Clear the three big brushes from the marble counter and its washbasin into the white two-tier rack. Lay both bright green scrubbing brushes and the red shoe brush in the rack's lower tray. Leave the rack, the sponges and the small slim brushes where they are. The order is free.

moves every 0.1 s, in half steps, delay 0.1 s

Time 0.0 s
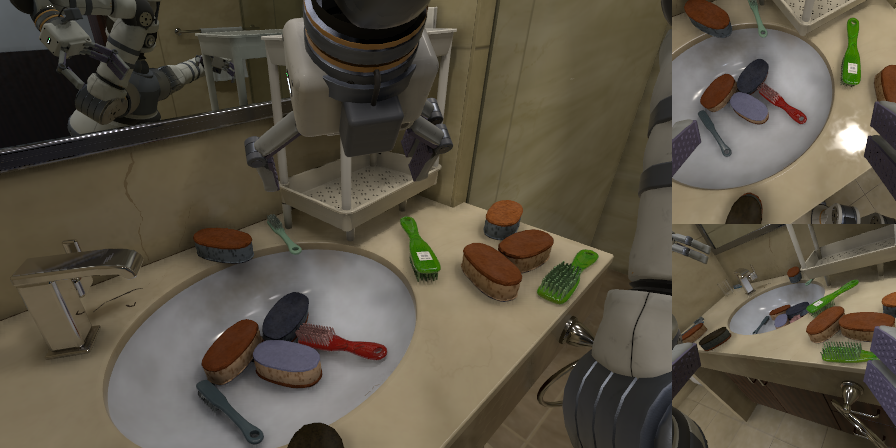C528 R633538342406523525532540586120e733544281 L503527329494577563598494518120e568491319

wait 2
L494504501500498502500
L485508506499496504500
L475512508497492507500e503504503
L465516510496488511500e505504503
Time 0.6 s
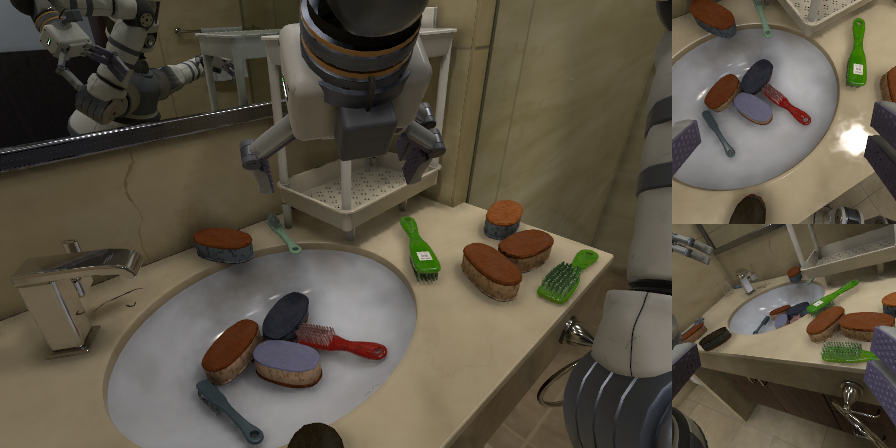C528 R633538342406523525532540586120e733544281 L500529330490578562598496521120e568491320

L458520512497484513500e507504504
L448524514497478515500e506506509
L440526514498474519500e509510512
L435528511497470521500e509512514
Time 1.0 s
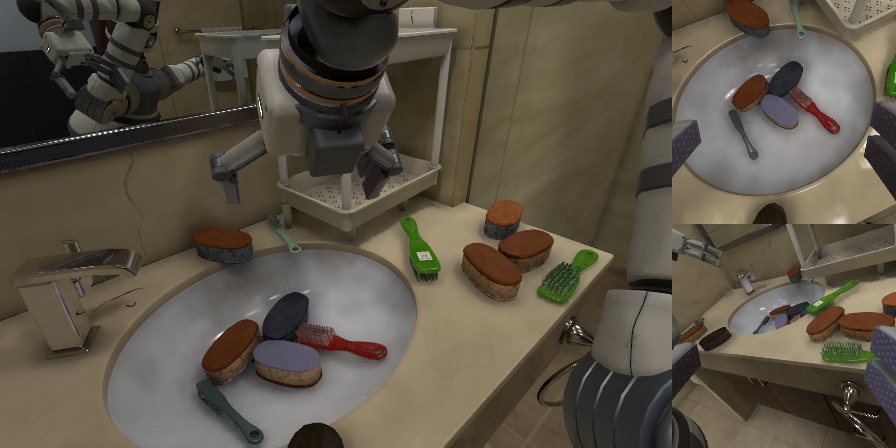C528 R633538342406523525532540586120e733544281 L489533333474577558594507534120e569492321

L430530508495466524500e511514514
L425530503496462526500e511516514
L426530492496458528500e514518515
L428528482497454530500e514518517
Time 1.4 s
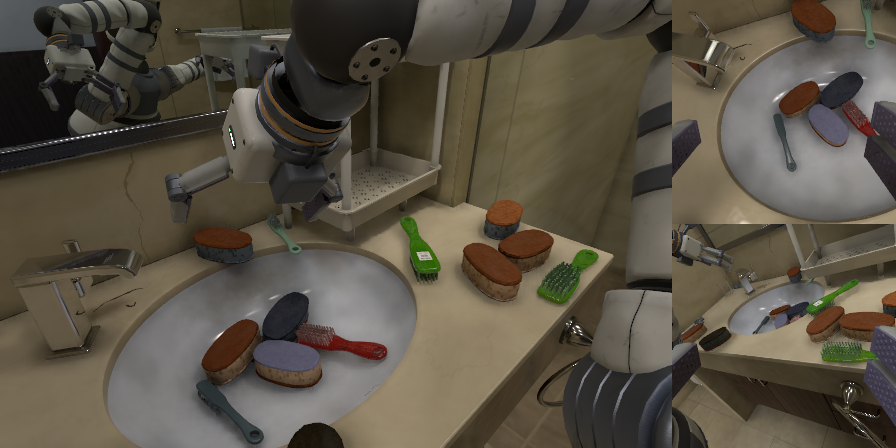C528 R633538342406523525532540586120e733544281 L474540334448572545580522556120e570495324

L434526472495450530500e517520519
L439526459493444532500e517522519
L451520448497440531500e516520517
L463512439509434531500e512514509
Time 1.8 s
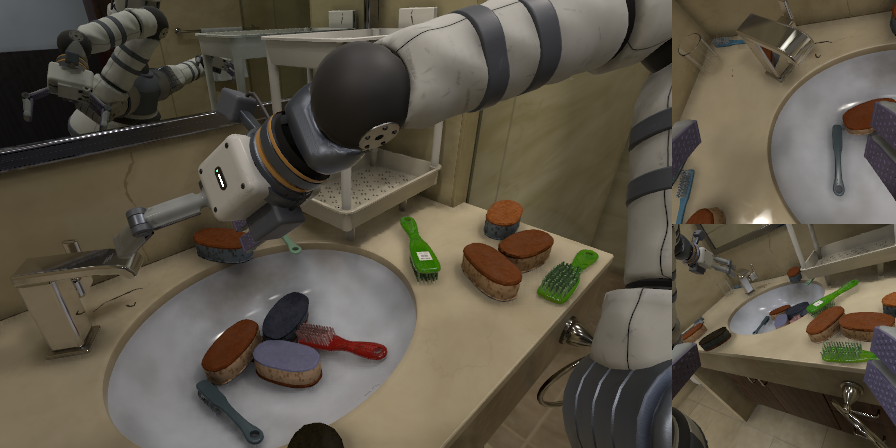C528 R633538342406523525532540586120e733544281 L461545326421559518547538580120e572499328

L475508436531426530500e510502500
L490512439553416527500e499490488
L506538454560416519500e481478482
L514576489534436506500e455476490
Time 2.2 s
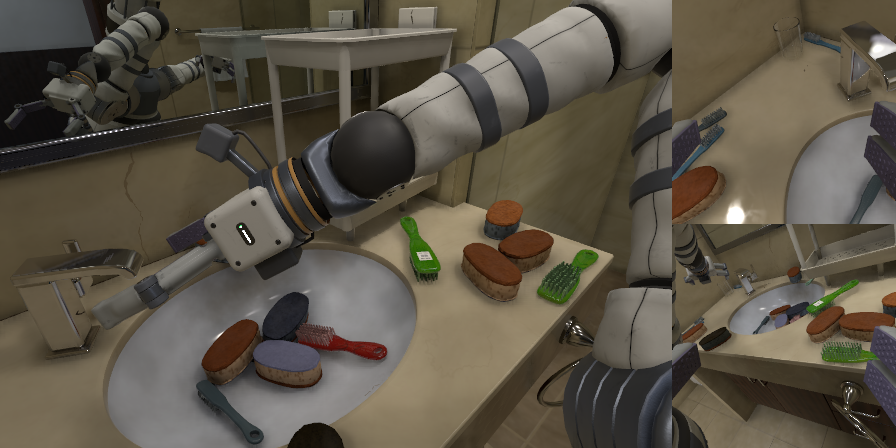C528 R633538342406523525532540586120e733544281 L458548316411545489497517598120e572498327

L517616529495468487500e426486507
L522634561469498474500e409496517
L534634574464512469500e408504517
L547622579469518470500e411508514
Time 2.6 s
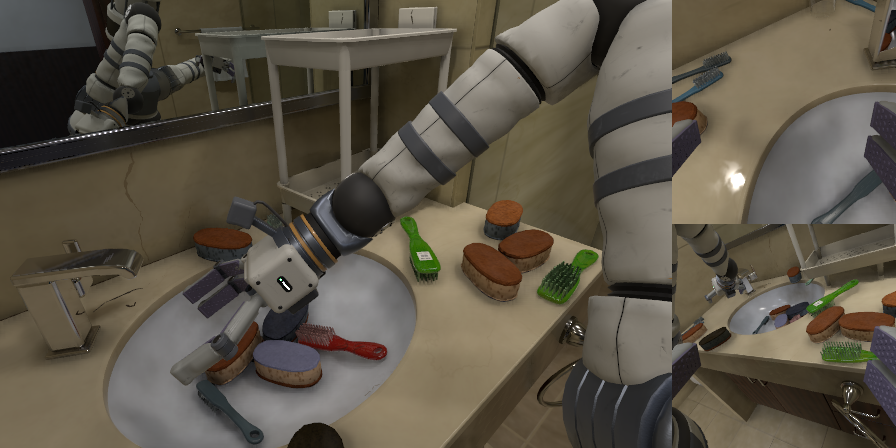C528 R633538342406523525532540586120e733544281 L463575325420551469481527594120e555496329

L560610581477520472500e414512510
L568594581486520475500e417512503
L574578579490518476500e420516500
L575558575495516477500e427516496
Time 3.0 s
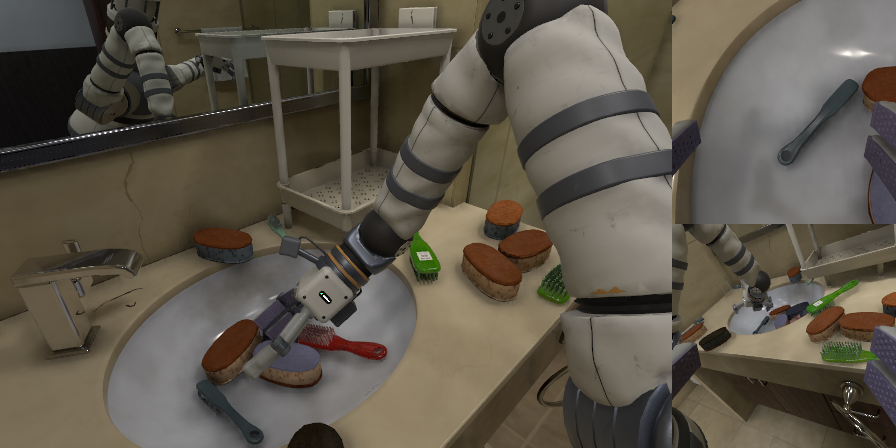C528 R633538342406523525532540586120e733544281 L475593339425559470496541591120e542499332

L576542573501512477500e431518493
L571526568504510481500e436518490
L565512561506508482500e442518489
L557500552507506484500e448518489
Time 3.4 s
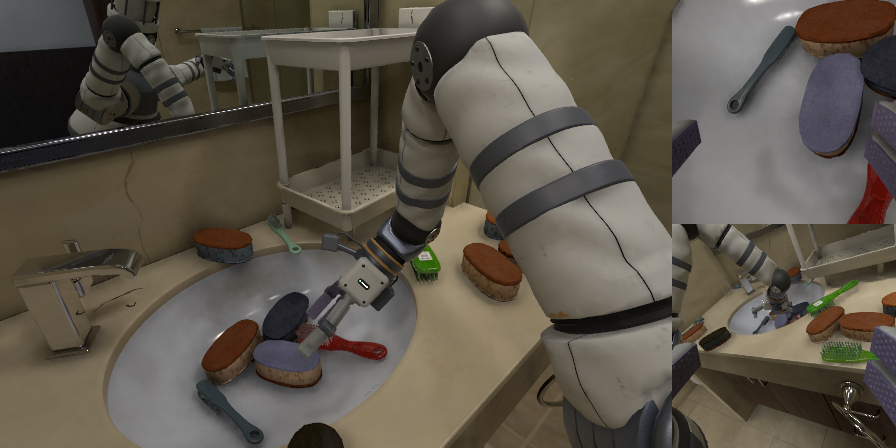C528 R633538342406523525532540586120e733544281 L493601355433570476510541591120e526504331

L548492546507502486500e452516488
L538490539507500488500e459516491
L530488530506500490500e467514491
L522486524506500490500e475510491
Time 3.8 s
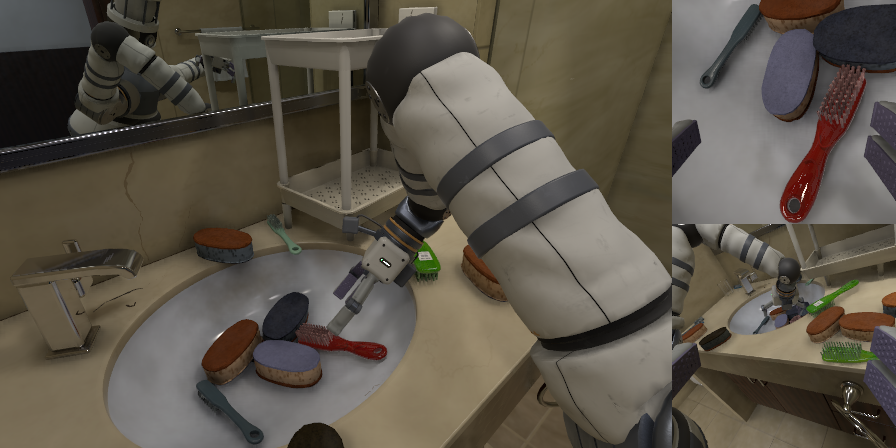C528 R633538342406523525532540586120e733544281 L502598363439577480514535593120e517507329

L516488517504500493500e480508492
L509490512e487506495
L503496505502500500500
hold
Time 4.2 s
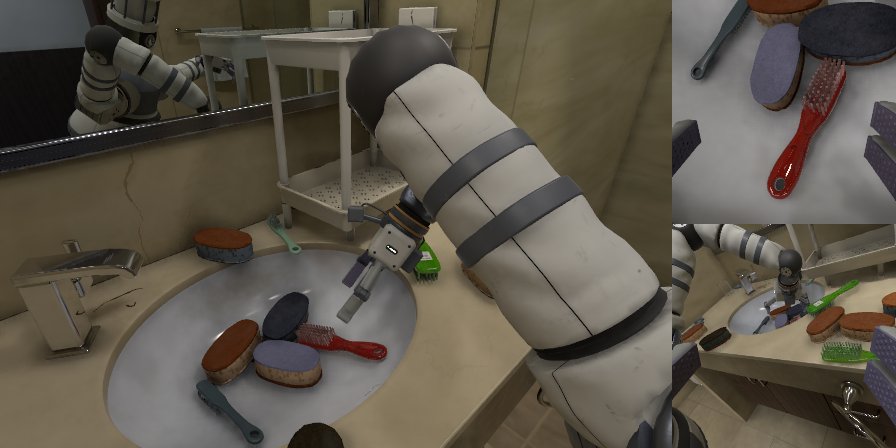C528 R633538342406523525532540586120e733544281 L504596366442579482515533593120e514509328

L500500500
hold
hold
L484510512503510497460
L469518524509520496460
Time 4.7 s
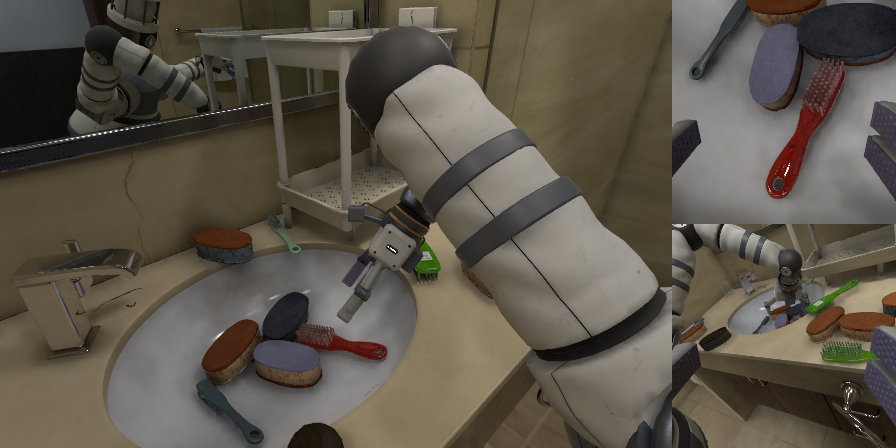C528 R633538342406523525532540586120e733544281 L503597366442580484517532593120e514509328

L463524527513528493460
L470524523515532494500
L477524518515534494460e449520465
L481524515513532495473e421550452
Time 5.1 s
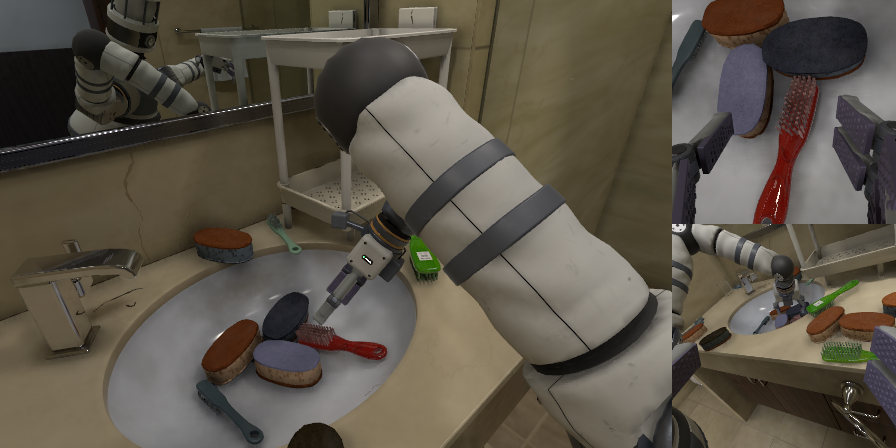C528 R633538342406523525532540586120e733544281 L497601371443582501535523591080e508510324

L481530515513530493500e417566449
L478538513513528495500e430568455
L481544508510520498500e452560470
L485548506506510499500e470554486
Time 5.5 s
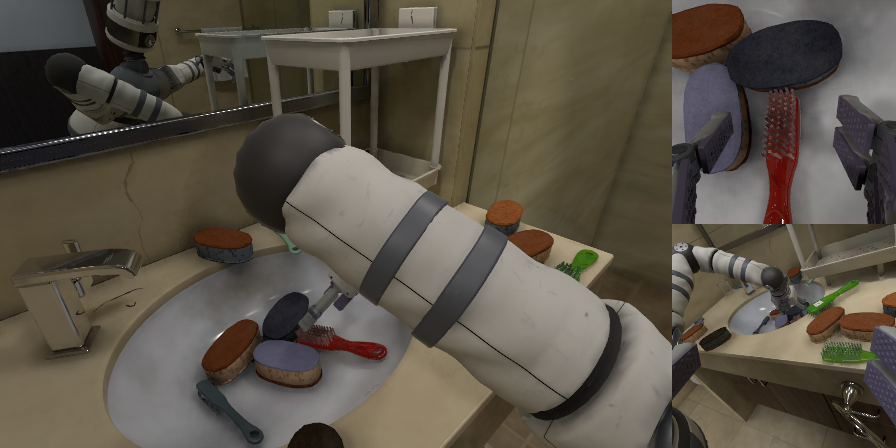C528 R633538342406523525532540586120e733544281 L493609374449584520555513583080e491525314

L488544503e480544494
L490534502502502500500e485538495
L494518499e491526498
hold
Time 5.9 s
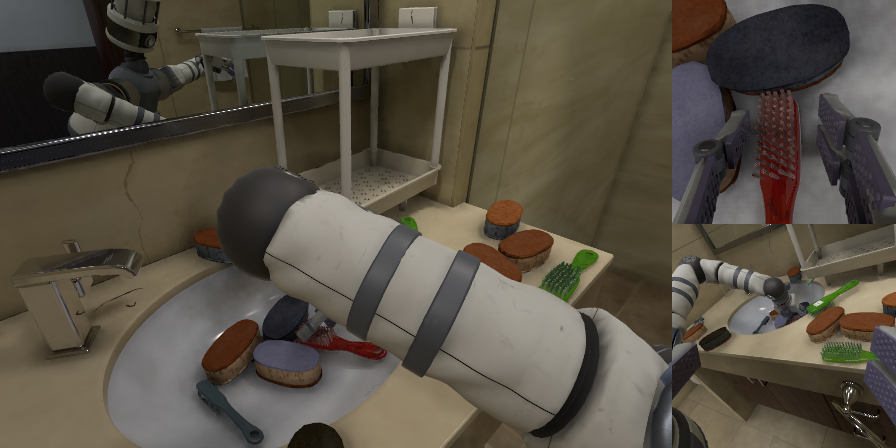C528 R633538342406523525532540586120e733544281 L491616374450584522556513582054e489531313

L500500500
L500502500500500500460
L500502500500500500460
L500500500500500500460
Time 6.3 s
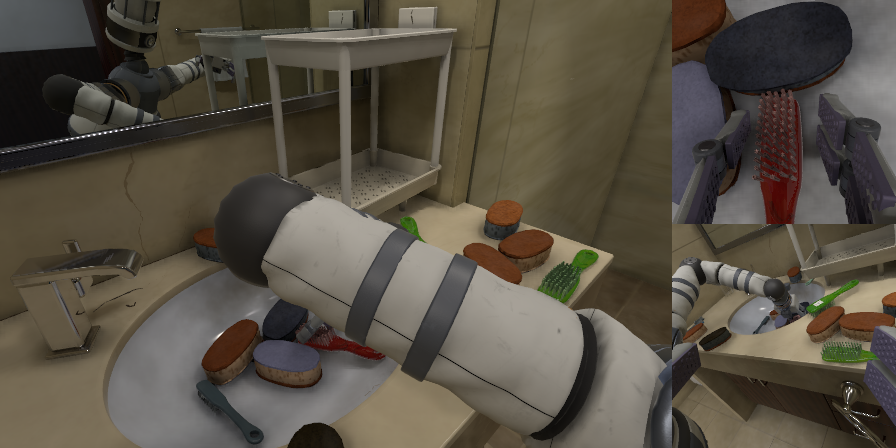C528 R633538342406523525532540586120e733544281 L490616374450584522556512582054e488533313

hold
L500500500500500500460
L502502500500500500490
L500502500500500500490
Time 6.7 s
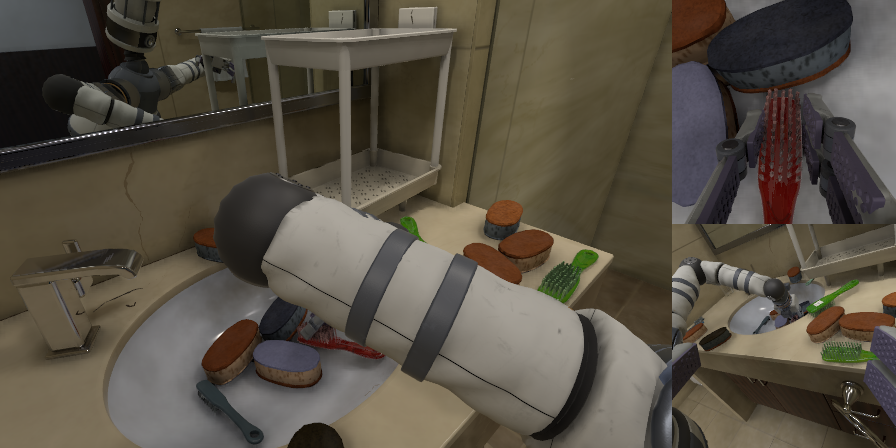C528 R633538342406523525532540586120e733544281 L490616374450583522556512582030e488533313

L500502500500500500490
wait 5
L504478499500502500500e493504487
L506454501500504500500e486508475
L511440502499508502500e483512471
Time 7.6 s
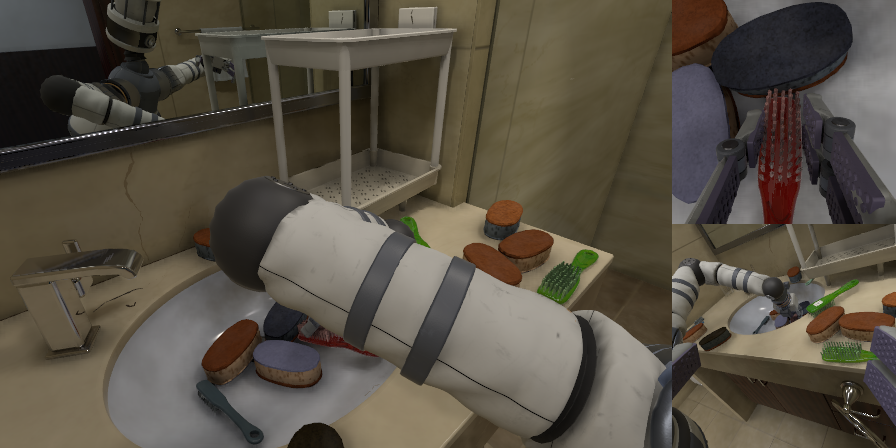C528 R633538342406523525532540586120e733544281 L491612374450584523558512581030e486533310

L515444501499508504500e487516480
L510464500e494510491
L502486500499502502500
hold
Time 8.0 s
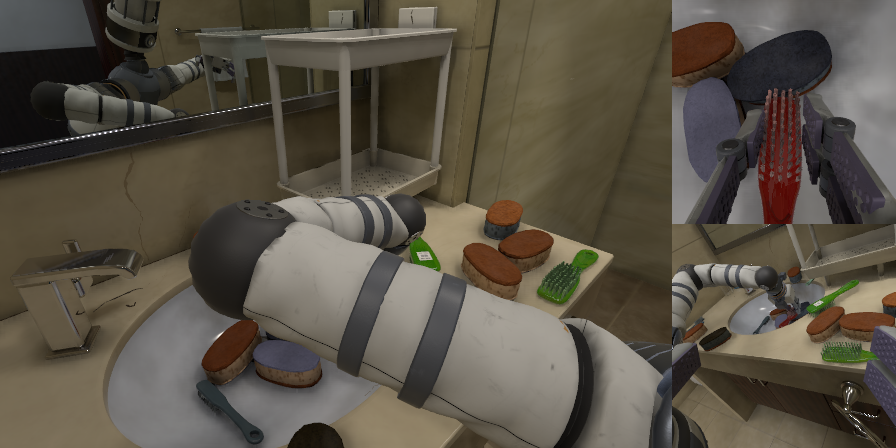C528 R633538342406523525532540586120e733544281 L493604374450583525561514578030e485536307

L500500502500500500500
hold
L506484501500502500500
L517454504500508502500e496502493
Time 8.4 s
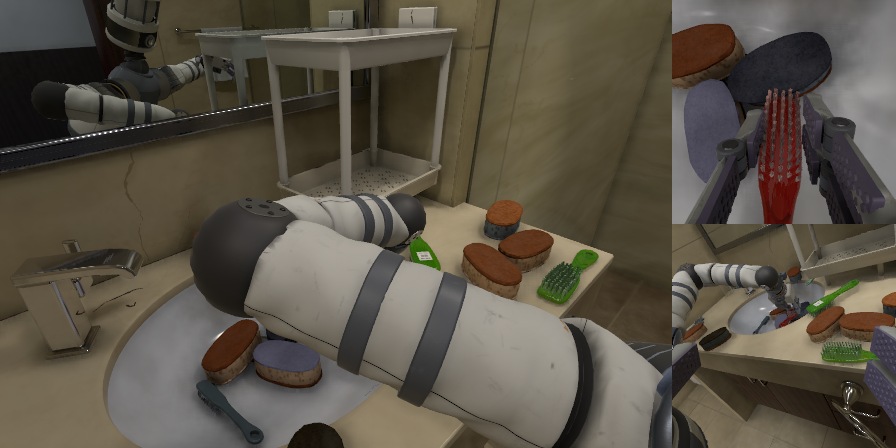C528 R633538342406523525532540586120e733544281 L493603374450583525561514578030e485535307

L534428504501512504500e500500498
L550416503500516508500e504496509
L561412504498520511500e511490522
L569412505498522511500e517482531
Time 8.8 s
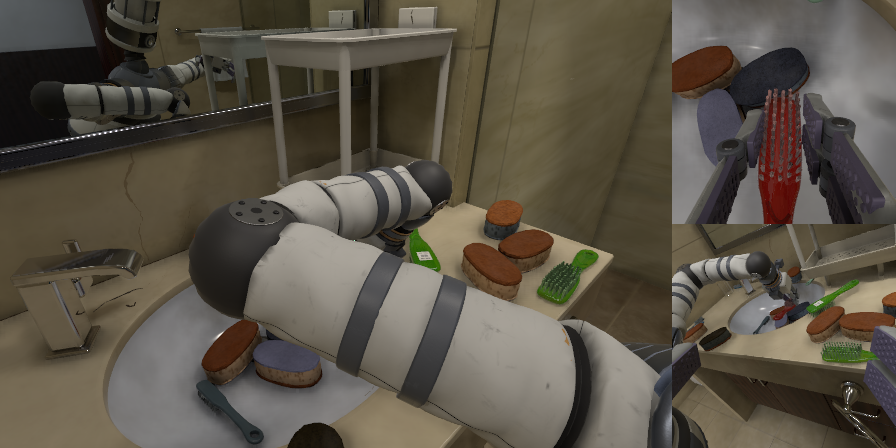C528 R633538342406523525532540586120e733544281 L503586375449580532569516570030e485535308

L572414510500522510500e527466537
L570414521503522512500
L563414533503524512500
L554414547503524512500
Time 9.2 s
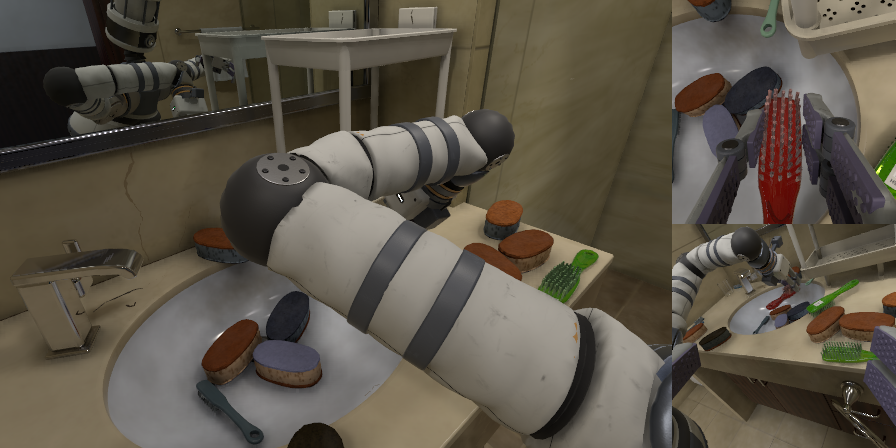C528 R633538342406523525532540586120e733544281 L516570378449576540577521560030e490529314

L538422565503524514500
L520436586505524513500
L501456600507524513500
L482478607507524513500
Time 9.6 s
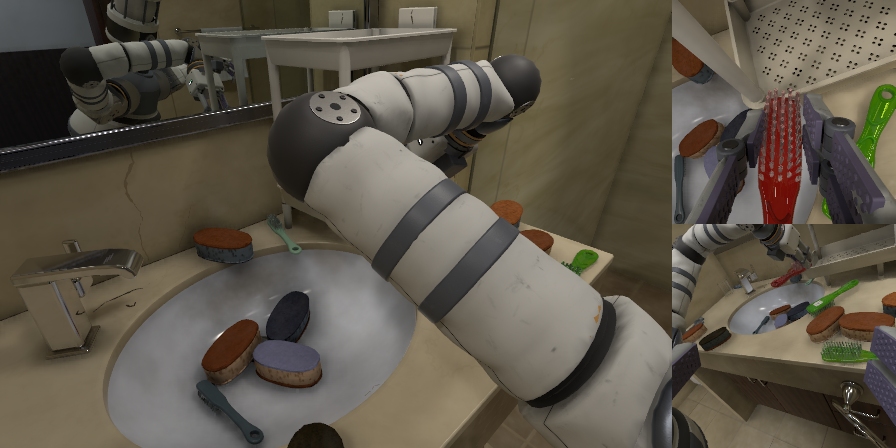C528 R633538342406523525532540586120e733544281 L522555396450571550584528546030e500518322

L472494609505524513500
L466504609505524511500
L463508607507524511500
L456510603508524508500
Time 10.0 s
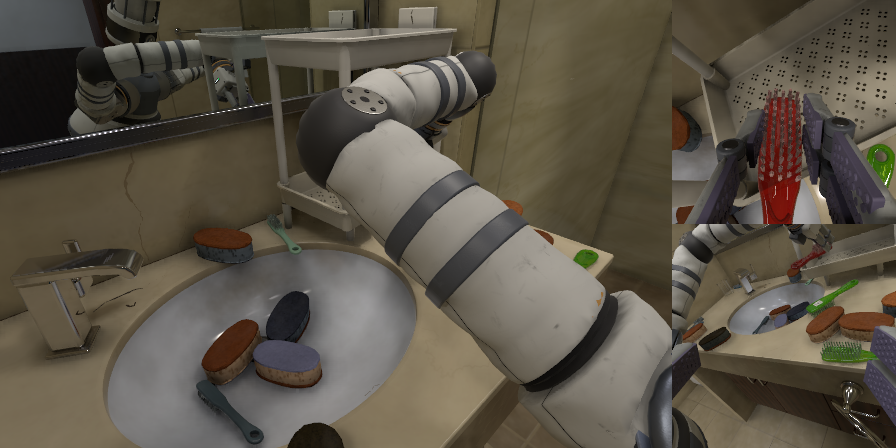C528 R633538342406523525532540586120e733544281 L516555418453566559588534532030e505520329

L453516589508522506500
L451528571508520506500
L455542547507518504500
L465552525507514503500
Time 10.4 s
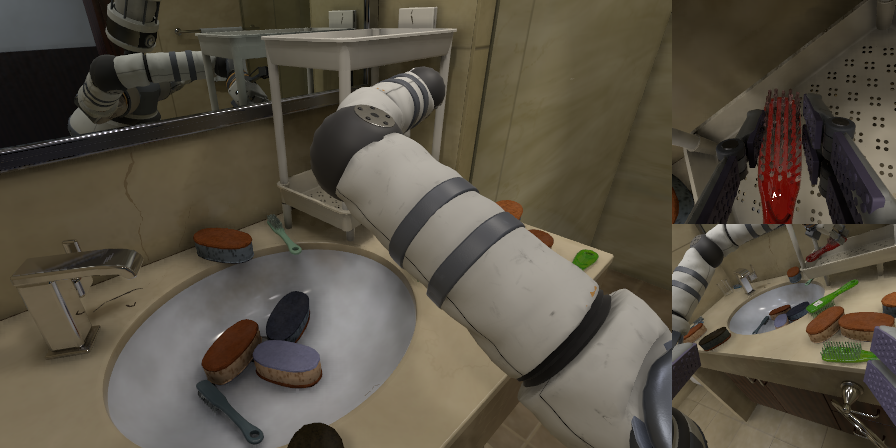C528 R633538342406523525532540586120e733544281 L508559433458562566590536523030e506524332

L478552509506510501500
L488546501
L494532499
L498516500
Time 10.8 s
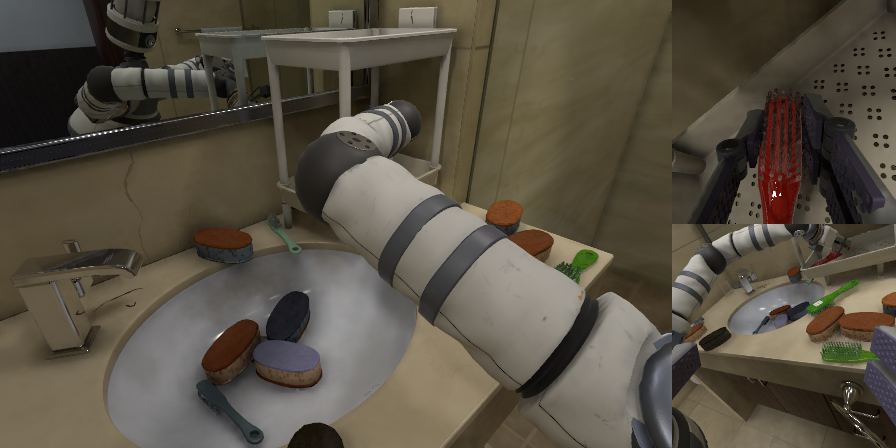C528 R633538342406523525532540586120e733544281 L503569435462560570591536519030e502530331

hold
hold
L500500500500500500517
hold
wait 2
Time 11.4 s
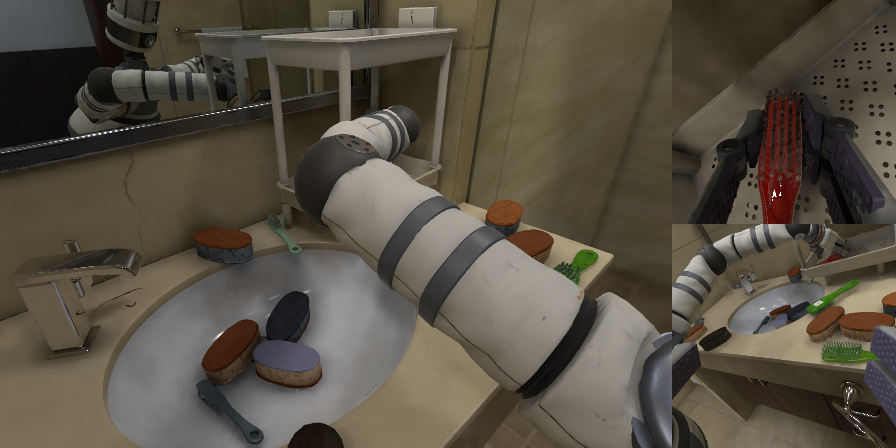C528 R633538342406523525532540586120e733544281 L503570435462560570591536518034e502530331

hold
hold
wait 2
L510480491
L525460482500502500500
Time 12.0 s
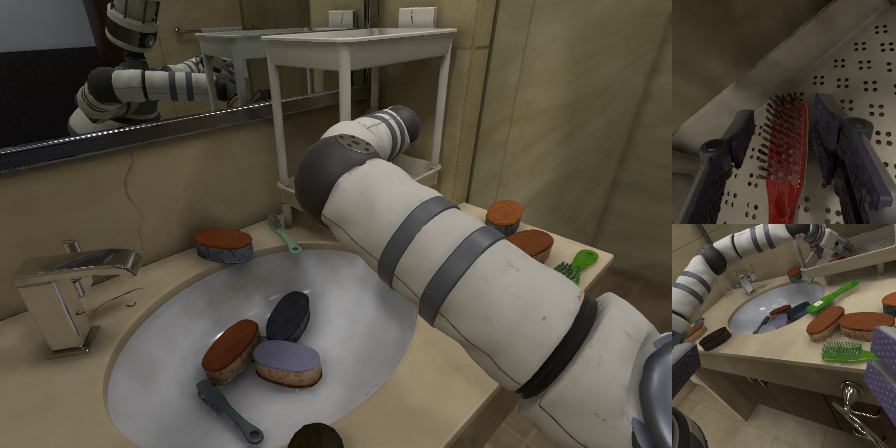C528 R633538342406523525532540586120e733544281 L503570435462560570591536518047e502530331

L546448469498508499500
L562450459497514495500
L576456448494522491500
L582466438491526490500
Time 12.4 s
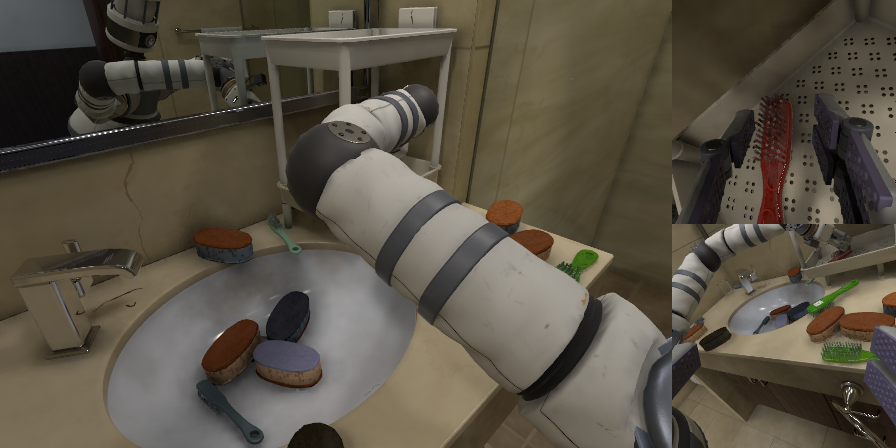C528 R633538342406523525532540586120e733544281 L512560429467561572593535513047e500526327

L585482431491530490500
L584498429491530490500e471518472
L584510427491532488500e472528478
L583518425489532488523e477522479
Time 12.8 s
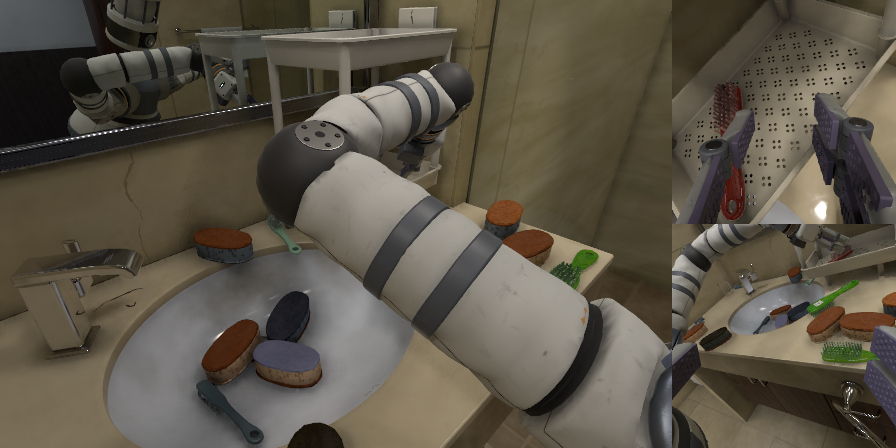C528 R633538342406523525532540586120e733544281 L532556413489567574596528490047e493527319

L583518425491532490500
L585518425491532490500
L583516425489534488500
L579518426489534488500
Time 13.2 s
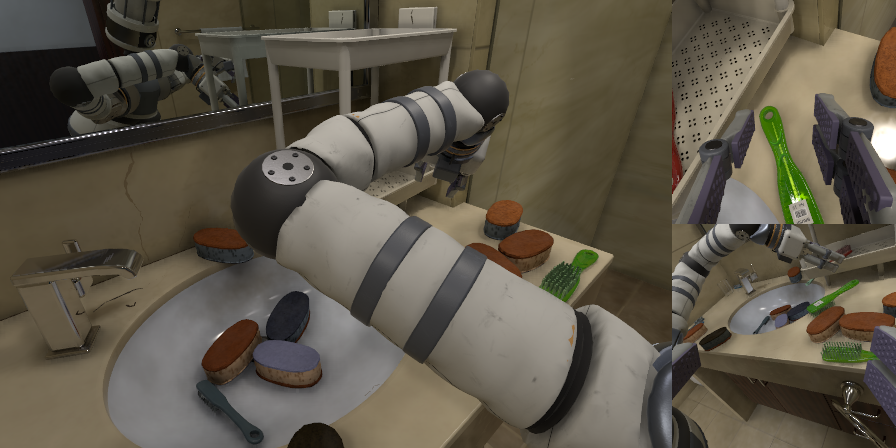C528 R633538342406523525532540586120e733544281 L547559399507570571593521470047e491529316

L583520425491534490500
L583518425491532490500
L585520425489532488500
L586520427489532488500
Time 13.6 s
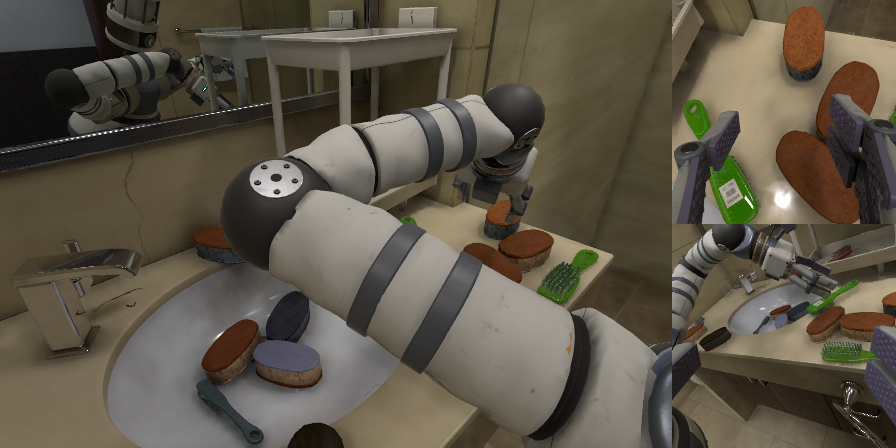C528 R633538342406523525532540586120e733543281 L566563382530573562583511446070e490530315

L583524432491532490500
L576526437494530491500
L563528451494524491500
L547528464494518493500
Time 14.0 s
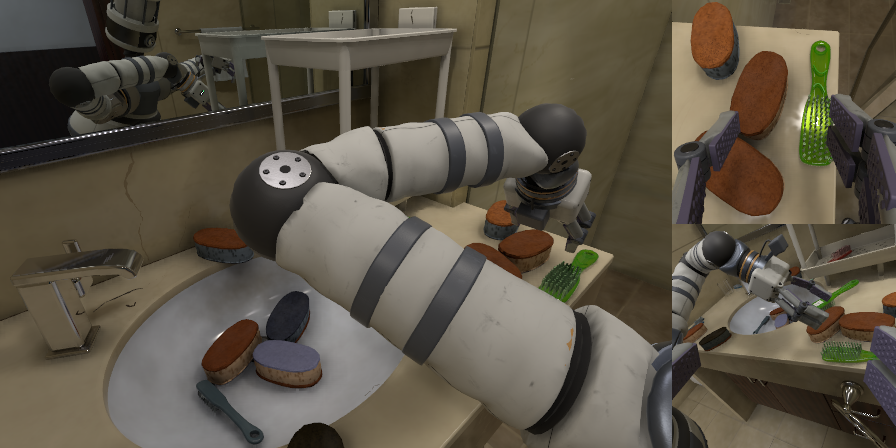C528 R633538342406523525532540586120e733543281 L582568368546573550571504430070e492529318

L528522481
hold
hold
L500500498
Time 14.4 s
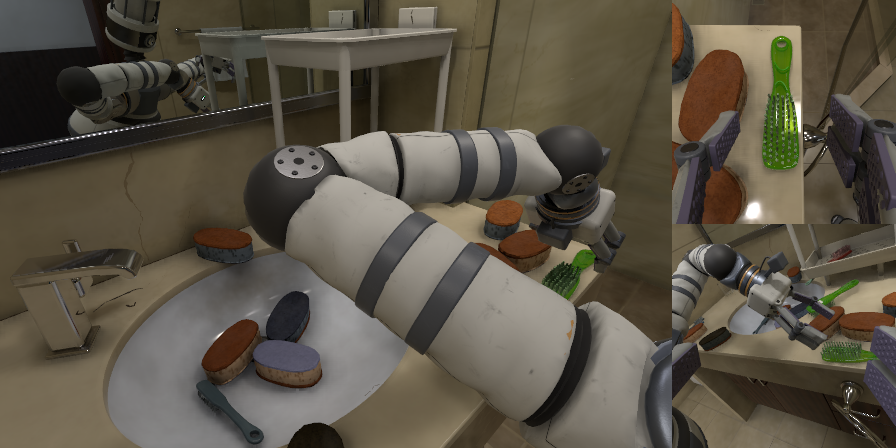C528 R633538342406523525532540586120e733543281 L587571365550573546567501426070e493529320

L500500500500500498490
L500500500
hold
hold
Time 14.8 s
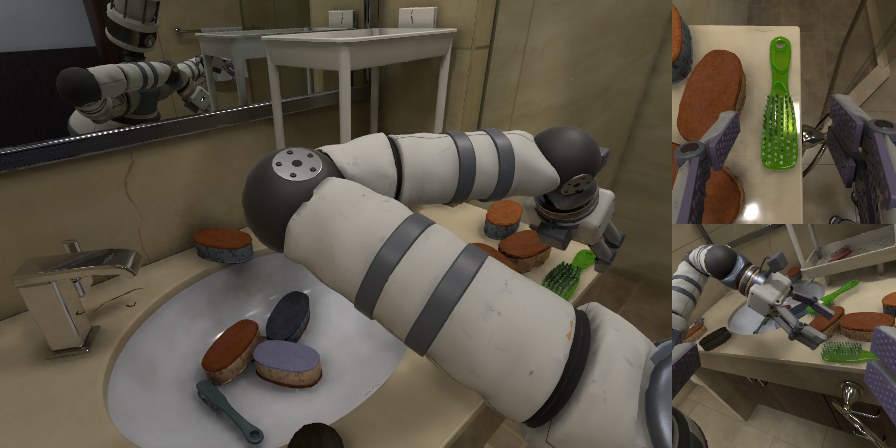C528 R633538342406523525532540586120e733544281 L587571365551573546567500426070e493530319

hold
hold
L500504502
L504528507498500500500
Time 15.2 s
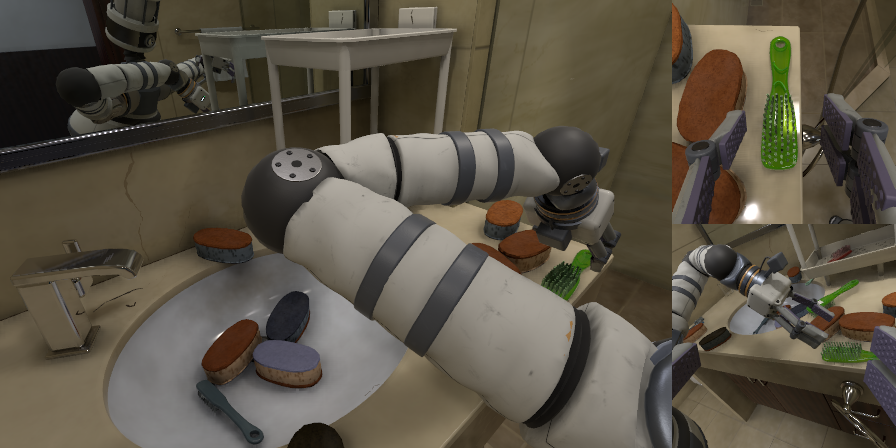C528 R633538342406523525532540586120e733544281 L587571365551573546567500426060e493530319

L506552515
L508562517
L511558514
L510546510
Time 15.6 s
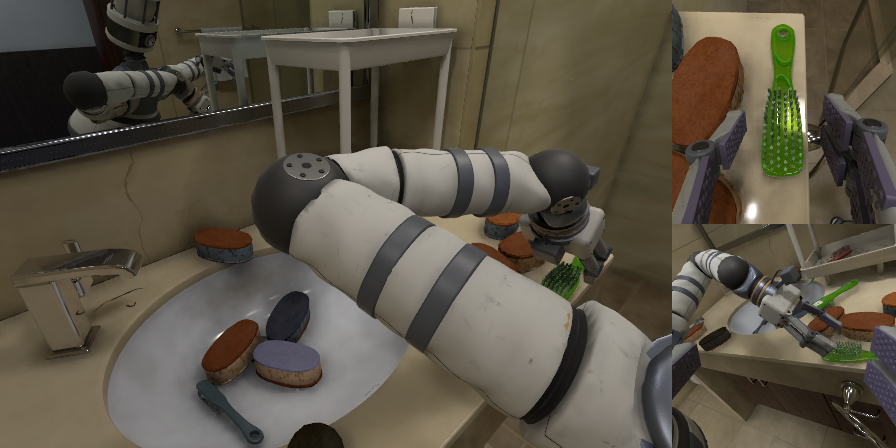C528 R633538342406523525532540586120e733543281 L588582368551573545567499426060e495533324

L508538506
L505522503
L502508501e499512504
hold
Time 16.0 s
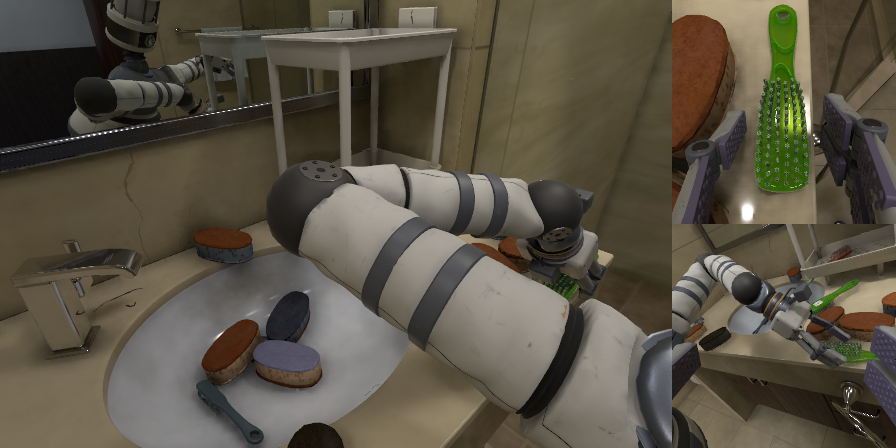C528 R633538342406523525532540586120e733544281 L590588369551573545567499426060e496536326

L500500500500500500460
L500500500500500500460
L500500500500500500460
hold
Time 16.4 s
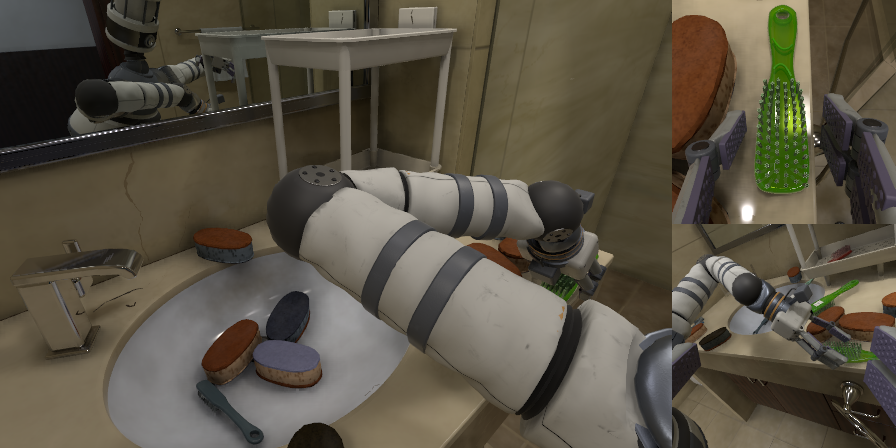C528 R633538342406523525532540586120e733544281 L590588369551573545567499426059e496536326

L500500500500500500460
L500500500500500500460
L500500500500500500490
L500500500500500500490
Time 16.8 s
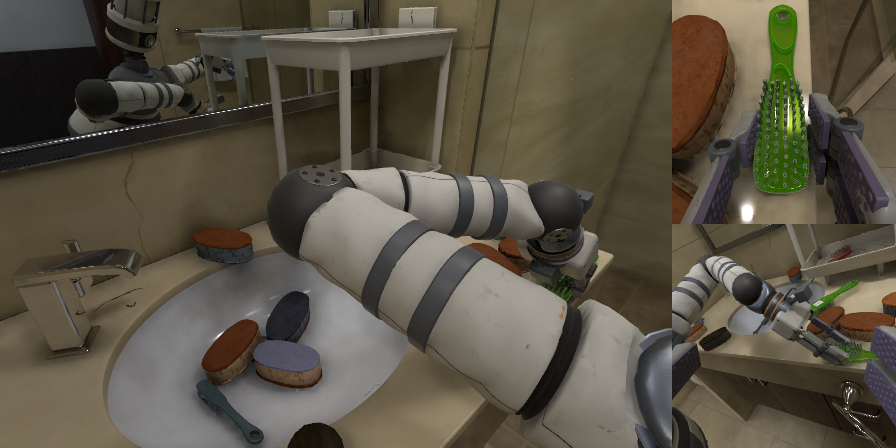C528 R633538342406523525532540586120e733544281 L590588369551573545567499426038e496536326

L500500500500500500490
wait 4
L495476503500498500500
L489452507502496501500
L480440511502494501500
L476446512503494503500
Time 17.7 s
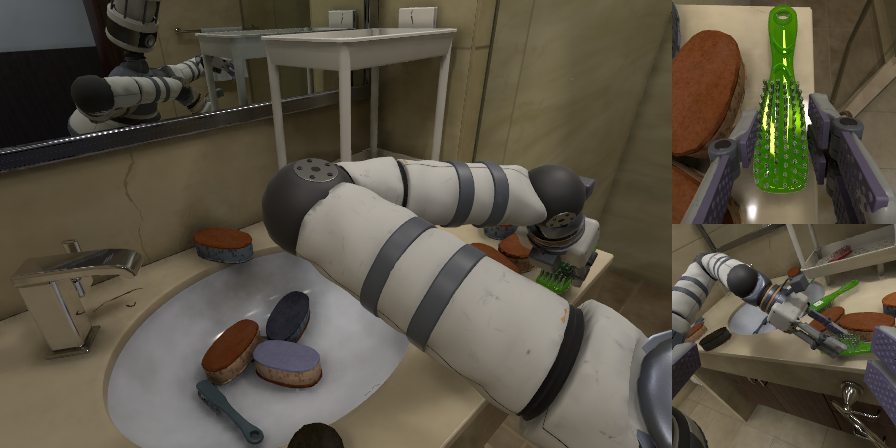C528 R633538342406523525532540586120e733544281 L588580370549573547569501427038e495533324

L483466508502496501500
L493486504
hold
hold
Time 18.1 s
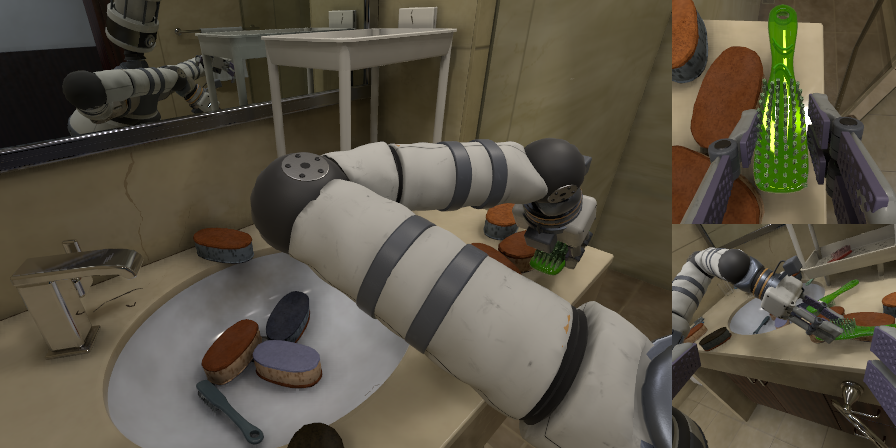C528 R633538342406523525532540586120e733544281 L585576371548573549570502429038e494531322

L480480513503494503500
L457460528503490505500
L432452542504486509500
L416458552507482511500
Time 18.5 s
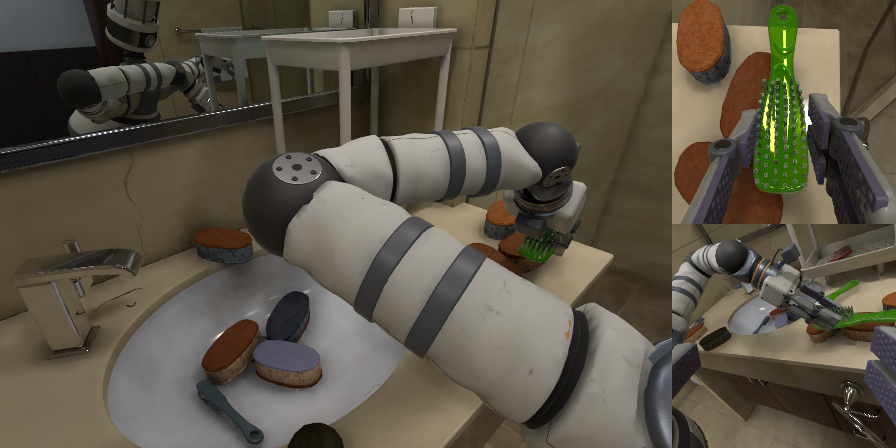C528 R633538342406523525532540586120e733544281 L577569376542573553574506433038e491530318

L411464558507478513500
L409468558507478513500
L407470558509478512500
L405470559509478512500e491510490
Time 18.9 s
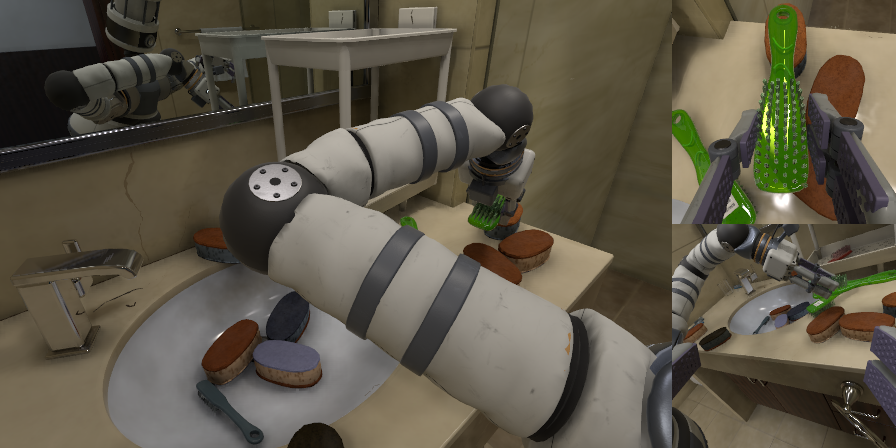C528 R633538342406523525532540586120e733544281 L559562388528573562582515444038e489531313

L407470558509478512500e496514499
L409472560507478513500
L413478567507478513500
L419482576507478513500
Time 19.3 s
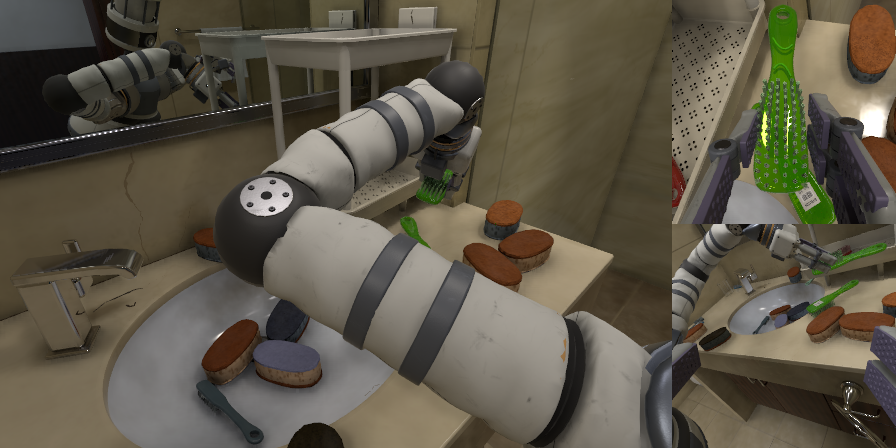C528 R633538342406523525532540586120e733544281 L540557401513572568587524458038e488532314

L429490584507480515500
L439496590507482513500
L445508591507484513500
L449520583507488511500
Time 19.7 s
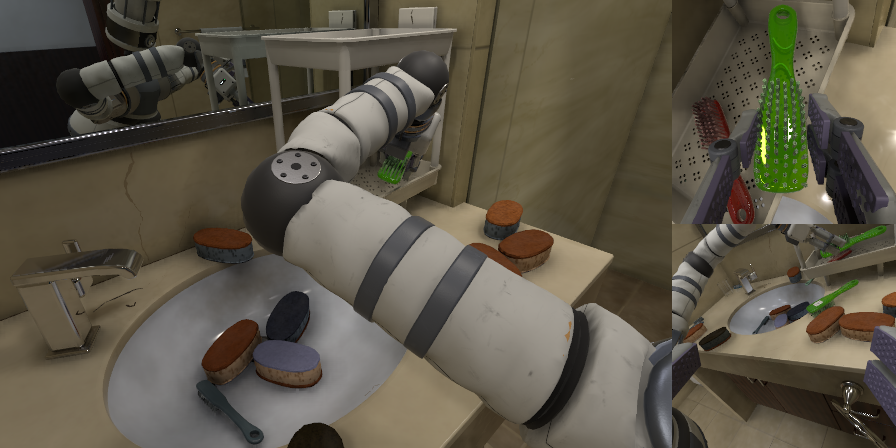C528 R633538342406523525532540586120e733544281 L527556419498571571590532470038e494530322

L453532570508490508500
L457538555508494506500
L464542541
L474542531505498503500
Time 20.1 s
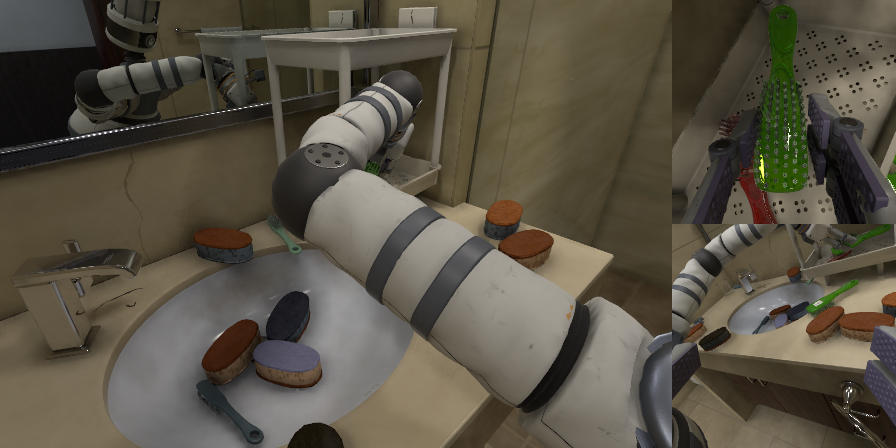C528 R633538342406523525532540586120e733544281 L518563432492568573589537475038e498532327

L486538518
L493534506
L498520500
hold
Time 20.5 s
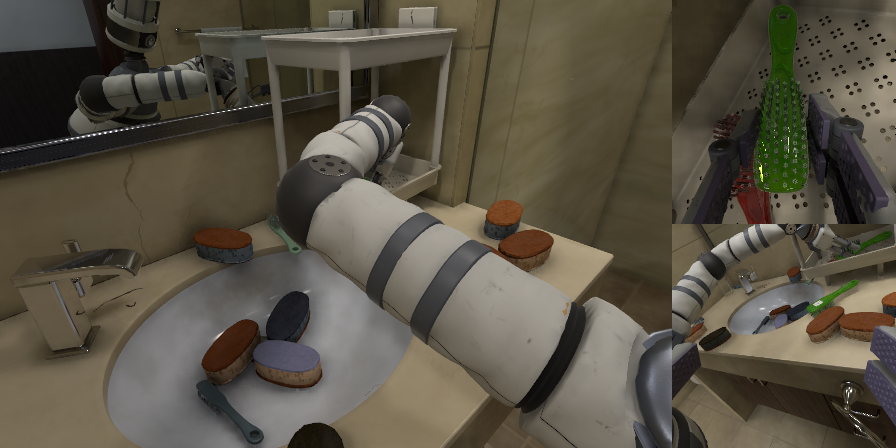C528 R633538342406523525532540586120e733544281 L516570434491567574589538476038e498534328

hold
hold
L500502500500500500517
hold
hold
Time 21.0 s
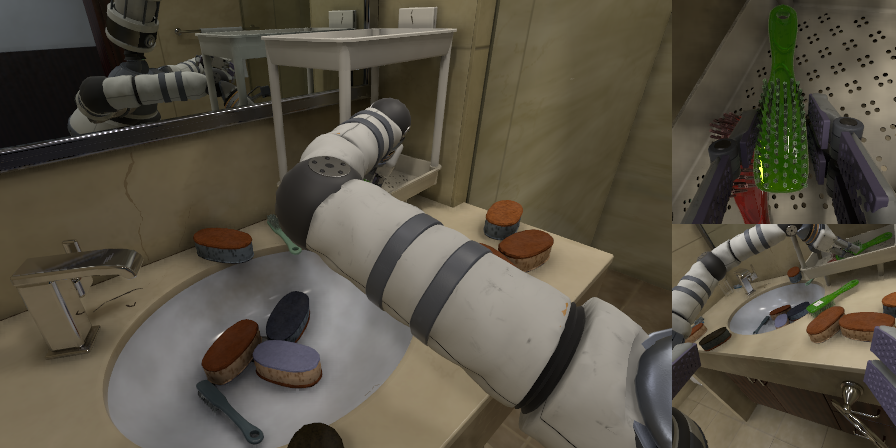C528 R633538342406523525532540586120e733544281 L516570434491567574589538476038e498535328

hold
hold
hold
hold
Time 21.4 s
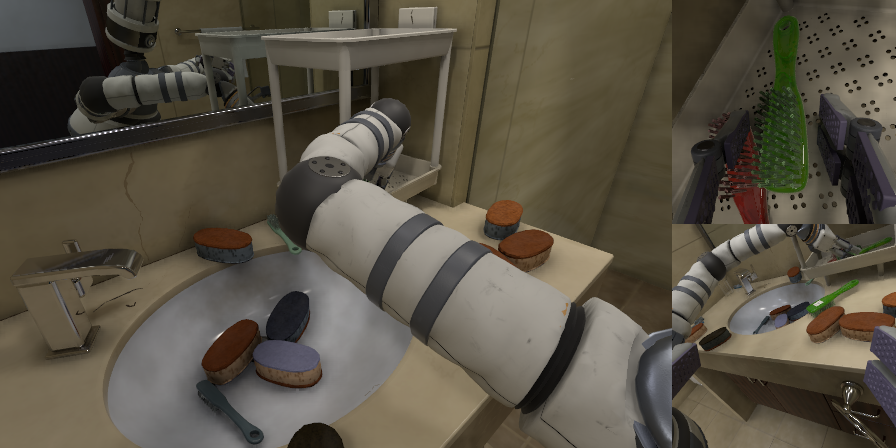C528 R633538342406523525532540586120e733544281 L516570434491567574589538476055e498535328

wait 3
L506480490
L516458480500500498500
L532438468501494494500
L544436459501488487500
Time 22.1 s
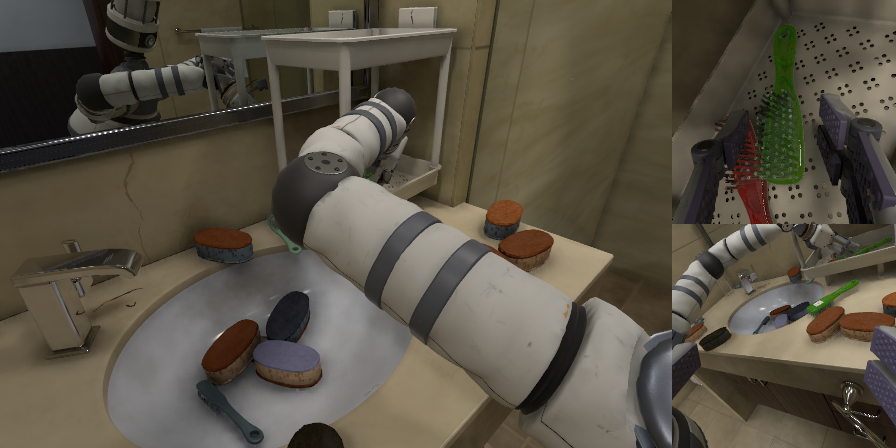C528 R633538342406523525532540586120e733544281 L519563430491567574590537478055e497532326

L552452441503484479500
L554476424504482472500
L554504412503480470500
L553524410501480471500
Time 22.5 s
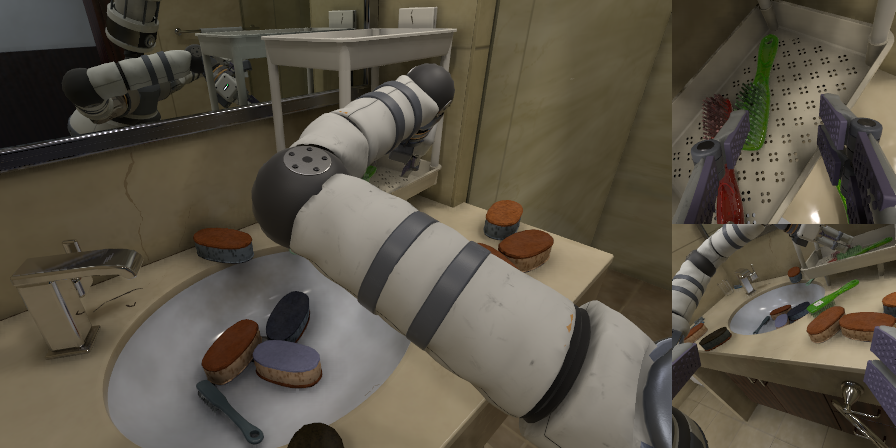C528 R633538342406523525532540586120e733544281 L530557415493565575597521491055e492530320

L545542420501482471500
L535554437500484473500
L521562464499488480500
L511560485499492486500
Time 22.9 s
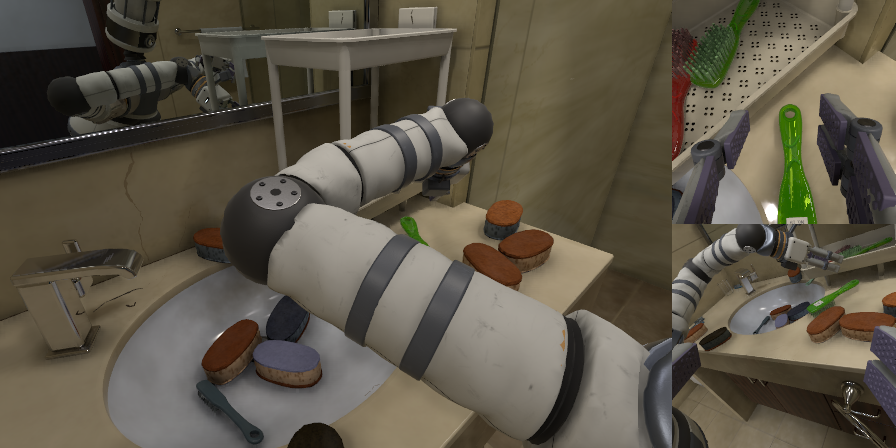C528 R633538342406523525532540586120e733544281 L537565402496565576600505502055e489534315

L503538497498496492500
hold
hold
hold
L500528510500500500506
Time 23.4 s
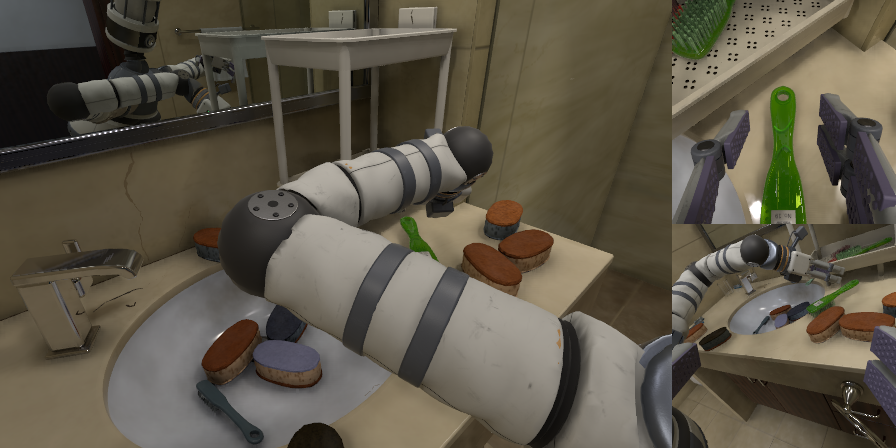C528 R633538342406523525532540586120e733544281 L538572402497565576600500504055e488537315

L502554518
L501564520
L500556518
L499544515
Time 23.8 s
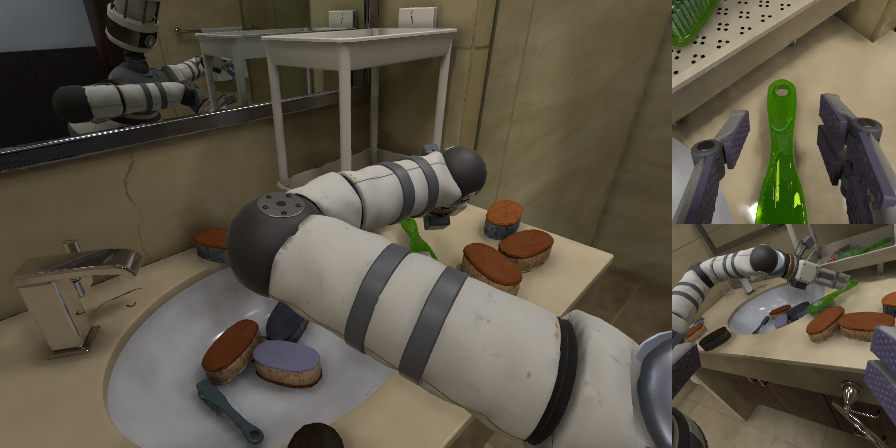C528 R633538342406523525532540586120e733544281 L538580405497566575600500505055e489539317

L499536513
L499522506
L500508502
hold
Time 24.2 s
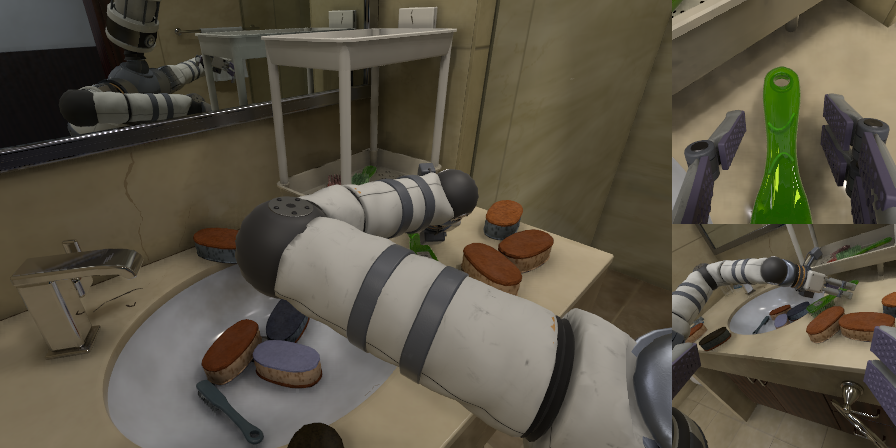C528 R633538342406523525532540586120e733544281 L538588407497565576600500504061e490541319

L500500500500498500460
L500500500500498500460
L500500500500500500460
hold
hold
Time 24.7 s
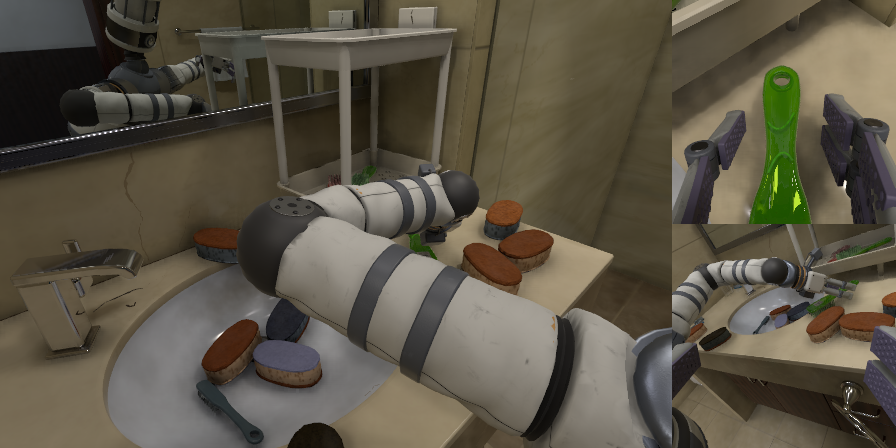C528 R633538342406523525532540586120e733544281 L538588407496565576600500505061e490541319

hold
hold
L500500500500500500460
L500500500500500500464
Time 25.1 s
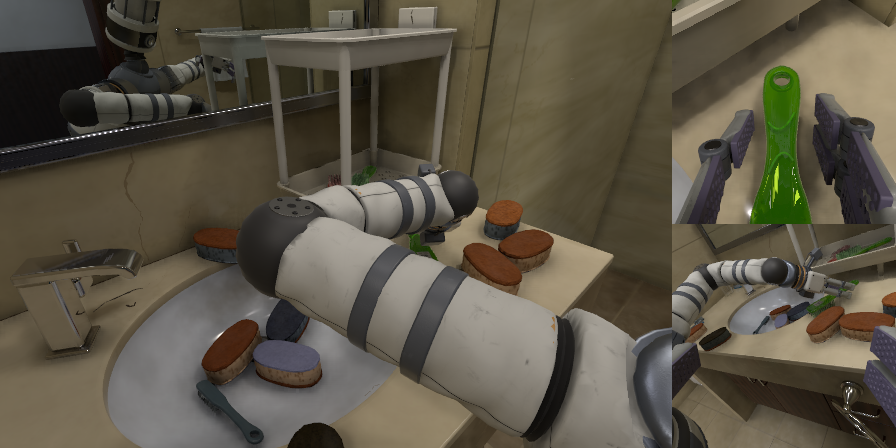C528 R633538342406523525532540586120e733544281 L538588407496565576600500505028e490541319

hold
hold
hold
hold
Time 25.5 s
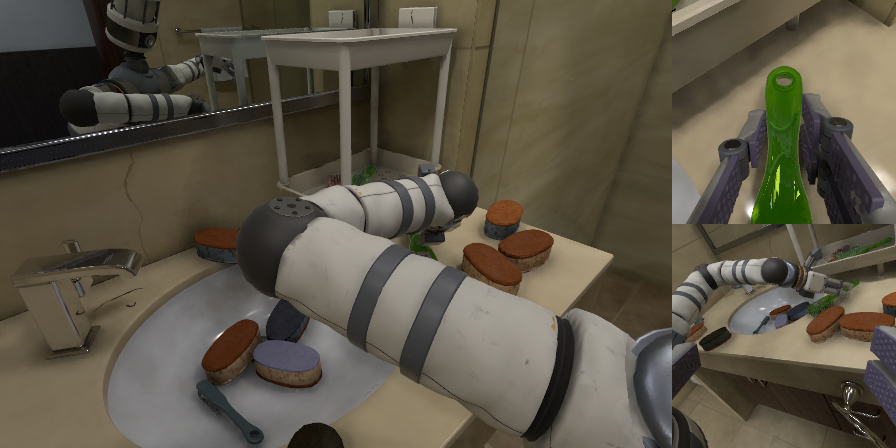C528 R633538342406523525532540586120e733544281 L538588407496565576600500505027e490541319

hold
L514478491500502500500
L527456484500506502500
L535440482501508504500
L534442488501510506500
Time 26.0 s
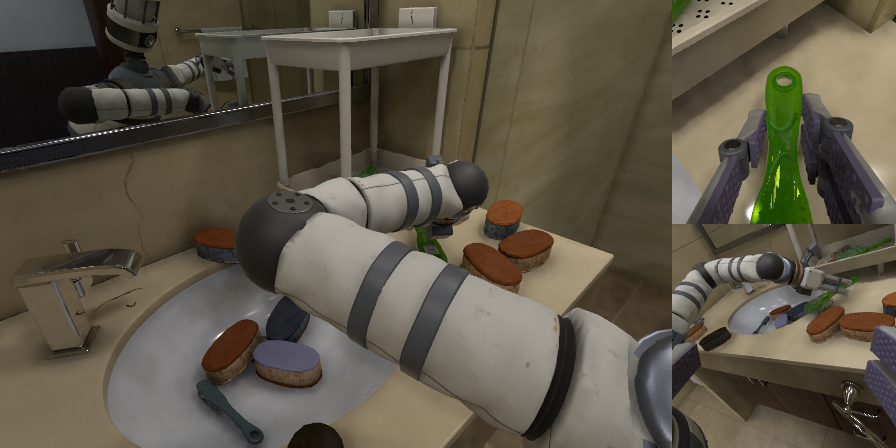C528 R633538342406523525532540586120e733544281 L542580405498565576600501501027e490538319

L523462495
hold
hold
L500500500
L500494500
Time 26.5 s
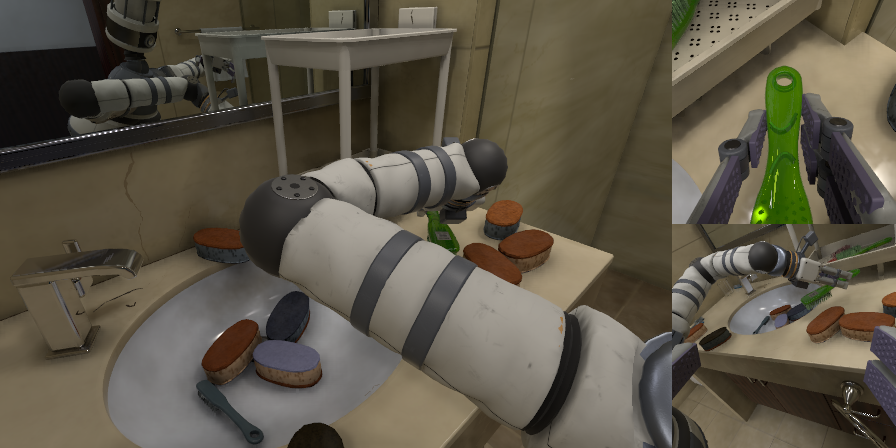C528 R633538342406523525532540586120e733544281 L545576404499564576600503499027e491536320

L502468508500502502500
L503440520501504506500
L499428541502506510500
L491428566505508511500
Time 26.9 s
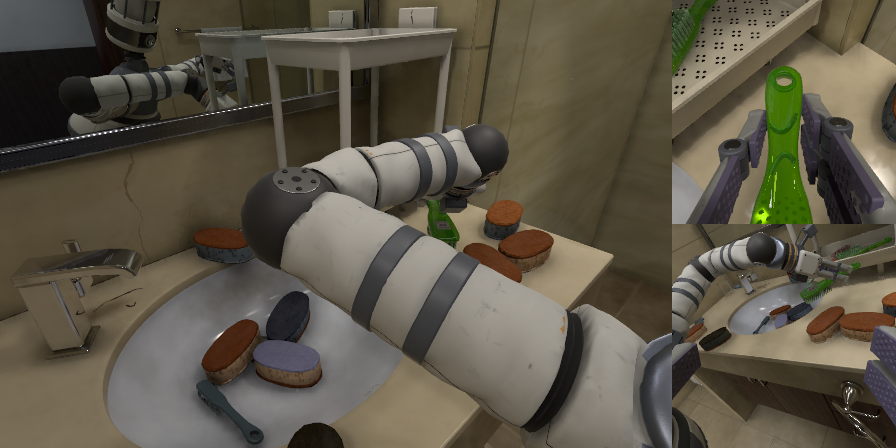C528 R633538342406523525532540586120e733544281 L545567407499564577600505496027e493531321

L479444585505508511500
L468460594505508513500
L459476600505508513500
L455486599504508509500
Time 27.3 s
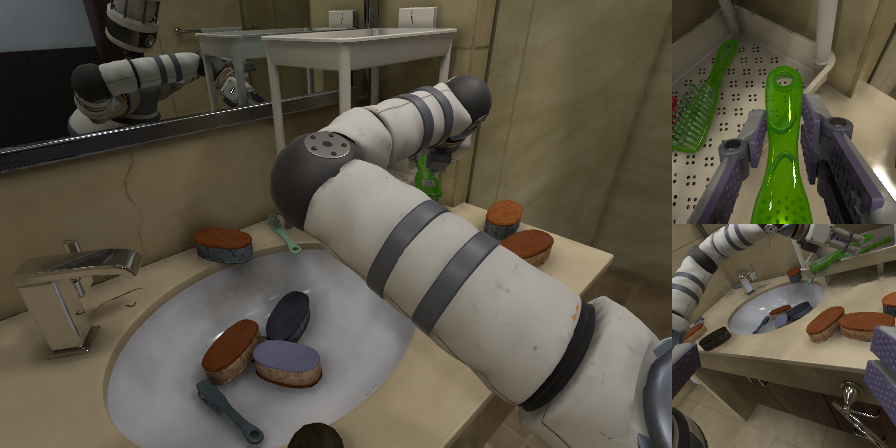C528 R633538342406523525532540586120e733544281 L540557425498563578599514491027e501527328

L452500593501508506500
L452512587501506504500
L459530573500506500500
L469544554500504498500
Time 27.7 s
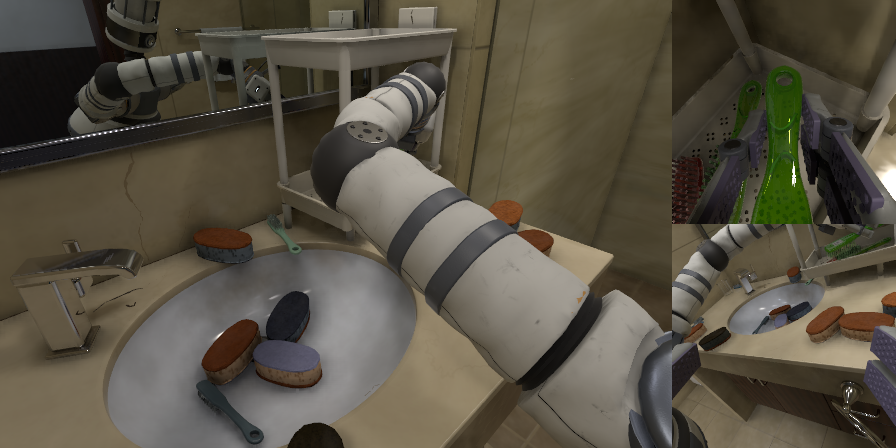C528 R633538342406523525532540586120e733544281 L531558444501564577597517485027e509530337

L480550529500502498500
L493552512
L496548501
L498538500
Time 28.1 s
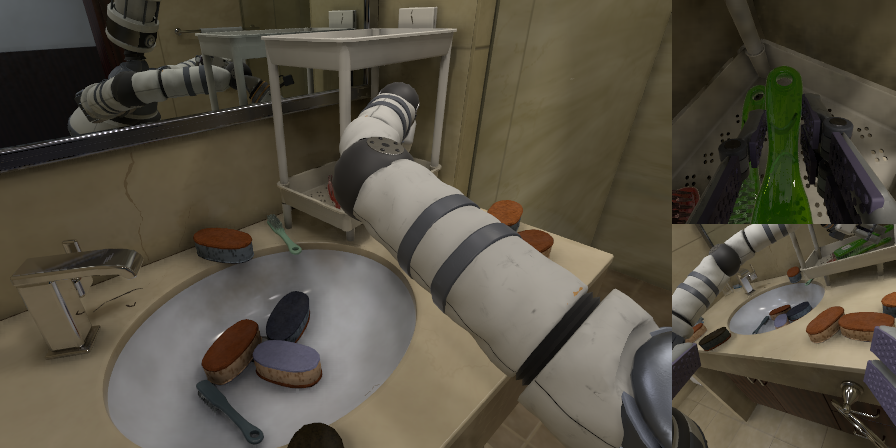C528 R633538342406523525532540586120e733544281 L528568449503564577597516483027e511535340

L500522498
hold
hold
hold
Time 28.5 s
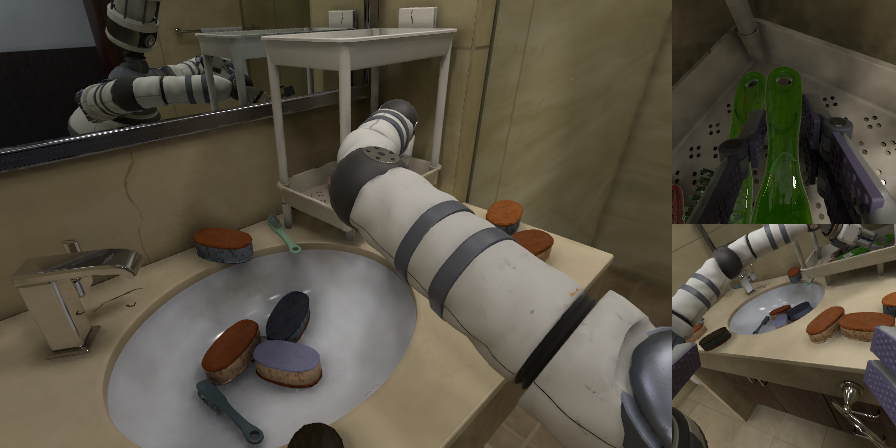C528 R633538342406523525532540586120e733544281 L528572449503564577597516483027e510536339

L500500500500500500518
hold
hold
hold
hold
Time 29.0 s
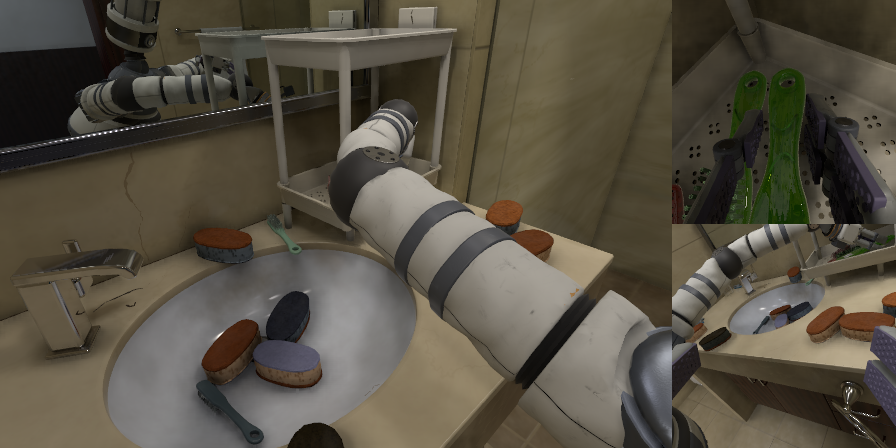C528 R633538342406523525532540586120e733544281 L528572449503564577597516483046e510536339

hold
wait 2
L503480493
L506458482
L517442465502500500500e479478478
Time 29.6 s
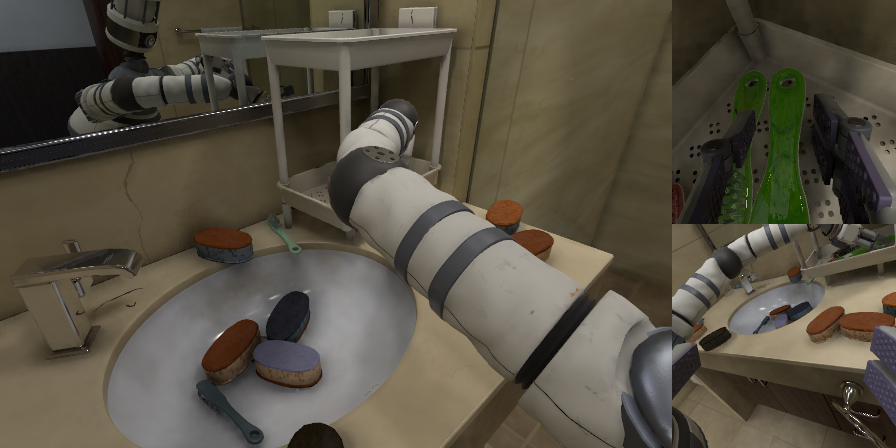C528 R633538342406523525532540586120e733544281 L528569448503564577597516483046e509534338

L528440451504498501500
L543446439
L558456433
L565476436
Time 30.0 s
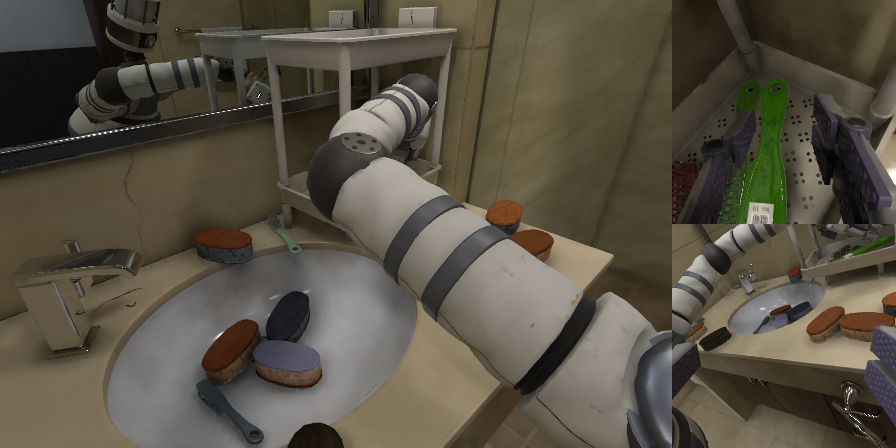C528 R633538342406523525532540586120e733544281 L535557437502562579597517485046e503529332

L569490441496502499530
L564498450
L560498455496502499500
L551498462496502499500
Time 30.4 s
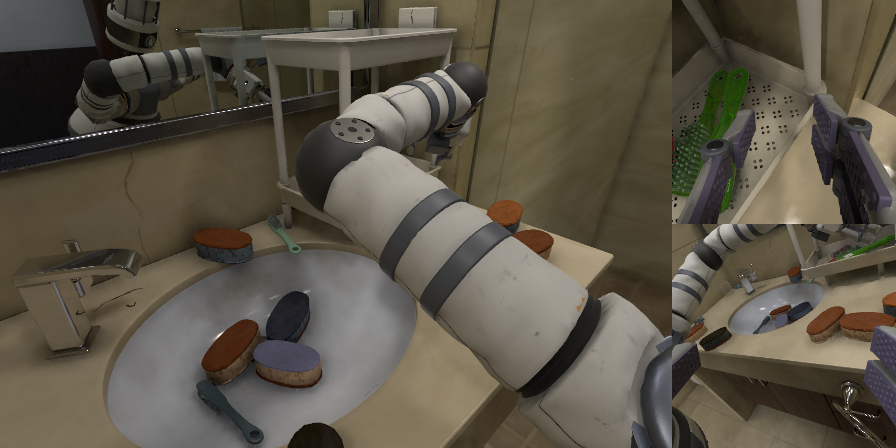C528 R633538342406523525532540586120e733544281 L548555426502562578597517484046e503525330

L540498468
L522500481
L509500494
L502500500
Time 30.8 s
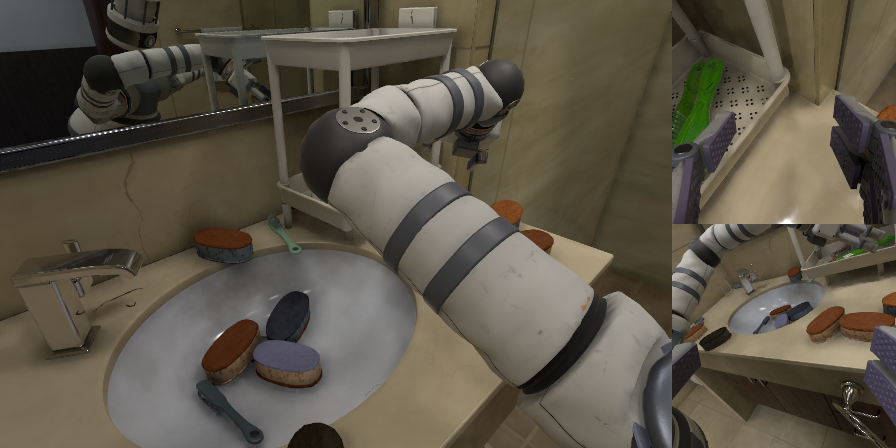C528 R633538342406523525532540586120e733544281 L555554420503563577597516483076e504524330

hold
hold
hold
hold
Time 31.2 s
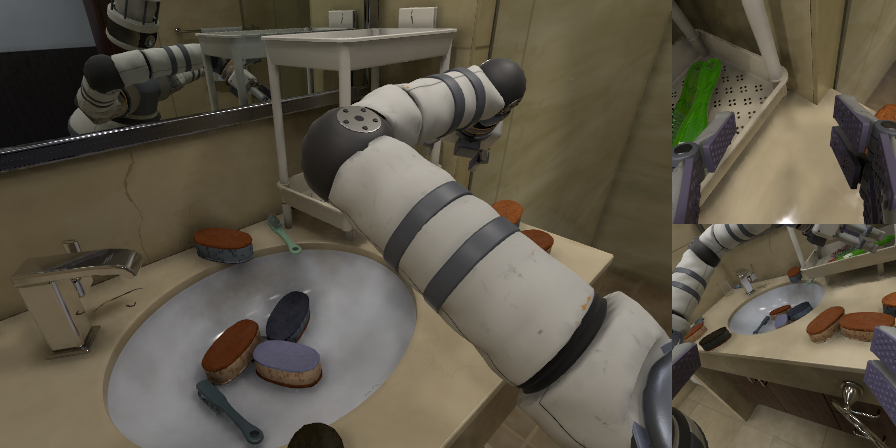C528 R633538342406523525532540586120e733544281 L555554420503564577597516483076e504524330

hold
hold
hold
hold
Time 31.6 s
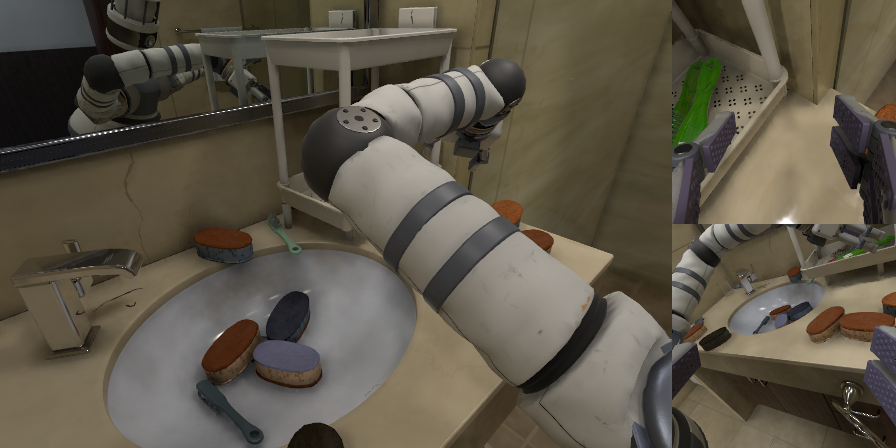C528 R633538342406523525532540586120e733544281 L555554420503564577597516483076e504524330

done
